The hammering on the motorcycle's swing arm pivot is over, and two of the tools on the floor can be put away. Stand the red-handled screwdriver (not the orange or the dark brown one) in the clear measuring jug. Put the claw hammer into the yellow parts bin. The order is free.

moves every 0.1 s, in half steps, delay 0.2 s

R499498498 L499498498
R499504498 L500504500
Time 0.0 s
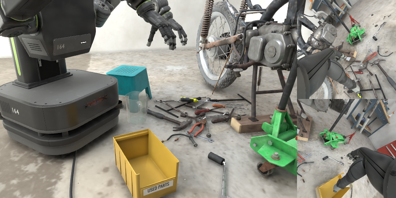C522 R510538461500600500585500448081t513490603i518589604m503590605r489590602l476588586e442483414 L531550553500600500415500553081t513510603i518411604m503410605r489410602l476412586e457488613

R499518498e501520502 L500518500e502518499
R498536501e501538502 L498536501e500538500
R498550501e501552502 L497550500e500552500
R498554501e500556500 L499552498e500556500
R499546498e500550500 L499546498e500552500
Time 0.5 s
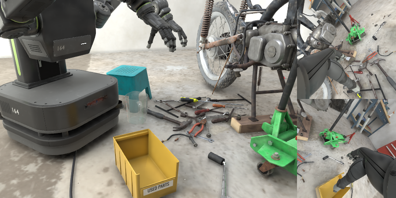C522 R510541461500600500585500448081t513490603i518589604m503590605r489590602l476588586e442488414 L531554553500600500415500553081t513510603i518411604m503410605r489410602l476412586e457492613

R499530498e500534500 L500530500e500536500
hold
hold
hold
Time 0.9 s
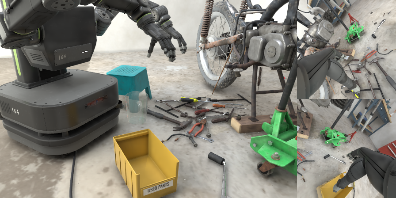C522 R510548461500600500585500448081t513490603i518589604m503590605r489590602l476588586e442494414 L531561553500600500415500553081t513510603i518411604m503410605r489410602l476412586e457498613

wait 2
Li501500500r500513501l500504502
Li502500500m501500500r500537494l502524506
Lm502500500r502552471l505549493
Lr502540456l506549469
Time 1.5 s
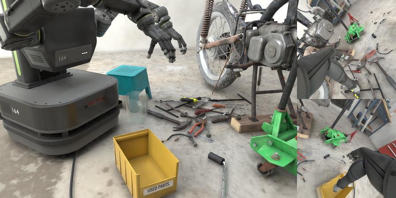C522 R510549461500600500585500448081t513490603i518589604m503590605r489590602l476588586e442495414 L531561553500600500415500553081t513510603i518411604m503410605r489413603l477413586e457499613

Lr502519464l504528462
Lr501503484l501506471
Ll500500491
Lt500499500i500504501m500502500r500500496l500500496
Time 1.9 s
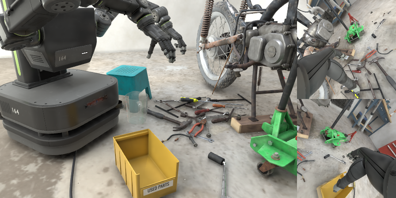C522 R510549461500600500585500448081t513490603i518589604m503590605r489590602l476588586e442495414 L531561553500600500415500553081t513510603i520411604m505411605r491466563l482468562e457499613

R496500498 L500500500t500493501i500510501m500507500r500500496
R492500494e492490497 L502502499502502499500t500488501i500514501m500512500
R487498485500498500500e482476495 L506506498503506497500t500485501i500512500m500512500
R479498476e472466490 L509512498505508496500t500487500i500511500m500512500
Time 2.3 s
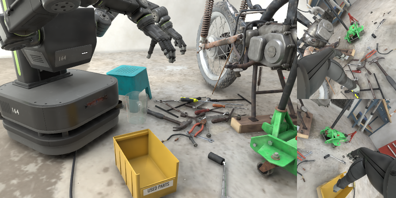C522 R510549461500600500585500448081t513490603i518589604m503590605r489590602l476588586e442495414 L531561553500600500415500553081t513508604i520416605m505413605r492467557l482468551e457499613

R471498464500496500500e460460482 L514520498505512493500t500488500i500509500m500512500
R462500454500494500500e449460473 L520526498506514492500t500493500i500504500m500505500
R450500440500494500500e438470456 L526534499508518491500t500496500i500503500m500505500
R441500429500492500500e427484441 L531542499509522489500t500494500i500503500l500500499
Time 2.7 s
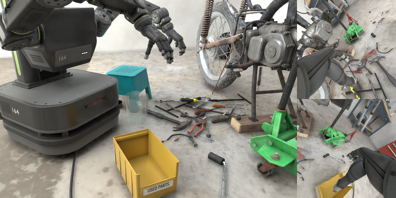C522 R507549457500600500586500449081t513490603i518589604m503590605r489590602l476588586e438490412 L533563552502600502417500556049t513492604i520431606m505429605r492467556l482468550e459500613

R434498422500492500500e420496429 L534550497511526488500t500501500i500501500m500501500
R430498417500490500500e411506426 L537556497512528487500t500496499i500503499m500503499
R428498414500490500500e404512427 L540562497512528487500t500501500i500499500m500501500
R428498412501490502500 L544568499514528485500i500499500l500500501
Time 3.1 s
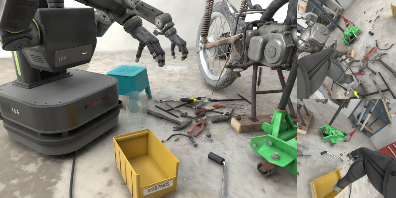C522 R497549445501600500588500453081t513490603i518589604m503590605r489590602l476588586e423487400 L539571552508599506426502567040t513487605i520435606m505433605r492467556l482467550e466506612

R426498413500490503500 L547570499512528487500
R426498413498490501500 L546570497512528487500t500501500
R425500414498490501500 L546570497512526487500
R425500414500490500500 L544570499511524485500
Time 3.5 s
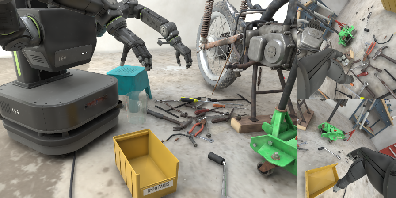C522 R487549433501600501590500457081t513490603i518589604m503590605r489590602l476588586e410489392 L545581552516598511436502577040t513487604i520434605m505434605r492467556l482468550e472511611

R425500411500490500500e378546464 L544572501509522486500
R424498410500490503500 L545574500508520488500
R424500410498490501500 L544574499508518488500
R422502411498490501500 L543574500509516489500
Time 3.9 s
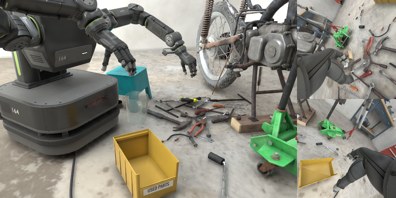C522 R475549418501600500593499463081t513490603i518589604m503590605r489590602l476588586e391496383 L553593552524596514448501585040t513487604i520434605m505434605r492467556l482468550e479519609

R424502413500490500500 L543576500506512489500
R424502413500490500500 L543578500505510490500
R422502411501490502500 L543578500505510490500
R422502411498490501500 L540576503503510492500
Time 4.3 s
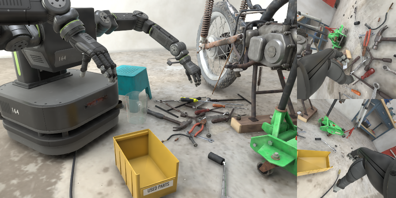C522 R461549402501600500595499469081t513490603i518589604m503590605r489590602l476588586e366510381 L561607552532594515457500590040t513487604i520434605m505434605r492467556l482468550e486532604

R425502414498492501500 L538574504503508492500
R429502419498492501500 L535572507503506495500
R437500428498492501500 L531564505503504495500
R446500435498492501500 L525556505502504496500
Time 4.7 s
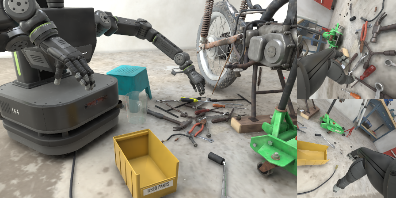C522 R450549390501600500596499474081t513490603i518589604m503590605r489590602l476588586e354520383 L567618552536592515461500592040t513487604i520434605m505434605r492467556l482468550e489540600

R455498446 L522546504502502496500
R465500457500496500500 L517538504
R472500468 L513526502500500497500
R480498477500498500500 L507518502
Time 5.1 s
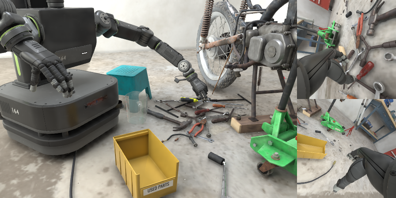C522 R440549378501600500598499478081t513490603i518589604m503590605r489590602l476588586e345528387 L572629553538591515464500593040t513487604i520434605m505434605r492467556l482468550e492550594

R488498486 L504510502
hold
hold
hold
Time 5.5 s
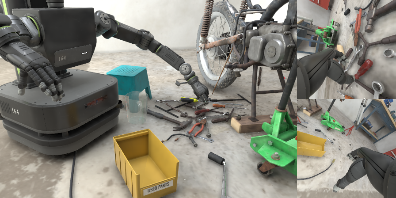C522 R437549374501600500598499479081t513490603i518589604m503590605r489590602l476588586e344529388 L573632553539591515464500593040t513487604i520434605m505434605r492467556l482468550e492553593

hold
hold
hold
L500496500
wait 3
Lt500498500i500502500m500502500
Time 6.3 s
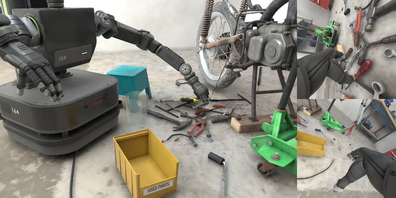C522 R437549374501600500598499479081t513490603i518589604m503590605r489590602l476588586e344529388 L573632553539591515464500593040t513487604i520434605m505434605r492467556l482468550e492553593

L501500502t500496500
L503502500t501487498i500506499m500506498r500499498l501499498
L504506502t500499500i500501500m500501500r500499500l501500500
L505508503498500501500t500502500i500501500
L507510505m500499501r500500501
L507510505498500504500
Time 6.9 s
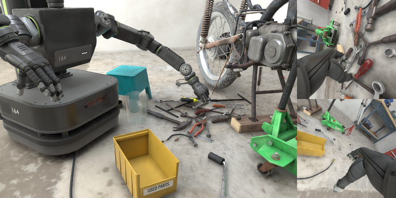C522 R437549374501600500598499479081t513490603i518589604m503590605r489590602l476588586e344529388 L574632553539591515464500593030t513481604i520438605m505438605r492466555l482467550e492554592

L507512505
L507512505
L508512503498500501500
L507512502
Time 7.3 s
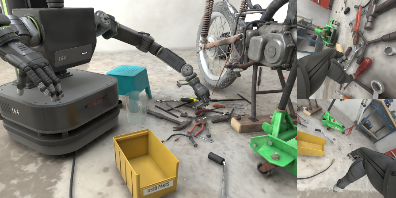C522 R437549374501600500598499479081t513490603i518589604m503590605r489590602l476588586e344529388 L575634554538592515464500593034t513484604i520438605m505437605r492466556l483467550e492556591

L505512503500500503500
L505512503
L505514503
L504514502498500501500
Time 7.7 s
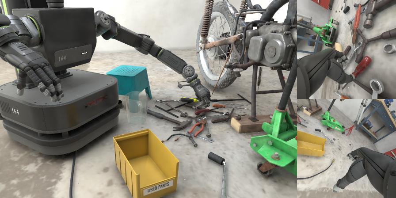C522 R437549374501600500598499479081t513490603i518589604m503590605r489590602l476588586e344529388 L576637554536592514464500593034t513484604i520438605m505437605r492466556l483467550e493559588

L503514500
L504514502
L503514500
L501514502
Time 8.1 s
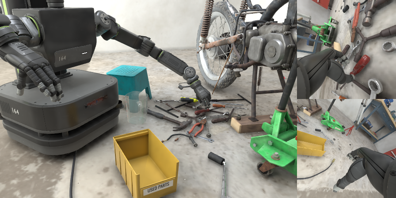C522 R437549374501600500598499479081t513490603i518589604m503590605r489590602l476588586e344529388 L577639555536593513464500593034t513484604i520438605m505437605r492466556l483467550e493561585

L501512502
L501512502
L500514500
L501514502
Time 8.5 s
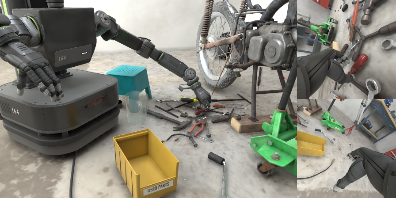C522 R437549374501600500598499479081t513490603i518589604m503590605r489590602l476588586e344529388 L577641555535593513464500593034t513484604i520438605m505437605r492466556l483467550e493563584

L498514501
L500514500
L500514500
L500514500
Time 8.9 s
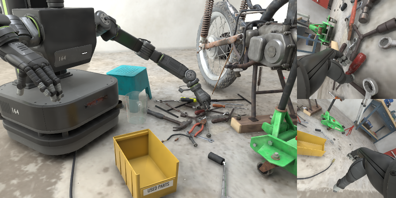C522 R437549374501600500598499479081t513490603i518589604m503590605r489590602l476588586e344529388 L577644555535593513464500593034t513484604i520438605m505437605r492466556l483467550e493565582

L500514500
L500510500
L500508500i501500500
hold
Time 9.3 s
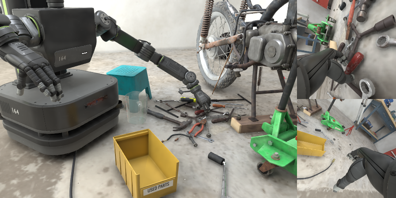C522 R437549374501600500598499479081t513490603i518589604m503590605r489590602l476588586e344529388 L577646555535593513464500593034t513484604i519437605m505437605r492466556l483467550e493567579

hold
hold
Lt500499500m500501500
Lt500496500i500504500m500505500
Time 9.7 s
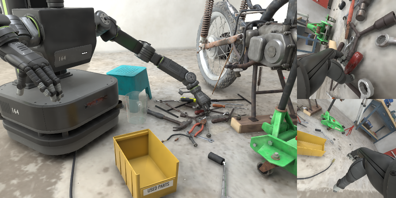C522 R437549374501600500598499479081t513490603i518589604m503590605r489590602l476588586e344529388 L578647555536592513464501593034t513484604i520438605m505437605r492466556l483467550e493568579

hold
Lt500496500m500505500
Lt500496500i500505500m500505500
Lm500505500
Lt500502500i501505500m500505500
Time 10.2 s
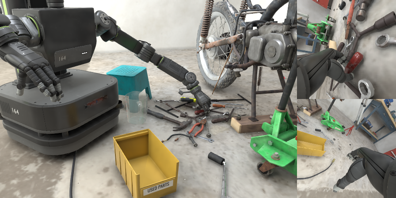C522 R437549374501600500598499479081t513490603i518589604m503590605r489590602l476588586e344529388 L578647555536592513464501593026t513480604i519439605m505444605r492466556l483467550e493568579

Li501506500m500505500
Lt500502500i500507500m500501500
L497502503501500502500i500508499
Li500509499m500498500
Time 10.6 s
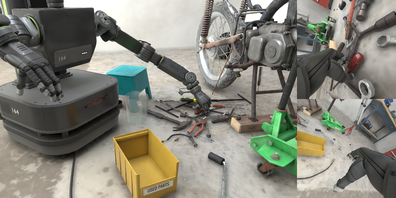C522 R437549374501600500598499479081t513490603i518589604m503590605r489590602l476588586e344529388 L578647555536592513464501593025t513482604i520440606m505449606r492466556l483467550e493568579

Li500509499
R498498501 Li500507499
Li500507499
Li500507499
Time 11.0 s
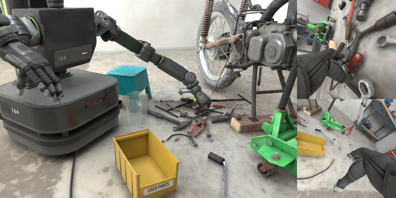C522 R437549374501600500598499479081t513490603i518589604m503590605r489590602l476588586e344529388 L577647555535593513464501593022t513482604i520447606m505447606r492466556l483467550e493567579

Li500506500
Lt500498500i500503499m500501499
Lt501489498i499506498m500505498r500500499l500500499
Lt501480495i498509496m500509496r500500497l500500498
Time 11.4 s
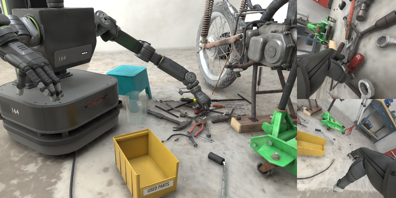C522 R437549374501600500598499479081t513490603i518589604m503590605r489590602l476588586e344529388 L577646555535593513464501593021t513482604i520450606m505447605r492466556l483467550e493567579

Lt502477493i498512495m499510496
Ll501500498
Lt502478493i498514495m499510496r500500498l501500498
Lr500500498
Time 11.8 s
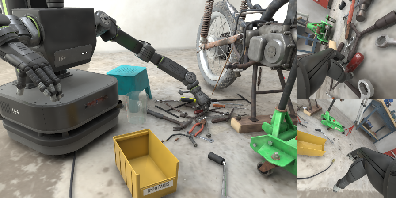C522 R437549374501600500598499479081t513490603i518589604m503590605r489590602l476588586e344529388 L577647555535593513464500593016t513478604i520451606m505450604r492466553l482467548e493567579

Lr500500498l500500498
Lr500500498l500500498
hold
Lr500500498l500500498
hold
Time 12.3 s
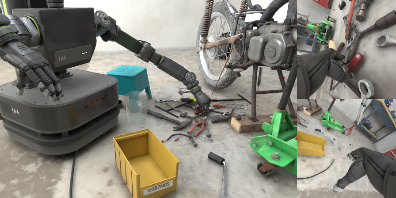C522 R437549374501600500598499479081t513490603i518589604m503590605r489590602l476588586e344529388 L577647555535593513464500593015t513479604i520452606m504450604r492466549l483467545e493567579

hold
Lr499499499l500499499
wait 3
Lr500499499l500499500
hold
hold
L498500501
L498498501
L497492500
L497486500
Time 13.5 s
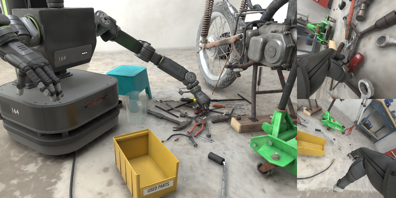C522 R437549374501600500598499479081t513490603i518589604m503590605r489590602l476588586e344529388 L577647555535593513464500593015t513479604i520452606m504450604r491465547l482465543e493567579

L499476498t501484495i498509496m501505498r500499499l500499499e502478520
L498470501e503472524
L496464498m500505498
L494458500i498509497
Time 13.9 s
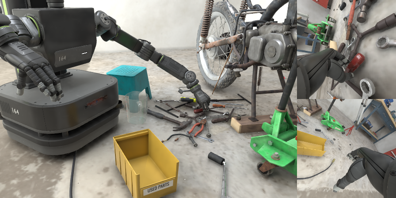C522 R437549374501600500598499479081t513490603i518589604m503590605r489590602l476588586e344529388 L577644555535593514464500593016t513479604i520452606m505451604r492464547l482465543e493566581

L493452498t501481495i498510497m499506498
L492448499t502479494i498511496m499507497
L493446498t502477493i498513495m500508497
L493446498m500509496
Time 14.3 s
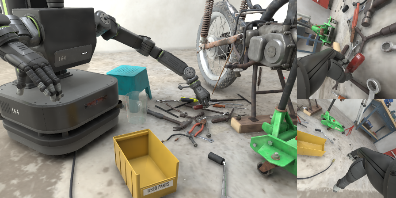C522 R437549374501600500598499479081t513490603i518589604m503590605r489590602l476588586e344529388 L576638555535593514464500593016t512479604i520452606m505450605r492464547l482464542e493560586

L495450497
L495456497
L496470498
hold
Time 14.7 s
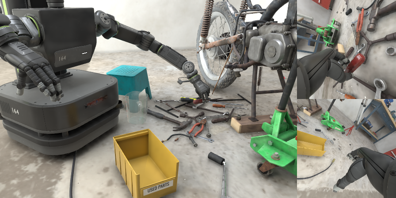C522 R437549374501600500598499479081t513490603i518589604m503590605r489590602l476588586e344529388 L575630554535593514464500593015t512479604i521452606m506450605r492464547l482464542e493553592

hold
hold
Lt503477492
hold
L497496500
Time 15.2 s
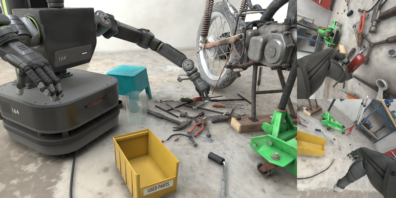C522 R437549374501600500598499479081t513490603i518589604m503590605r489590602l476588586e344529388 L575627554535593514464500593015t512479604i521452606m506450605r492464547l482464542e492551593

L497494500
L493490498500502503500
L490482498500502506500
L485474495499504508500t504477492
L481468493498506510500
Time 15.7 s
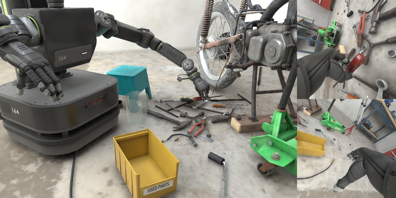C522 R437549374501600500598499479081t513490603i518589604m503590605r489590602l476588586e344529388 L574626554534593513464500593015t512479604i521452606m506450605r492464547l482464542e492550594

L474460491496508514500
L468454491496508517500
L463446488497510521500
L457438487497510524500
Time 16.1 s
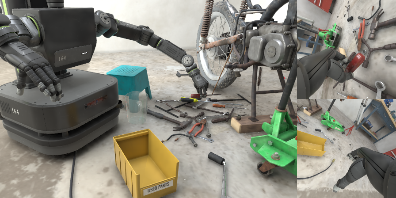C522 R437549374501600500598499479081t513490603i518589604m503590605r489590602l476588586e344529388 L570620553528595511468499595015t513479604i521452606m506450605r492464547l482464542e491545596

L451430487497512524500
L444426485497514527500
L440426483495514528500
L439428485497516530500
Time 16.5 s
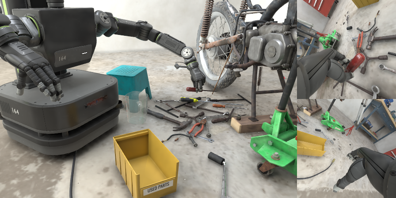C522 R437549374501600500598499479081t513490603i518589604m503590605r489590602l476588586e344529388 L563611551518598508473497596015t513479604i521452606m506450605r492464547l482464542e490541599

L434432486495514531500
L432436486495516531500
L427440484495516531500
L426444485495516531500
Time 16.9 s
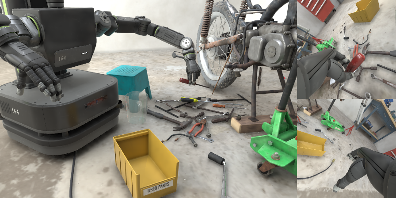C522 R437549374501600500598499479081t513490603i518589604m503590605r489590602l476588586e344529388 L553600548503600506482495598015t513479604i521452606m506450605r492464547l482464542e488534602

L422452483498516531500
L418462482498516531500
L413468480498516531500
L412472481498514531500
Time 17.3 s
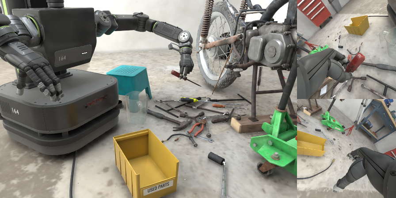C522 R437549374501600500598499479081t513490603i518589604m503590605r489590602l476588586e344529388 L540592545487599504491495599015t513479604i521452606m506450605r492464547l482464542e486529604

L410474483499514530500t504477492i496513494
L412474484499514530500
L410476486501516528500
L409478487502516527500
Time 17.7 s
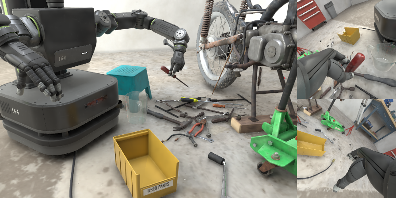C522 R437549374501600500598499479081t513490603i518589604m503590605r489590602l476588586e344529388 L526587542472596505500495600015t514479604i521452606m506451605r492464547l482464542e484526606

L407482488504514526500
L407484488504514526500
L406486490504514526500
L407490491505514524500
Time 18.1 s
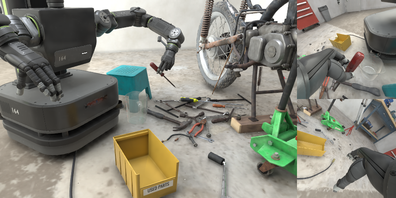C522 R437549374501600500598499479081t513490603i518589604m503590605r489590602l476588586e344529388 L510584540459591510509494599015t515479604i520452606m506451604r492464547l482464542e482523607

L407492491507514523500
L409492490506512522500
L413494489504512520500
L420494490505510517500
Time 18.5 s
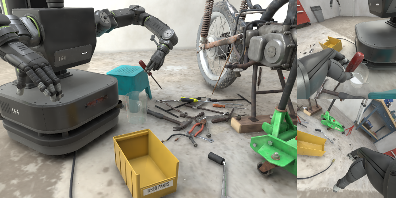C522 R437549374501600500598499479081t513490603i518589604m503590605r489590602l476588586e344529388 L493582539448584517519492598015t515479604i520452606m506451604r492464547l482464542e480520608

L431496491505508514500
L441496490503508513500t501477492i497513495m499507497
L451498493505506512500
L461500495504506510500
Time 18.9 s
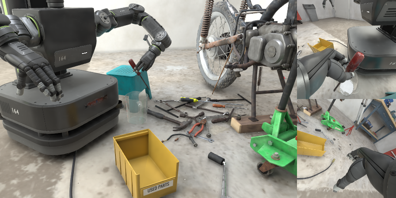C522 R437549374501600500598499479081t513490603i518589604m503590605r489590602l476588586e344529388 L482581537442579521524491597015t515479604i520452606m506451604r492464547l482464542e480519608

L469500495
L479500497501502504500
L486500499
hold
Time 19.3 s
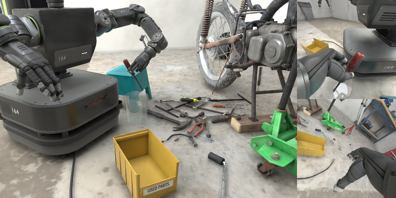C522 R437549374501600500598499479081t513490603i518589604m503590605r489590602l476588586e344529388 L476581536439575525528491596015t514479604i520451606m505451605r492464547l482464542e480519608

L497498500
hold
hold
hold
L500504500t500477492i498513495m499508496
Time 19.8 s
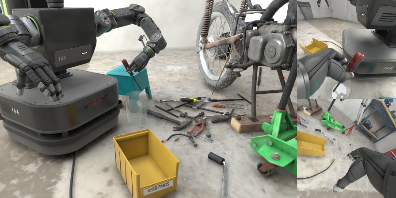C522 R437549374501600500598499479081t513490603i518589604m503590605r489590602l476588586e344529388 L475581536439575525528491596015t514479604i520451606m505451605r492464547l482464542e480519608

L500512500
L500526500498500501500
L500538500
L502550499497498500500
L502558499497498500500
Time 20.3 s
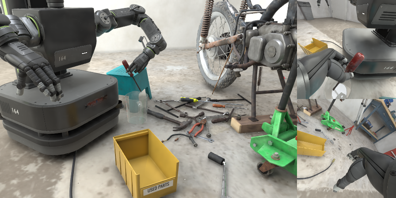C522 R437549374501600500598499479081t513490603i518589604m503590605r489590602l476588586e344529388 L475583536438575525528491596015t513479604i520451606m505451605r492464547l482464542e481520608

L500564500497498500500
L500566500497498500500
L500566500497496500500
L500566497
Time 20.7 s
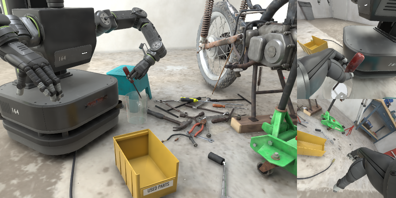C522 R437549374501600500598499479081t513490603i518589604m503590605r489590602l476588586e344529388 L475592536438575523527493596015t512478604i520451606m505450605r492464547l482464542e483525607

L502566499497498500500
L502566499496498498500
L502560499
L502552499497498500500
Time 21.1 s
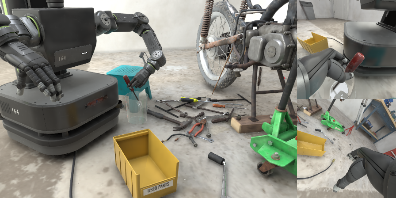C522 R437549374501600500598499479081t513490603i518589604m503590605r489590602l476588586e344529388 L475603536437575521526494597015t512478604i520451606m505450605r492464547l482464542e485532605

L500540500
L501526502499498498500
L500514500
hold
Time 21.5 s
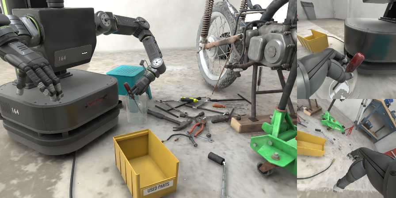C522 R437549374501600500598499479081t513490603i518589604m503590605r489590602l476588586e344529388 L475613535436575519525496597015t512478604i520451606m505450605r492464547l482464542e486538603

hold
hold
hold
L501500502
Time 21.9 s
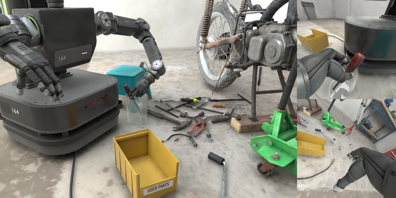C522 R437549374501600500598499479081t513490603i518589604m503590605r489590602l476588586e344529388 L475614535437575519524496597015t512478604i520451606m505450605r492464547l482464542e486539603

L501502502
L501504502
L504506502
L504508502
L504508505
L503510503
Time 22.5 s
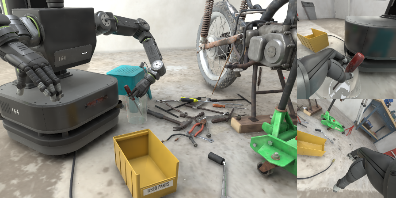C522 R437549374501600500598499479081t513490603i518589604m503590605r489590602l476588586e344529388 L476615536437575519524496597015t512478604i520451606m505450605r492464547l482464542e486539603

L503510503
L503510500
L503508500
L500508500
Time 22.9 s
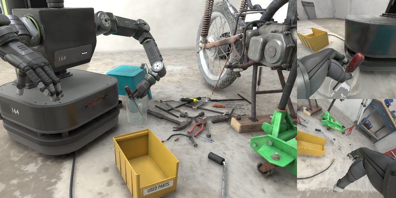C522 R437549374501600500598499479081t513490603i518589604m503590605r489590602l476588586e344529388 L476617536437575519524496597015t512478604i520451606m505450605r492464547l482464542e486540603

L500510500
L500510500
L501510502
L501510502e506502495
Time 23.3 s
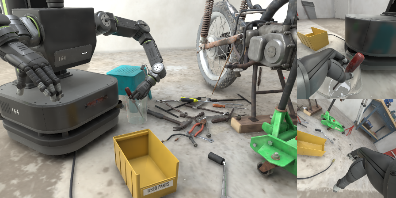C522 R437549374501600500598499479081t513490603i518589604m503590605r489590602l476588586e344529388 L476618536437575519524496597015t512478604i520451606m505450605r492464547l482464542e486541602

L501512502
L500510500
L500508500
L500498500
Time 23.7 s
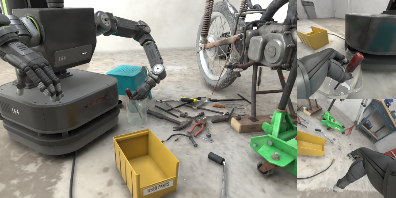C522 R437549374501600500598499479081t513490603i518589604m503590605r489590602l476588586e344529388 L477620536437575519524496597015t512478604i520451606m505450605r492464547l482464542e487542602

hold
hold
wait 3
Lt502481494i498510496m500508497
L498500501t501492498i499504498m500503498
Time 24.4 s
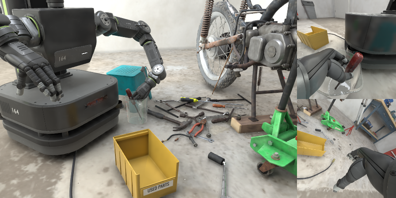C522 R437549374501600500598499479081t513490603i518589604m503590605r489590602l476588586e344529388 L477620536437575519524496597015t512478604i520451606m505450605r492464547l482464542e487542602

Lt500501500i500499500m500499500
Lt500501500i500499500
Lt500501500i500498500m500498500
Lt500502500i500498500m500498500
Lt500504500i500495500m500495500
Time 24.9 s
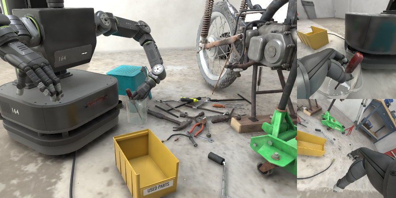C522 R437549374501600500598499479081t513490603i518589604m503590605r489590602l476588586e344529388 L477621536437575519524496597019t512481604i520450606m505449605r492464547l482464542e487542602

Lt500507500i500488500m500490500r500500501l500501501
Lt500504500i500490500r500502505l500501503
Lt501500500r500501504l501502506
Lt500498500r500502506l500501503
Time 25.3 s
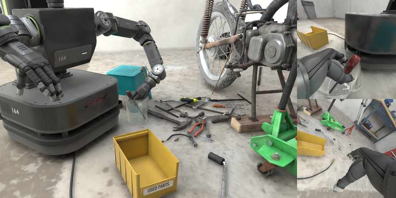C522 R437549374501600500598499479081t513490603i518589604m503590605r489590602l476588586e344529388 L476621536437575519524496597034t512486604i520439606m505440605r492464548l481465543e487542602

Lr500501504l500500502
L500498500t500499500r500501504l500500501
Lr500500502
L502498499l500500501
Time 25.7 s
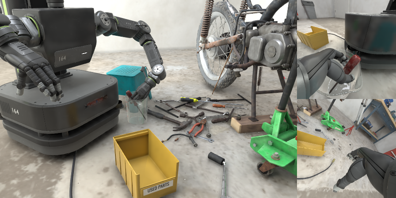C522 R437549374501600500598499479081t513490603i518589604m503590605r489590602l476588586e344529388 L476620536437575519524496597034t513484604i520437606m505438605r492466555l482466548e487542602

L500498500l500500501
L500496500
Ll501501502
L500496500l501500501
L500496500
Ll500500501
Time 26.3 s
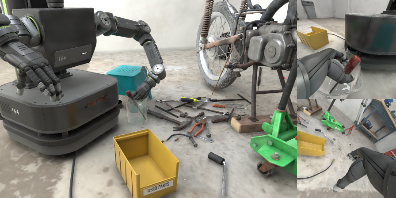C522 R437549374501600500598499479081t513490603i518589604m503590605r489590602l476588586e344529388 L477620536437575519524496597034t513484604i520437606m505438605r492466555l482467549e487542602

hold
Ll500501500
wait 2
L503496500
L503494500
L507486499
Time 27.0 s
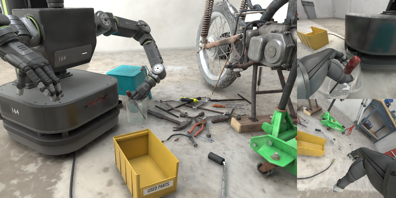C522 R437549374501600500598499479081t513490603i518589604m503590605r489590602l476588586e344529388 L477620536437575519524496597034t513484604i520437606m505438605r492466555l482468550e487541602

L510480496
L513472494
L513468494
L514464495
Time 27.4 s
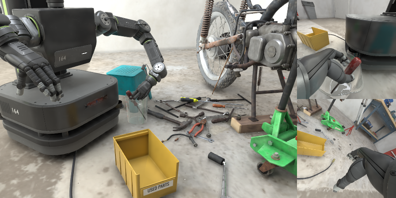C522 R437549374501600500598499479081t513490603i518589604m503590605r489590602l476588586e344529388 L478617536437575519524496597034t513484604i520437606m505438605r492466555l482468550e487541602

L516462497
L516462497
L516462497
L516462497
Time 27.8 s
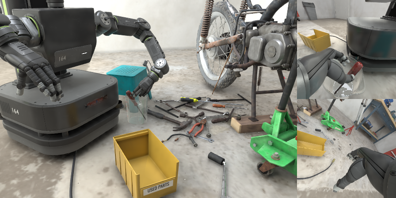C522 R437549374501600500598499479081t513490603i518589604m503590605r489590602l476588586e344529388 L480612535437576519524496597034t513484604i520437606m505438605r492466555l482468550e487538603

L514464498
L513466499
L511470498
L509476498
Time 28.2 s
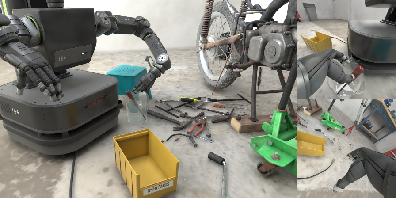C522 R437549374501600500598499479081t513490603i518589604m503590605r489590602l476588586e344529388 L483606535437575519524496597034t513484604i520437606m505438605r492466555l482468550e486536603

L506484498
hold
hold
hold
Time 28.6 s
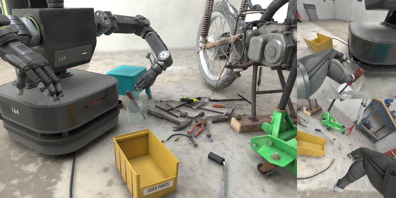C522 R437549374501600500598499479081t513490603i518589604m503590605r489590602l476588586e344529388 L484602534437575519524496597034t513484604i520437606m505438605r492466555l482468550e486534604

hold
L503498500t500505500i500495499m500494500
L507498499499502498500t500511500i500489499m500488500
L516498497498506494500t500516500i500484500m500484500
L523500496496508490500t500514500i500487500m500487500
L534500494495510486500i500492500
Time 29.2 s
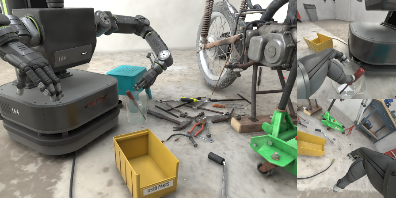C522 R437549374501600500598499479081t513490603i518589604m503590605r489590602l476588586e344529388 L485602534437575519524496597043t512488604i520433605m505432605r492466555l482468550e486534603

L543500492493512483500
L552502489492516478500
L559504488490518477500
L562504488489520472500
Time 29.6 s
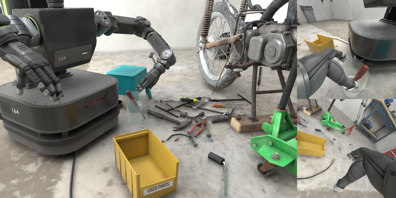C522 R437549374501600500598499479081t513490603i518589604m503590605r489590602l476588586e344529388 L490602533443580520529497596070t512502604i520419605m505420605r492466555l482468550e488536602

L563506487489520472500
L563508487488520474500
L563512487486520475500
L563516487485520473500
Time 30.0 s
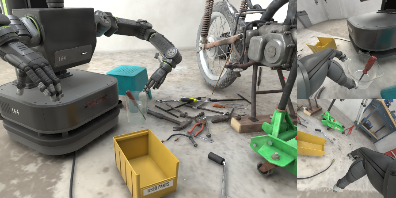C522 R437549374501600500598499479081t513490603i518589604m503590605r489590602l476588586e344529388 L500603532457588520539498592071t512502604i520419605m505419605r492466555l482468550e490540599

L560520487485518473500
L559532488483518475500
L556544488483518475500
L553556491483516478500
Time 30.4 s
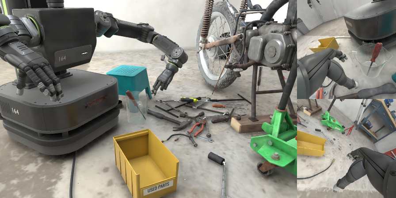C522 R437549374501600500598499479081t513490603i518589604m503590605r489590602l476588586e344529388 L511606529472595517548499588071t512502604i520419605m505419605r492466555l482468550e493544596

L549562492484516479500
L544568493486514481500
L543570494489512481500
L537568494488510484500
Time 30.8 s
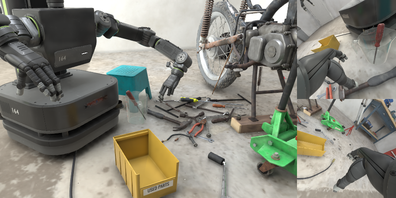C522 R437549374501600500598499479081t513490603i518589604m503590605r489590602l476588586e344529388 L520614527485598509556501583071t512502604i520419605m505419605r492466555l482468550e495549592

L530564495490510485500
L523554496492508488500e506524476
L517544498494506490500
L511532498496504493500
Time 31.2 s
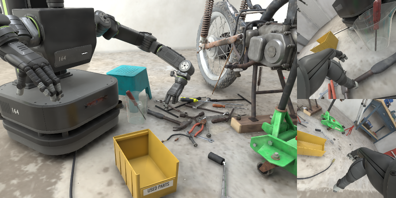C522 R437549374501600500598499479081t513490603i518589604m503590605r489590602l476588586e344529388 L527625526494600503562501579071t512502604i520419605m505419605r492466555l482468550e496556587

L509522498498504494500
hold
hold
L500500500499500498500
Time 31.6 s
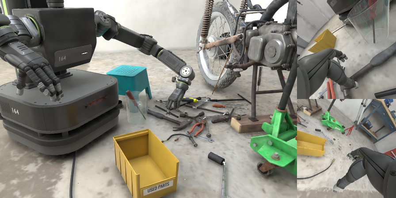C522 R437549374501600500598499479081t513490603i518589604m503590605r489590602l476588586e344529388 L530632526499600501564500577071t512502604i520419605m505419605r492466555l482468550e496558584

hold
hold
hold
hold
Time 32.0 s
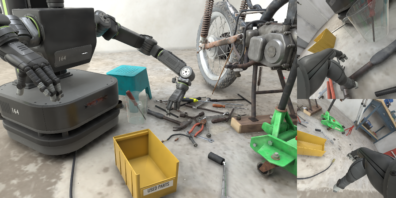C522 R437549374501600500598499479081t513490603i518589604m503590605r489590602l476588586e344529388 L530632526500600500565500576071t512502604i520419605m505419605r492466555l482468550e496558584

Lt500502500i499498500m500498500r500501504l500500501
Lt500505500i499495500m499495501r499499521l501502512
Lt500507499i498493499m499493500r498478542l499492532
Lt500506499m498493500r498452542l495465539
Li499497499r499452525l493447524
Lr500468505
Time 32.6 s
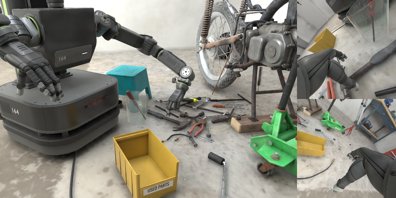C522 R437549374501600500598499479081t513490603i518589604m503590605r489590602l476588586e344529388 L530632526500600500564500576081t512507604i519414605m504415606r491465579l483470565e496558584

Lr500483498l499479495
Ll500490495
L500500500t500495501i500509501m500506500r500504499l501508503
L500502500t500489501i500514501m500511500r500511500l500507503
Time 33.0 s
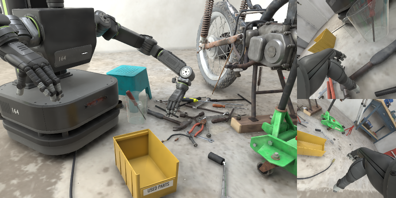C522 R437549374501600500598499479081t513490603i518589604m503590605r489590602l476588586e344529388 L530632526500600500565500576081t512511603i518411604m503410605r490413603l476417588e496558584

L500504500t500485501i500514501m500512500r500511500l500506503
L500508500t500487500i500512500m500512500r500511500l500506501
L500512500t500488500i500512500m500512500r500511500l500511501
L500514500t500487500i500511500m500512500r500511500l500513501
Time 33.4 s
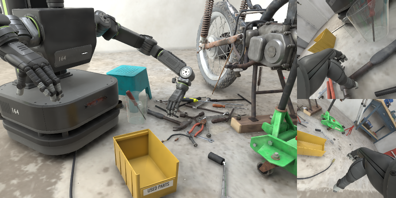C522 R437549374501600500598499479081t513490603i518589604m503590605r489590602l476588586e344529388 L530633526500600500565500576066t512500604i518424605m503420605r490422602l477422591e496559584

L500514500t500493500i500505500m500511500l500505500
L501514502i500504500m500505500r500505500l500504500
L501514502t500497500m500504500r500504500
L500514503t500498500i500503500m500501500
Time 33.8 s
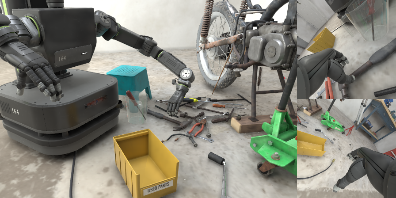C522 R437549374501600500598499479081t513490603i518589604m503590605r489590602l476588586e344529388 L530635526500600500564500576037t512486604i518437606m503436605r490435603l477434592e496560583

L498514501t501488498i500507499m500504499
L498514501t500498500i500501500m500501500
L500514500t500501500i500498500
L500516500
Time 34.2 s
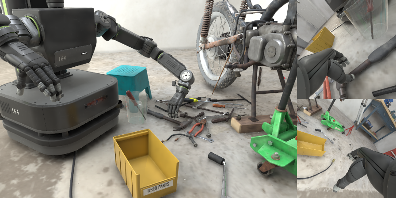C522 R437549374501600500598499479081t513490603i518589604m503590605r489590602l476588586e344529388 L530638526500600500564500576030t513482604i518441605m503439605r490438603l476437592e496561582

L501516502m500499500
L501516502
L500514500
L500514500
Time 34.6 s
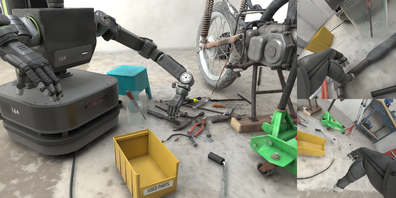C522 R437549374501600500598499479081t513490603i518589604m503590605r489590602l476588586e344529388 L530640526500600500565500576031t513483604i518439605m503439605r490438603l476437592e496563581

L499514498
L500514500
L500514500
L500514500
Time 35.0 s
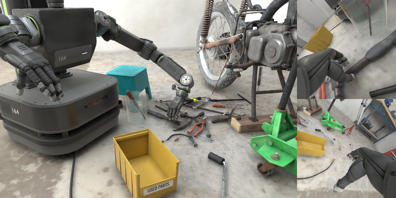C522 R437549374501600500598499479081t513490603i518589604m503590605r489590602l476588586e344529388 L530643526500600500565500576032t513483604i518439605m503438605r490438603l476437592e496564579

L500514500
L500516500
L500514500
L500510500
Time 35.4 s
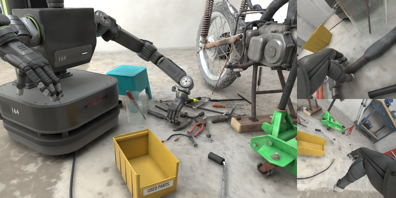C522 R437549374501600500598499479081t513490603i518589604m503590605r489590602l476588586e344529388 L530645526500600500564500576032t513483604i518439605m503438605r490438603l476437592e495566578

L500506500
L500504500
hold
hold
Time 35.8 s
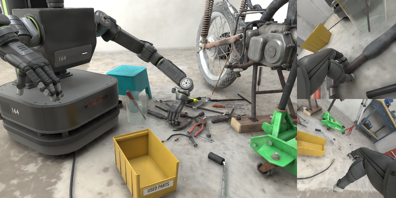C522 R437549374501600500598499479081t513490603i518589604m503590605r489590602l476588586e344529388 L530647526500600500565500576032t513483604i518439605m503438605r490438603l476437592e495566577

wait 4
L500502500
hold
hold
Lr500501500
Lt500495500i500505500m500505500r500506500l500505500
hold
Lm500505500r500506500l500505500
Lt500496500i500506500m500505500r500506500l501505500
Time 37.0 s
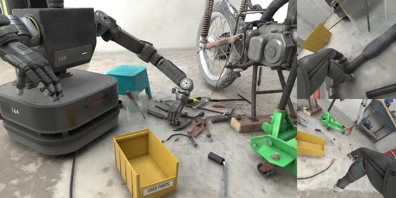C522 R437549374501600500598499479081t513490603i518589604m503590605r489590602l476588586e344529388 L530647526500600500565500576031t513483604i518439605m503439605r490440603l476438592e495567577

Lt500497500i500507499m500505500r500506500l501505500
Lt500497500i500508499m500505500r500506500l500505500
Lt500497500i500508499m500505500r500506499l500505500
Lt500496500m500505500r500501499l500505500
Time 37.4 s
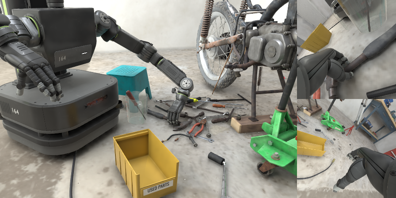C522 R437549374501600500598499479081t513490603i518589604m503590605r489590602l476588586e344529388 L530647526499600500564501576021t513477604i518441606m503446605r490448603l477445592e495567577

Lt500496500i500505500m500505500l500505500
Lt500501500i500504500m500501500l500505500
Li500505500l500505500
Lt500498499i500502500m500502499l500501500
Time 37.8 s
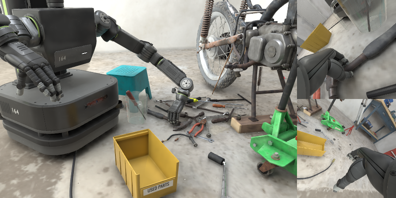C522 R437549374501600500598499479081t513490603i518589604m503590605r489590602l476588586e344529388 L530647526500600500565500576013t513475605i518450605m503450606r490449602l477451592e495567577

Lt501483495i499507497m500505498r500502499l501502499
Lt503470488i499513494m501508496r500503499l501503499
Lt505463481i498518491m501510495r500504499
L498502501500498500500t505465482
Lm500510496r500504499
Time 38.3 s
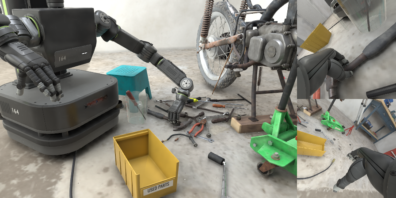C522 R437549374501600500598499479081t513490603i518589604m503590605r489590602l476588586e344529388 L530648526500600500565500576008t513473604i520453605m504452605r490451602l477454592e495567577

L498500501t503469484r501504499l501504499
Lt501476487i494514494m500503499l503506498
Lt501478488l504507497
Li495515493m500501500r500501500
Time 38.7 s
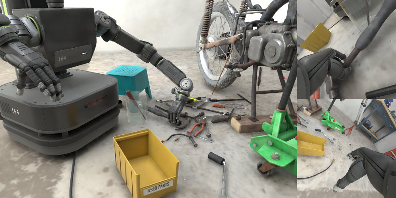C522 R437549374501600500598499479081t513490603i518589604m503590605r489590602l476588586e344529388 L530648526500600500564500577000t515463601i522456603m503460602r490455601l476453592e495567577

Lt502478489m500503499l505506497
hold
Lr500501500l505505498
Lt503477488i499516493m501503499l504504498
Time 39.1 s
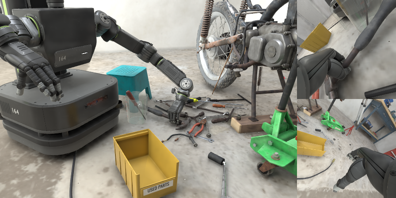C522 R437549374501600500598499479081t513490603i518589604m503590605r489590602l476588586e344529388 L530648526499600500564500577000t513463601i517456603m503461602r490456601l476454592e495567577

Lr500501500
Lt502483492i499512495m500502499l502503499
Lt500495498i499503498m500500499l500501500
L500496497t500500499i500499500m499499500r500499500l500499500
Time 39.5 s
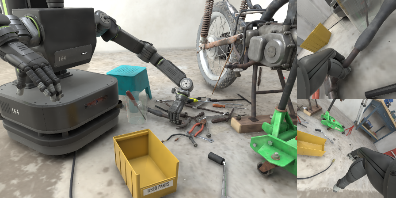C522 R437549374501600500598499479081t513490603i518589604m503590605r489590602l476588586e344529388 L530648526500600500564500577000t513464602i517456604m504462602r490457601l477454591e495567577

Lt500501500i502498500m500498500r500498500l500498500
L499494498t500501500i501498500m499497500r500497500l500498500
Lt500501500i500497500m500497500r500496500l500497500
L500492500t500506500i500493500m499492500r500493500l500493500
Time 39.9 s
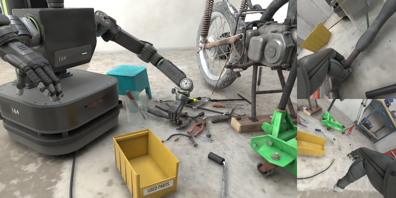C522 R437549374501600500598500479081t513490603i518589604m503590605r489590602l476588586e344529388 L530648526500600500564500577000t513467602i517455604m503460603r490455601l476452592e495567577

Lt500515501i500485501m500481501r500487500l501488500
L502492499t499522501i500478501m500477500r500486501l500486501
Lt499519500m501482500l500489500
L501498502t500507500i500495500m501493500r500492501l500493500
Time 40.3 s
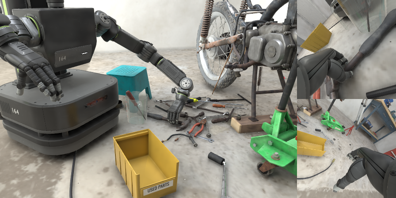C522 R437549374501600500598499479081t513490603i518589604m503590605r489590602l476588586e344529388 L530647526500600500564500577022t513478604i517443605m502444604r490444601l476442592e495566577

Lt500499500i500503500m501500501
Lm500503501
L498498501m500502501
hold
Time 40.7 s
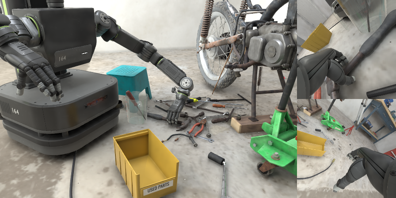C522 R437549374501600500598499479081t513490603i518589604m503590605r489590602l476588586e344529388 L530647526500600500564500577043t512489604i517434605m503433605r490435602l476433592e495566578

hold
L500498500
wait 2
L500492500
L502486499
L503474497
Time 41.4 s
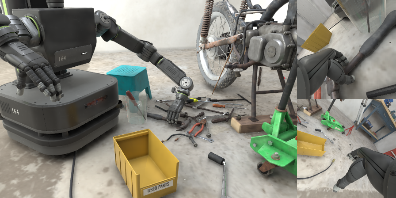C522 R437549374501600500598499479081t513490603i518589604m503590605r489590602l476588586e344529388 L530647526500600500564500577040t512487604i517435605m503435605r490434602l476433592e495566578

L505464496
L506462495500494500500
L509468492500490500500
L510478494500484500500
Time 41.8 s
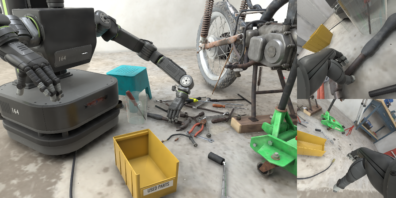C522 R437549374501600500598499479081t513490603i518589604m503590605r489590602l476588586e344529388 L531643526500600500564500577040t512487604i517435605m503435605r490434602l476433592e496564579

L510486494500482500500
L509492495500482500500
L506494495500482500500
L505496496500484500500
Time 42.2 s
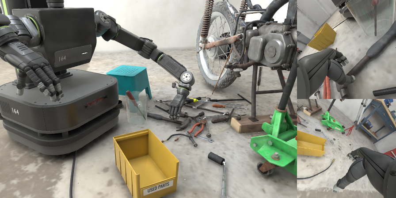C522 R437549374501600500598499479081t513490603i518589604m503590605r489590602l476588586e344529388 L532639525500600500558500581040t512487604i517435605m503435605r490434602l476433592e496563581

L503498497
L504500499500494500500
hold
hold
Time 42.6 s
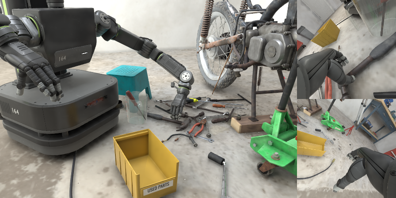C522 R437549374501600500598499479081t513490603i518589604m503590605r489590602l476588586e344529388 L533638524500600500551500586040t512487604i517435605m503435605r490434602l476433592e495562582

hold
L500498500
Lt500502501i501496501m500498500r499501500
Lt500509502i501489502m500492501r500512495l501505499
Lt500517501i502484501m501484501r501528480l504521493
Lt500519498i502481498m502480500r502530464l506533476
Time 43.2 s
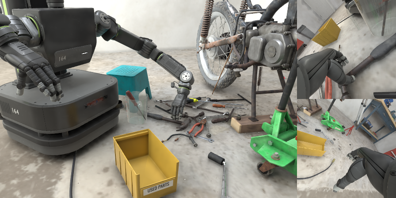C522 R437549374501600500598499479081t513490603i518589604m503590605r489590602l476588586e344529388 L533638524500600500550500587041t512488604i517434605m503434605r490434602l476433592e495562582

Lt501514497m502484499r501518462l504527463
Lr501504477l502512468
Lt500503499r500500492l500502484
Lr500500498
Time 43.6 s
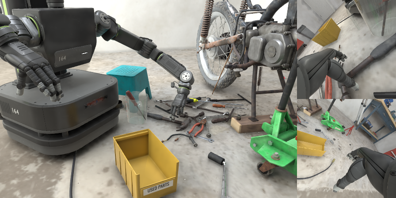C522 R437549374501600500598499479081t513490603i518589604m503590605r489590602l476588586e344529388 L533638524500600500550500587081t513508604i520412605m505412606r491467563l482468562e495562582

Lt500493501i500503501m500502500r500500496l500499497
L500500500t500487501i500508501m500508500e503494500
Lt500484501i500512501m500512500
Lt500487500i500511500m500512500
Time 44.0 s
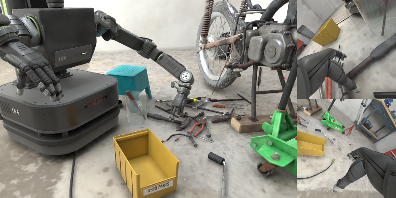C522 R437549374501600500598499479081t513490603i518589604m503590605r489590602l476588586e344529388 L533638524500600500550500587081t513509603i520411605m505411605r491466558l482468552e495562582

L500500500t500487500i500510500m500512500
Lt500493500i500511500m500512500
Lt500492500i500511500m500512500
Lt500497500i500499500m500500499
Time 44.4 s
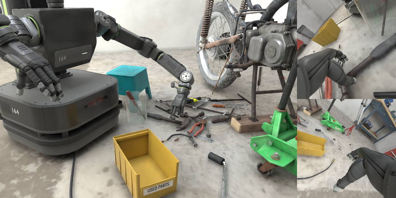C522 R437549374501600500598499479081t513490603i518589604m503590605r489590602l476588586e344529388 L533639524500600500550500587053t513491604i520426606m505426605r491466556l482467550e496562582

Lt500487499i500502500m500503499r500500499l501500499
Lt499500500i500503500m500503500r500501500l501500500
Lt499500500r500500501
Lt500499500i500502499m500501500r500500501
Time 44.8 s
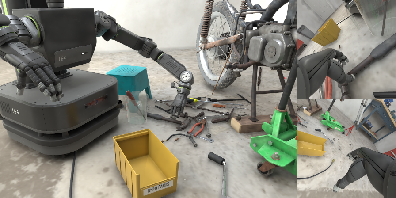C522 R437549374501600500598499479081t513490603i518589604m503590605r489590602l476588586e344529388 L533639524500600500550500587038t513483604i520432606m505433605r491466555l482467550e496562582

L500500500t502485496i500507498m500506498r500499498l500500499
L500502500t500501500i500502500m500501500r500500499l500501500
L500504500t500505501l500501500
L500508500r500500501l500500501
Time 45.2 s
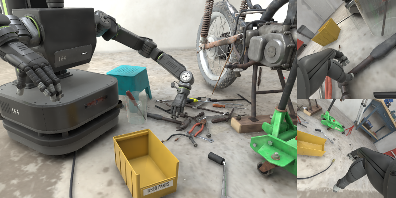C522 R437549374501600500598499479081t513490603i518589604m503590605r489590602l476588586e344529388 L533639524500600500550500587022t513474603i520440604m505440604r492466555l482467550e496562582

L500510500
L500512500
L500512500
L500512500499500498500
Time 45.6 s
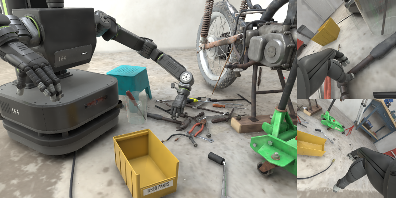C522 R437549374501600500598499479081t513490603i518589604m503590605r489590602l476588586e344529388 L533640524500600500550500587031t513482605i520439605m505438605r492466555l482467550e496562581

L500514500
L499514498
L499514498
L500512500
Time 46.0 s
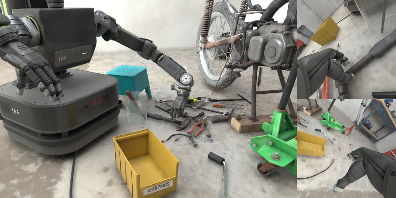C522 R437549374501600500598499479081t513490603i518589604m503590605r489590602l476588586e344529388 L533642524500600500550500587031t513482605i520439605m505438605r492466556l482467550e495564580

L500512500
L500510500
L500508500
hold
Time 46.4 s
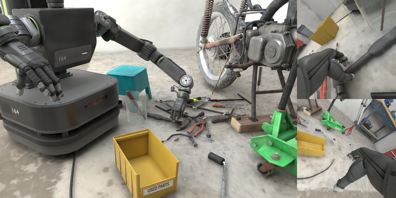C522 R437549374501600500598499479081t513490603i518589604m503590605r489590602l476588586e344529388 L533645524500600500550500587031t513482605i520439605m505438605r492466556l482467550e495565579

L500502500
hold
L500500500
hold
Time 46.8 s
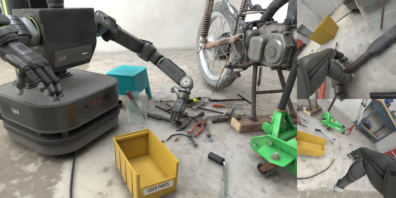C522 R437549374501600500598499479081t513490603i518589604m503590605r489590602l476588586e344529388 L533646524500600500550500587031t513482605i520439605m505438605r492466556l482467550e495566579

hold
Lt500494500i500505500m500505500
hold
Lt500494500i500506500m500505500
Lt500495500i500506500m500505500
Lt500496500i500506500m500505500
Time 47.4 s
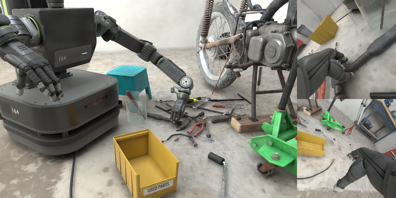C522 R437549374501600500598499479081t513490603i518589604m503590605r489590602l476588586e344529388 L533646524500600500550500587022t513478605i520443606m505442605r492466556l482467550e495566579

Lt500500499i500506500m500505500
Li500502500m500505500
Lm500503500
Lt501485496i499508497m500505497r500500499l500500499
Lt503472489i498514494m499511494r500500497l501500498
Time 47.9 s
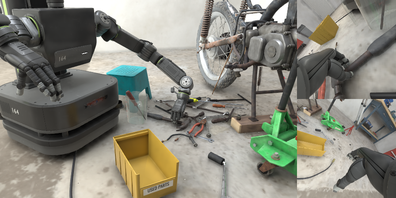C522 R437549374501600500598499479081t513490603i518589604m503590605r489590602l476588586e344529388 L533646524500600500550500587014t513475604i520449606m505449606r492466555l482467550e495566578

Lt505464483i497519492m499516491
Ll501500498
L500500500500502500500i496519492r500500498l501500498
Lr500500498
Lt503466482r500500498l500500498
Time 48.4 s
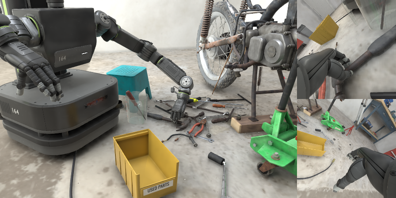C522 R437549374501600500598499479081t513490603i518589604m503590605r489590602l476588586e344529388 L534646524500600500550500587011t514473604i524450605m508450605r492466553l483467548e495566578

hold
Lt503465481m497513493r500500498l500500498
L498502501
hold
Lt504466482i490519491r500499498l500499499
hold
L498500501
L500498500
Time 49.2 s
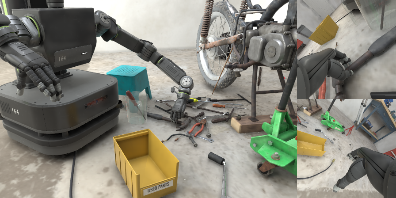C522 R437549374501600500598499479081t513490603i518589604m503590605r489590602l476588586e344529388 L534645524500600500550500587010t514474604i525451605m508450604r492466549l482467544e495566578

L501494502r500499499l500499499
L504490502
L504488502
L506484500t505466481r499499499
L506482500
L507480499
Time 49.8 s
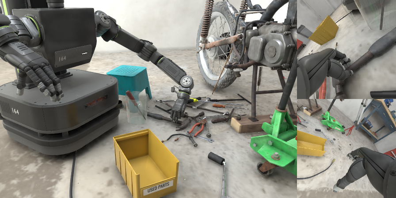C522 R437549374501600500598500479081t513490603i518589604m503590605r489590602l476588586e344529388 L534645524500600500550500586010t514473604i524451605m508450604r492465547l482465543e495565579

L504492502t501482491i495510496m498508497
L506488500i495510496
L504486502t498511506i498498502m499495504r500502509l501502507
Lt498506505i500502501m500499504
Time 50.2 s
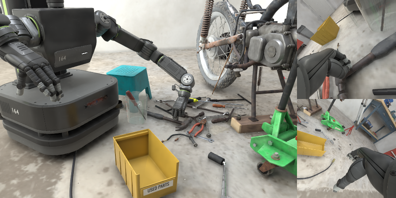C522 R437549374501600500598499479081t513490603i518589604m503590605r489590602l476588586e344529388 L535642524500600500551500586000t515458599i521456604m506458601r491464547l482465543e496564579

Lm500500503
Lt499501501i499503499m500500501l500500502
Lt501489496i497508497m499505497r500500499l500500499
L500500500t500493497i498504498m499502498l500500499
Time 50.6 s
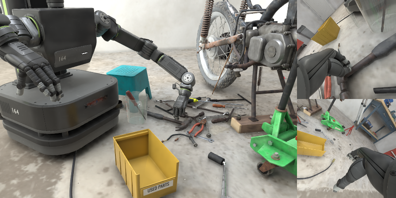C522 R437549374501600500598499479081t513490603i518589604m503590605r489590602l476588586e344529388 L535641524500600500551500586000t513462603i520456605m505457605r491466555l482467550e496563580

L500500497500502500500t500506500i501494500m500492500r501500500
Lt500519501i501487501m500484501r500500501l500500501
L500500494t499521501i501485500r500500501
L500500494500502500500i499487500m500488501
L500500494500504500500
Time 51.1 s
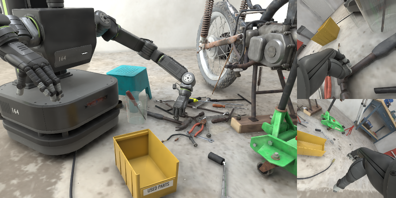C522 R437549374501600500598499479081t513490603i518589604m503590605r489590602l476588586e344529388 L535641524500600500551500586012t513472604i521448606m505447605r492466555l482467550e496564579

L500502494i499497500
L500502494500504500500
hold
L500500497500504500500
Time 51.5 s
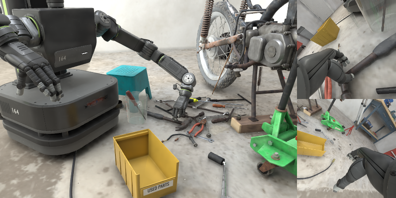C522 R437549374501600500598499479081t513490603i518589604m503590605r489590602l476588586e344529388 L536641523500600500553500585032t512483604i520439606m505438606r492466555l482467550e497564578

L500502497
L500506497
L499510498
L499510498
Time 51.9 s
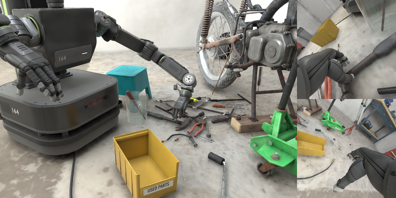C522 R437549374501600500598499479081t513490603i518589604m503590605r489590602l476588586e344529388 L536642522500600500554500584032t512483604i520439606m505438606r492466555l482467550e497565577

L500512500
L500512500
L500514500
L501512502
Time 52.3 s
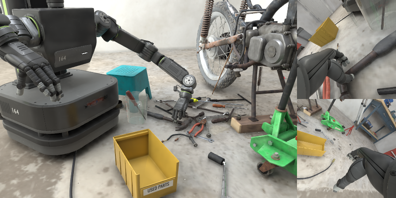C522 R437549374501600500598499479081t513490603i518589604m503590605r489590602l476588586e344529388 L536643522500600500554500584032t512483604i520439606m505438606r492466555l482467550e497565576

L501510502
L500508500
L500506500
L500506500
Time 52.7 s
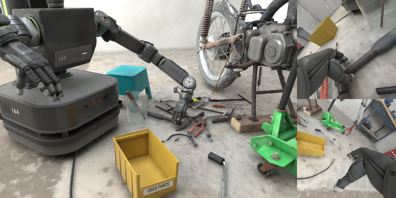C522 R437549374501600500598499479081t513490603i518589604m503590605r489590602l476588586e344529388 L536646522500600500554500584032t512483604i520439606m505438606r492466555l482467550e497567575

L500504500
L500504500
hold
L500502500
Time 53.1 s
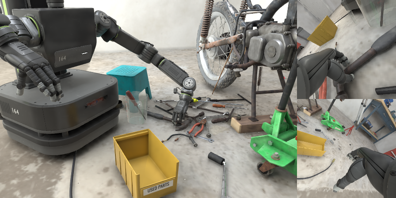C522 R437549374501600500598499479081t513490603i518589604m503590605r489590602l476588586e344529388 L536647522500600500554500584032t512483604i520439606m505438606r492466555l482467550e497567574

L500502500
L500502500
L500502500
hold
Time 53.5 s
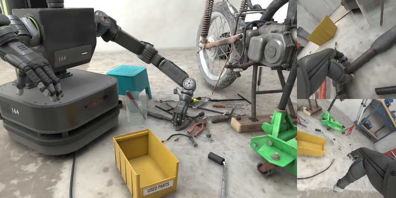C522 R437549374501600500598499479081t513490603i518589604m503590605r489590602l476588586e344529388 L536647522500600500554500584032t512483604i520439606m505438606r492466555l482467550e497568574

hold
L500498500i500502500m500502500
L500496500t500496501i500506500m500506500
hold
Lt500496501i500506500m500506500
Lt500495500i500506500m500506500
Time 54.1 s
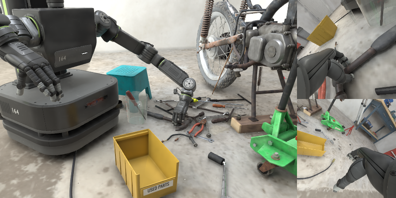C522 R437549374501600500598499479081t513490603i518589604m503590605r489590602l476588586e344529388 L536647522500600500554500584027t512481604i520442606m505442606r492466555l482467550e497568574

Lt500494500i500506500m500506500
Lt500494500i500506500m500506500
L500498500t500499500i500506500m500506500
Li500506499m500506499
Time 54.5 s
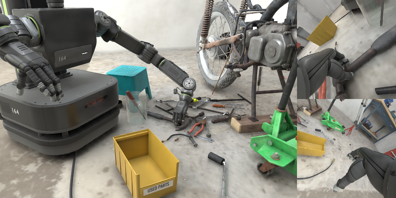C522 R437549374501600500598499479081t513490603i518589604m503590605r489590602l476588586e344529388 L536647522500600500554500584015t512477605i520449606m505449606r492466555l482467550e497568574

Lt500494499i500502499m500502499
Lt502479494i499507497m500506496r500500499l500500499
Lt504467486i497513494m499512493r500500497l501500498
Lt505461479i496518491m499517489
Lt505463480l501500498
L500496500i496519491m499518490r500500498l501500498
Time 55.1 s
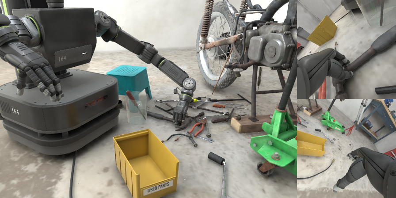C522 R437549374501600500598499479081t513490603i518589604m503590605r489590602l476588586e344529388 L536647522500600500554500584010t512475605i520452606m505452605r492466554l482467549e497568574

Lt505475486i497517491m500511494r500500498
Lt504476487m500508495r500500498l500500498
Lt502478488i496517491m499507495r500500498l500500498
Lt502477488i496517492r500500498
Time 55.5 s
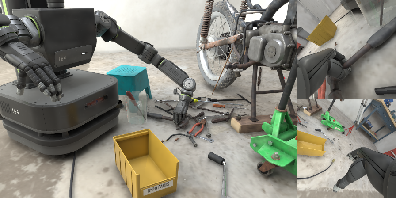C522 R437549374501600500598499479081t513490603i518589604m503590605r489590602l476588586e344529388 L536647522500600500554500584000t514463601i519456604m505462601r492466552l483467547e496568574

Lr500500498l500500498
Lm499507496r500499498l500499498
L500494500
L500490500
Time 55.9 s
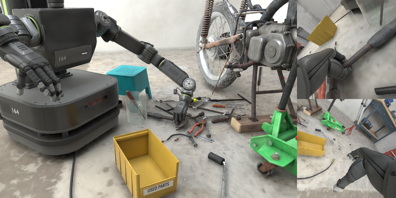C522 R437549374501600500598499479081t513490603i518589604m503590605r489590602l476588586e344529388 L536647522500600500554500584000t514464602i520457604m505463600r492466550l482467544e496568574

Lt502475486i495517491m499507495r500499498l500499499
hold
hold
L500494500t502477488m499507495r500499499l500499500
hold
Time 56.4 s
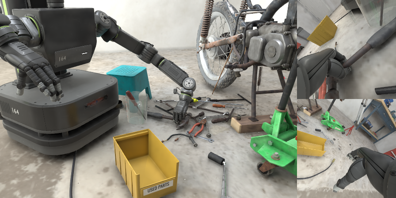C522 R437549374501600500598499479081t513490603i518589604m503590605r489590602l476588586e344529388 L536647522500600500554500584000t513462601i520458604m505464600r491464547l482465543e496567574

hold
Li495516492m499509494
Lt501477488
L502492499i495517491
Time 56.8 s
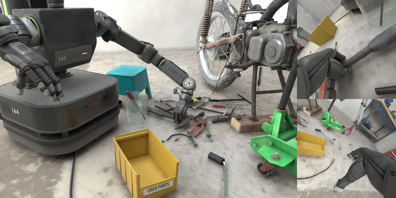C522 R437549374501600500598499479081t513490603i518589604m503590605r489590602l476588586e344529388 L536647522500600500554500584000t513462602i520458604m505464600r491464547l481465543e496567574

L502490499m499510493
L502486499i495518490
L503484500
L504482499
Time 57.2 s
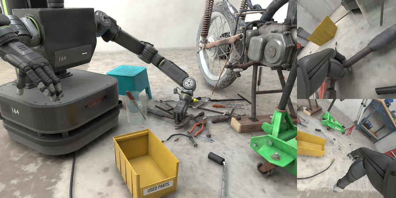C522 R437549374501600500598499479081t513490603i518589604m503590605r489590602l476588586e344529388 L536646522500600500554500584000t513462602i519457604m504464600r491464547l481465543e497567574

L503474497
L503472497m499510492
L503470497
L504470499t501478488
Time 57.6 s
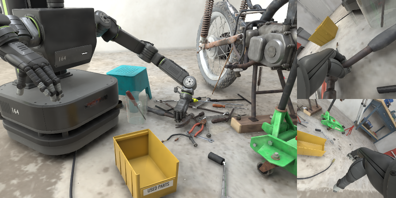C522 R437549374501600500598500479081t513490603i518589604m503590605r489590602l476588586e344529388 L536644522500600500554500584000t513463602i520458604m504464600r491464547l481465543e497566575

L506470498
L506470498
L506472498i495517491
L503476497
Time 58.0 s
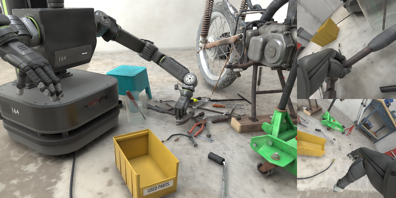C522 R437549374501600500598499479081t513490603i518589604m503590605r489590602l476588586e344529388 L537640521500600500554500584000t513463602i520458604m504464600r491464547l481465543e497565576

L503480497t500478489m499511492
hold
hold
Lm499511491
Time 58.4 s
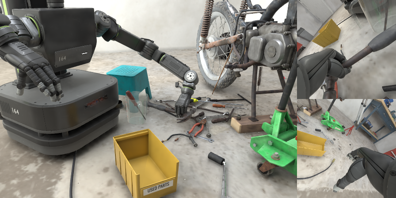C522 R437549374501600500598499479081t513490603i518589604m503590605r489590602l476588586e344529388 L538637521500600500554500584000t513463602i520458604m504464600r491464547l481465543e498563577

hold
L500494500
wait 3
L500498500
hold
Lt499478489m499511490
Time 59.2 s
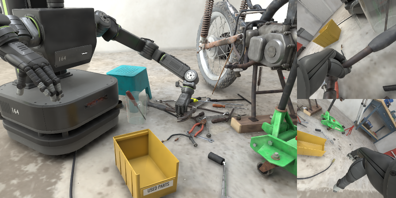C522 R437549374501600500598499479081t513490603i518589604m503590605r489590602l476588586e344529388 L538636521500600500554500584000t513463602i520458604m504464600r491464547l481465543e498563577

hold
hold
L500492500
L502486499t499479489
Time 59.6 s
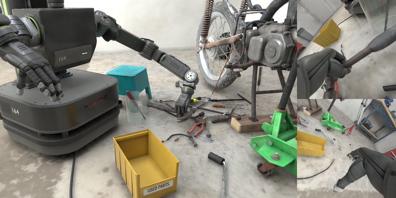C522 R437549374501600500598499479081t513490603i518589604m503590605r489590602l476588586e344529388 L538637521500600500554500584000t513463602i520458604m504464600r491464547l481465543e498563577

L504478499m499512490
L506470498
L509462498
L512456495
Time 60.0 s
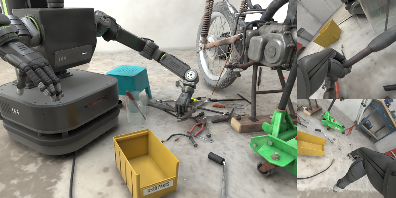C522 R437549374501600500598500479081t513490603i518589604m503590605r489590602l476588586e344529388 L538635521500600500554500584000t513463602i520458604m504465600r491464547l481465543e498563577

L515446492
L516438491
L518428490501498502500e514470504
L519420486e518460503
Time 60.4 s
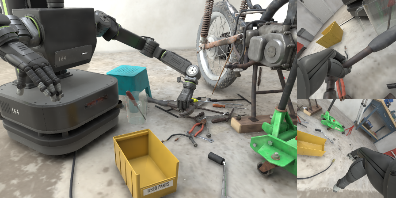C522 R437549374501600500598500479081t513490603i518589604m503590605r489590602l476588586e344529388 L540629520500600500554500584000t513463602i520458604m504465600r491464547l481465543e499561578

L521416484e521454500
L523414480501494502500m499512489e521452497
L517420471501484502500e517460498
L507428459501474502500e511466504
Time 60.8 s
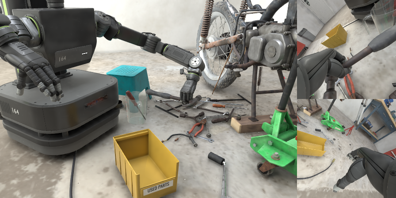C522 R437549374501600500598500479081t513490603i518589604m503590605r489590602l476588586e344529388 L543617518500600500554500584000t513463602i520458604m504465600r491464547l481465543e501555578

L498440452503466503500e505476506
L492450448503462503500e502484506
L489460448503460503500e501484507
L485468449504458502500
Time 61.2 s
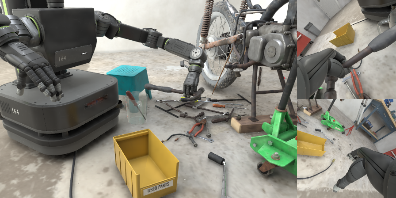C522 R437549374501600500598500479081t513490603i518589604m503590605r489590602l476588586e344529388 L545606511499600502541499591000t513463602i520458604m504465599r491464547l481465543e503549579

L483474451504458502500
L481478451503458503500i495517490
L478482450503460503500
L476486452503460503500
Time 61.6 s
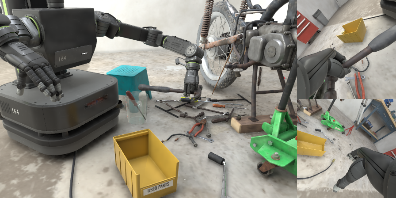C522 R437549374501600500598500479081t513490603i518589604m503590605r489590602l476588586e344529388 L542602502497600504516496599000t513463602i520458604m504465599r491464547l481465543e504547580

L473488451503458503500i495517491m499513489
L473490451503458503500
L472490450501458504500
L472492450501460504500
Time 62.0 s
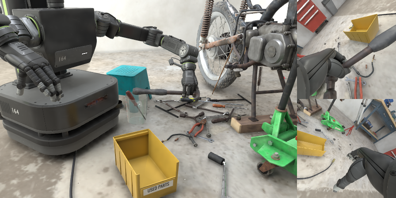C522 R437549374501600500598500479081t513490603i518589604m503590605r489590602l476588586e344529388 L538600494495600505492494600000t513463602i520458604m504465599r491464547l481465543e504547579

L472492450502458506500
L472492450502458506500
L473492451502458506500m499513488
L472492450502460506500
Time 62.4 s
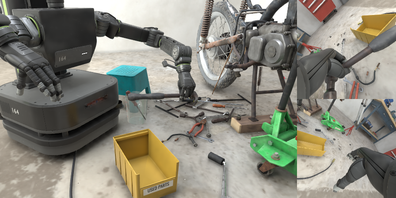C522 R437549374501600500598500479081t513490603i518589604m503590605r489590602l476588586e344529388 L534600487491599506473492596000t513463602i520458604m504465599r491464547l481465543e505547576

L473494451501460507500
L472492450501458507500
L471494451500458506500
L471494451501458504500
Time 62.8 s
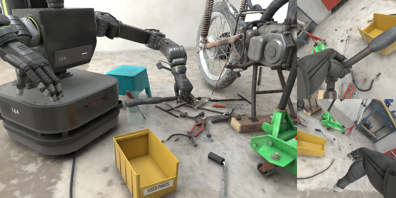C522 R437549374501600500598500479081t513490603i518589604m503590605r489590602l476588586e344529388 L530600479487599505452489587000t513463602i520458604m504465599r491464547l481465543e507550571

L471494451501458504500
L471494451501460507500e508516448
L471494451500460506500e508514445
L470496454500460506500e509506444
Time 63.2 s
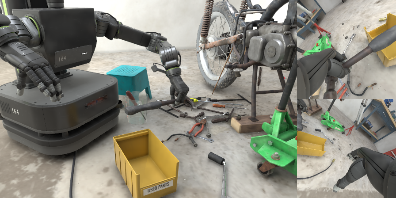C522 R437549374501600500598499479081t513490603i518589604m503590605r489590602l476588586e344529388 L524600470482598502431486571000t513463602i520458604m504465599r491464547l481465543e509554562

L470496454500458506500e512496444
L467498457500458506500e512490444
L467496457497458505500e511486443
L464496459497460505500e510486441
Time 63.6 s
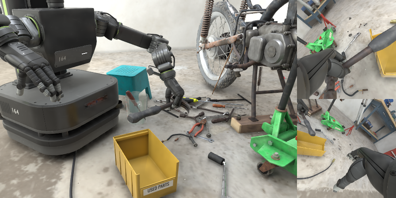C522 R437549374501600500598500479081t513490603i518589604m503590605r489590602l476588586e344529388 L519600462479598497417484553000t513463602i520458604m504465599r491464547l481465543e510554552

L466496458497460505500e508484440
L466498458497460505500e510474435
L465500457497458505500e510458427
L463500455497458505500e509448423
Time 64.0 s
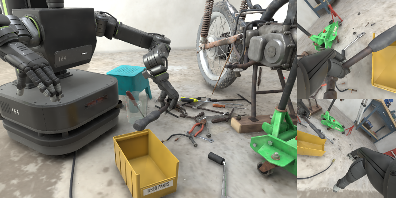C522 R437549374501600500598500479081t513490603i518589604m503590605r489590602l476588586e344529388 L514600456477597492408482536000t513463602i520458604m504465599r491463547l481465543e512552545

L462500454497458505500e506440415
L459498451497460505500e500438412
L457498448495460504500e491444404
L453500446495460504500e484448405
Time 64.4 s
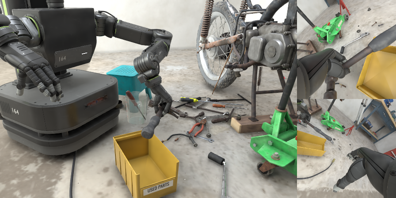C522 R437549374501600500598500479081t513490603i518589604m503590605r489590602l476588586e344529388 L508602448477596485403479514000t513463602i520458604m504465599r491463547l481465543e513545533

L449504441495460504500e473460399
L446508441494462502500e466468400
L447510443496466501500i495518490m499512489e461480407
L450508448496472501500e461482419
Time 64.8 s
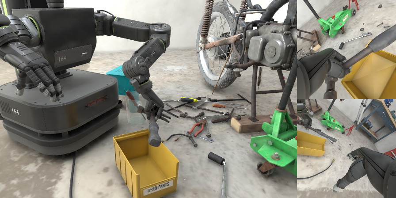C522 R437549374501600500598500479081t513490603i518589604m503590605r489590602l476588586e344529388 L499603437479595478403476490000t513463602i520458604m504465599r491463547l481465543e510536514

L456508456496476501500e462484429
L461506462496480501500i495519489e466484442
L468504470497484500500e470484454
L476504476497488500500e474488461
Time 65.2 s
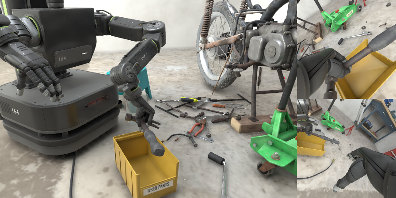C522 R437549374501600500598499479081t513490603i518589604m503590605r489590602l476588586e344529388 L492606429482595473406475476000t513463602i519458604m504465599r491463547l481465543e503533501

L483502483e481494472
L489498488497496500500e488496484
hold
hold
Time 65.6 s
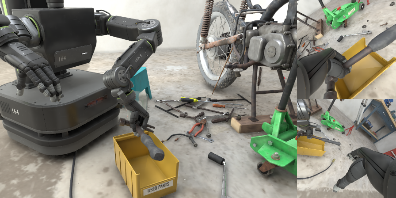C522 R437549374501600500598499479081t513490603i518589604m503590605r489590602l476588586e344529388 L488607426483594471408475471000t513463602i519458604m504465599r491463547l481465543e500532496

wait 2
L500498500
L500500500
L500506500
L500512500497500500500
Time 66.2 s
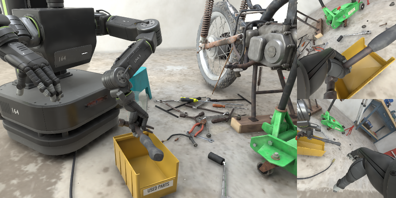C522 R437549374501600500598499479081t513490603i518589604m503590605r489590602l476588586e344529388 L488607425483594471408474471000t513463602i519458604m504465599r491463547l481465543e500532496

L500520500
L500526500
L500530500497500500500e497536503
L500534500e495544504
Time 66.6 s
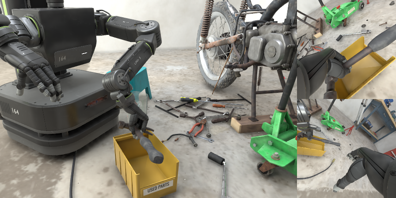C522 R437549374501600500598499479081t513490603i518589604m503590605r489590602l476588586e344529388 L488609425483594470408474471000t513463602i519458604m504465599r491463547l481465543e499534496

L500536500
L500538500e493544504
L500536500e493542504
L501536502e492544507
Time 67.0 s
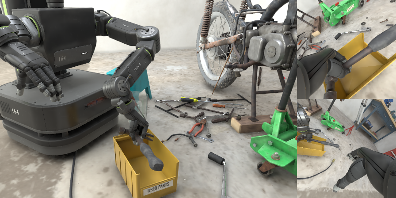C522 R437549374501600500598499479081t513490603i518589604m503590605r489590602l476588586e344529388 L488616425483594470408474471000t513463602i519458604m504465599r491463547l481465543e498541496

L500536503
L501536502e490542506
L500536500e487546506
L498536501e487542506
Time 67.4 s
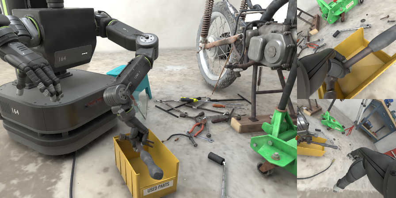C522 R437549374501600500598499479081t513490603i518589604m503590605r489590602l476588586e344529388 L488622425483594470408474471000t513463602i519458604m504465599r491463547l481465543e497547497

L500536503e485544508
L498536501e484546509
L498534501e484544509
L498532501e483540507
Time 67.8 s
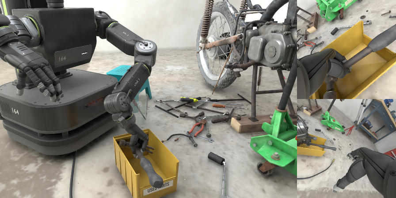C522 R437549374501600500598499479081t513490603i518589604m503590605r489590602l476588586e344529388 L488629425483594470408474471000t513463602i519458604m504465599r491463547l481465543e495554498

L500526500e484532506
L501520502e487528506
L501512502e490524506
L501506502e492520507
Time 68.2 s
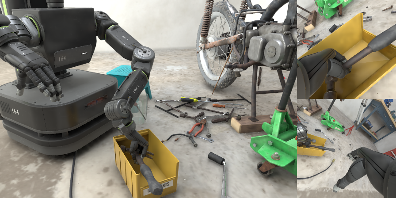C522 R437549374501600500598499479081t513490603i518589604m503590605r489590602l476588586e344529388 L488635425483594470408474471000t513463602i519458604m504465599r491463547l481465543e492561499

L501502502e497514505
Le498506501
hold
hold
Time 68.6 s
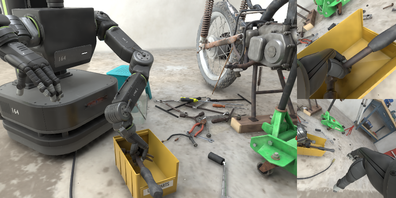C522 R437550374501600500598499479081t513490603i518589604m503590605r489590602l476588586e344529388 L488638425483594470408474471000t513463602i519458604m504465599r491463547l481465543e490564500

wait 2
L500496500
L500498500e495512504
L500502500t498478488m499511490e492516507
L501502502e492518507
L500502503
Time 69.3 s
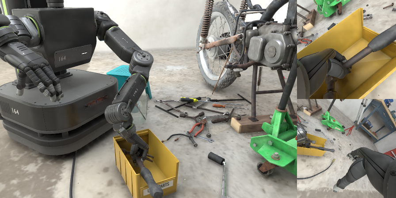C522 R437549374501600500598499479081t513490603i518589604m503590605r489590602l476588586e344529388 L488638425483594470408474471000t513463602i519458604m504465599r491463547l481465543e490565500

L500502503
L498502501
L500504500t498478489
L500504500
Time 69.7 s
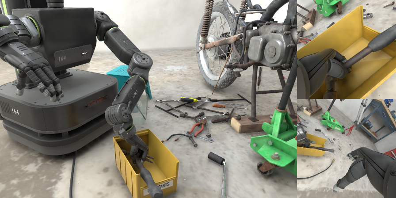C522 R437549374501600500598499479081t513490603i518589604m503590605r489590602l476588586e344529388 L488639425483594470408474471000t513463602i519458604m504465599r491463547l481465543e489567501

L501504502
L501502502498500501500
L501502502
L500504500
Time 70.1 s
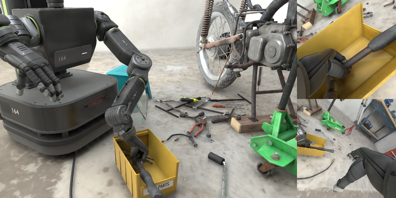C522 R437549374501600500598499479081t513490603i518589604m503590605r489590602l476588586e344529388 L488641425483594470408474471000t513463602i519458604m504465599r491463547l481465543e488568501

L500504500
L500504500
L500504500
L500504500e491514502
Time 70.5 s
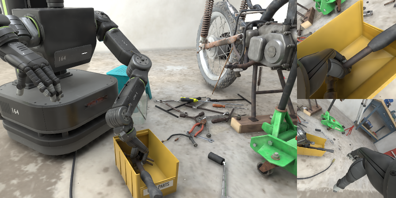C522 R437549374501600500598499479081t513490603i518589604m503590605r489590602l476588586e344529388 L488642425482593469408473471000t513463602i519458604m504465599r491463547l481465543e488568501

L500504500e488518505
L500504503
L500504503
L500504503
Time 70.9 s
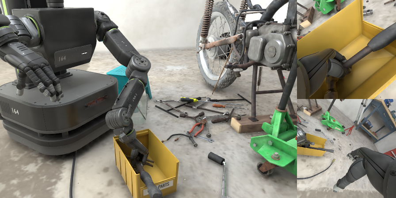C522 R437549374501600500598499479081t513490603i518589604m503590605r489590602l476588586e344529388 L488643425482593469408473471000t513463602i519459604m504465599r491463547l481465543e487570501

Lm499511491
L500500500
hold
hold
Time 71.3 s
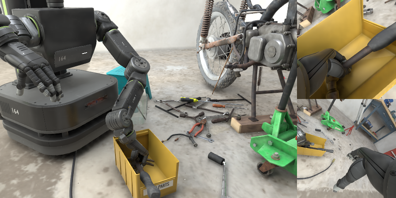C522 R437549374501600500598499479081t513490603i518589604m503590605r489590602l476588586e344529388 L488645425482593469408473471000t513463602i519459604m504465599r491463547l481465543e486572502

hold
L500502500t498483492i496514493m499509493
Lt499494498i499505498m500503498
L498504501t500501500i500499500m500499500
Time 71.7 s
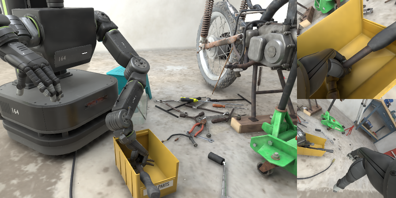C522 R437549374501600500598499479081t513490603i518589604m503590605r489590602l476588586e344529388 L488645425482593469408473471000t513463602i519459604m504465599r491463547l481465543e485572502

Lt500501500m500499500
Lt500502500i500499500m500498500
Lt499502500i500498500m500498500
Lt499507500i501493500m500491501r500501501l500501501
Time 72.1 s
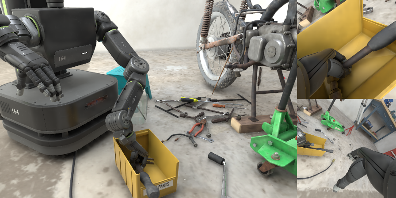C522 R437549374501600500598499479081t513490603i518589604m503590605r489590602l476588586e344529388 L488646425482593469408473471000t513465603i520457605m504463600r491464547l481465543e485572502

Lt499517501i500487500m501483503
Lt499521502i500483501m501480504r500502505l500501503
Lt500514502i499486501m501482504r500501503l501502504
Lr500501506l501501505
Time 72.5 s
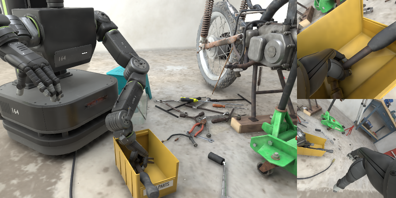C522 R437549374501600500598499479081t513490603i518589604m503590605r489590602l476588586e344529388 L488646425482593469408473471014t513475603i520447605m505451602r492465548l481466543e485572502

Lt500501500i500494500m500491502
L501502502501500502500i500495500m500491502r500501504l500500503
Lm500491502r500500502
Li500496500m500490502
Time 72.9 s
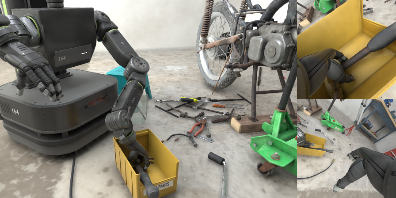C522 R437549374501600500598499479081t513490603i518589604m503590605r489590602l476588586e344529388 L487645425482593469408473471033t513486605i520438605m505441604r492466554l482467548e485572502

Lm500490503
Lm500489503
hold
Lm500488503
Li501499501
L501504502i501500501m501487504
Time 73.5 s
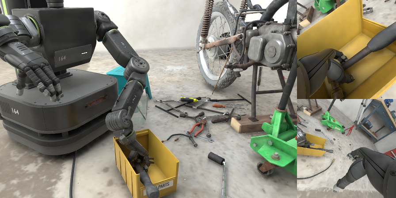C522 R437549374501600500598499479081t513490603i518589604m503590605r489590602l476588586e344529388 L487645425482594470408473471036t513485604i520434606m505439604r492466556l482467550e485572501

L501502502m501486504
L503496500
L504488502i500501500m500486503
L503476503m500486502
L501464502i499502499e521482503
L500452497m500499500e527468498
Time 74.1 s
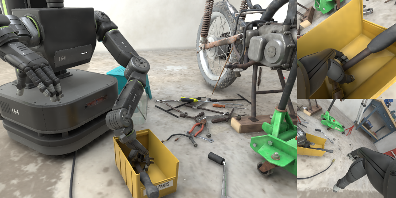C522 R437550374501600500598499479081t513490603i518589604m503590605r489590602l476588586e344529388 L488643425482594470408473471041t513485604i521435606m506428607r492466556l482467550e486571502

L500446497m500509499e529460493
L499442498m500511498e529454493
L500442500e530446492
L501442502e530440489
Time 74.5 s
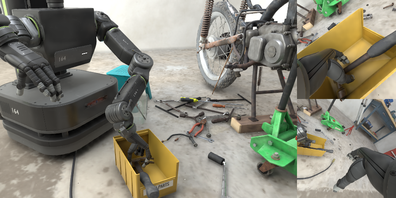C522 R437549374501600500598499479081t513490603i518589604m503590605r489590602l476588586e344529388 L488637425482593469408473471040t513485604i520436605m505430607r492466556l482467550e490567502

L503442503e529436488
L504440502m500501500e526434488
L503438500e524434487
L502440499e519436489
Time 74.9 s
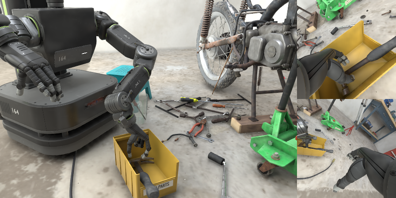C522 R437549374501600500598499479081t513490603i518589604m503590605r489590602l476588586e344529388 L488626425482593469408473471037t513485604i520436605m505435605r492466556l482467550e496555500

L502444499e516442491
L502450499e512450492
L503458500e509460495
L503466500e506468495
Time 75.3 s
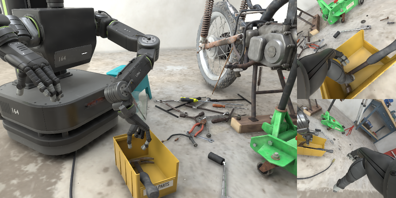C522 R437549374501600500598499479081t513490603i518589604m503590605r489590602l476588586e344529388 L488617425482593469408473471036t513485604i520436605m505436605r492466556l482467550e499546499

L500476500e503472495
Le502480496
L498492501
hold
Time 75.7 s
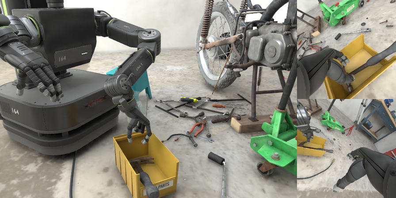C522 R437549374501600500598499479081t513490603i518589604m503590605r489590602l476588586e344529388 L489613425482593469408473471036t513485604i520436605m505436605r492466556l482467550e500541498

hold
hold
L500494500t500503500i500497500m500497500
L501486502502502499500t500509500i500491500m500491500e499480493
L503472503503504497500t500514500i500486500m500486500e501460492
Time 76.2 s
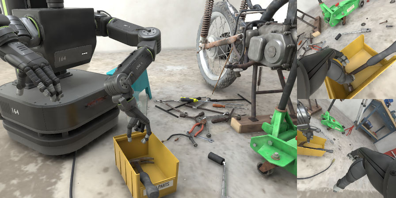C522 R437549374501600500598499479081t513490603i518589604m503590605r489590602l476588586e344529388 L489612425482593470408473471037t513485604i520436605m505436605r492466556l482467550e500540498

L504456505505508496500t500517500i500484500m500484500e501438489
L505444509507510496500t500518499i500486500m500483500e503426495
Re500502500 L508436515510514494500i500491500e502418496
L511434522513518494500i500495500e500412500
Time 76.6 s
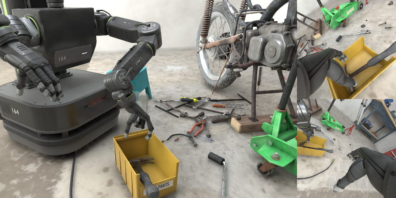C522 R437549374501600500598499479081t513490603i518589604m503590605r489590602l476588586e344529388 L489606425482594472407475474075t513505605i520417605m506417606r492466556l482467550e500532497

L514434528515522492500i500497499e498412504
L519438534513524491500e500410516
L520444541515526490500e497412518
L520448547514528488500e497414524
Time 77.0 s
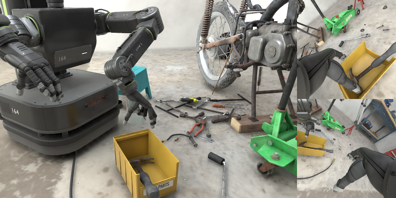C522 R437550374501600500598499479081t513490603i518589604m503590605r489590602l476588586e344530388 L491596430484597481403481483081t513511603i520414605m506411606r492466556l482467550e501517498

L519454549514528488500e499426530
L517462549512528489500e505446533
L517470546511526491500e506456534
L513478536509520492500e508470530
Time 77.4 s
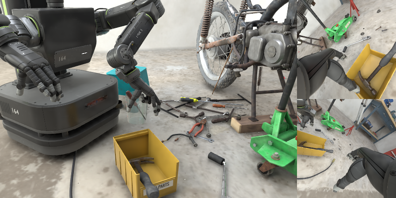C522 R437549374501600500598499479081t513490603i518589604m503590605r489590602l476588586e344529388 L495589438488599490401488497081t513511603i520414605m506411606r492466556l482467550e501505502

L507486526506514495500
L505490514
hold
hold
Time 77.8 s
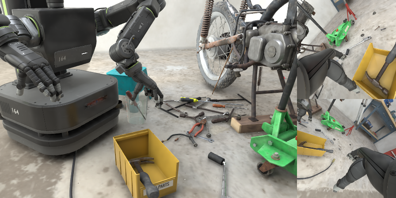C522 R437549374501600500598499479081t513490603i518589604m503590605r489590602l476588586e344530388 L496586442491599495401491506081t513511603i520414605m506411606r492466556l482467550e501501506

hold
hold
hold
hold
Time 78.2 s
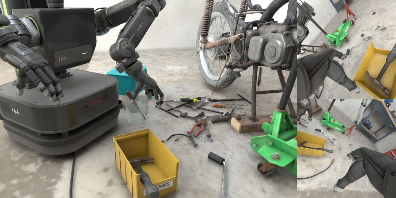C522 R437549374501600500598499479081t513490603i518589604m503590605r489590602l476588586e344530388 L496586443491599495401491507081t513511603i520413605m506411606r492466556l482467550e502501507

L498500501
hold
hold
hold
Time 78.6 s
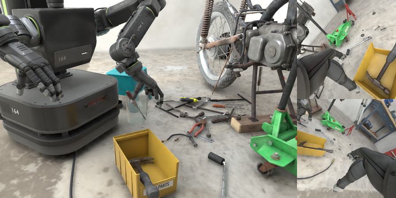C522 R437549374501600500598499479081t513490603i518589604m503590605r489590602l476588586e344530388 L496586443491599495401491507081t513511603i520413605m506411606r492466556l482467550e502501507

done
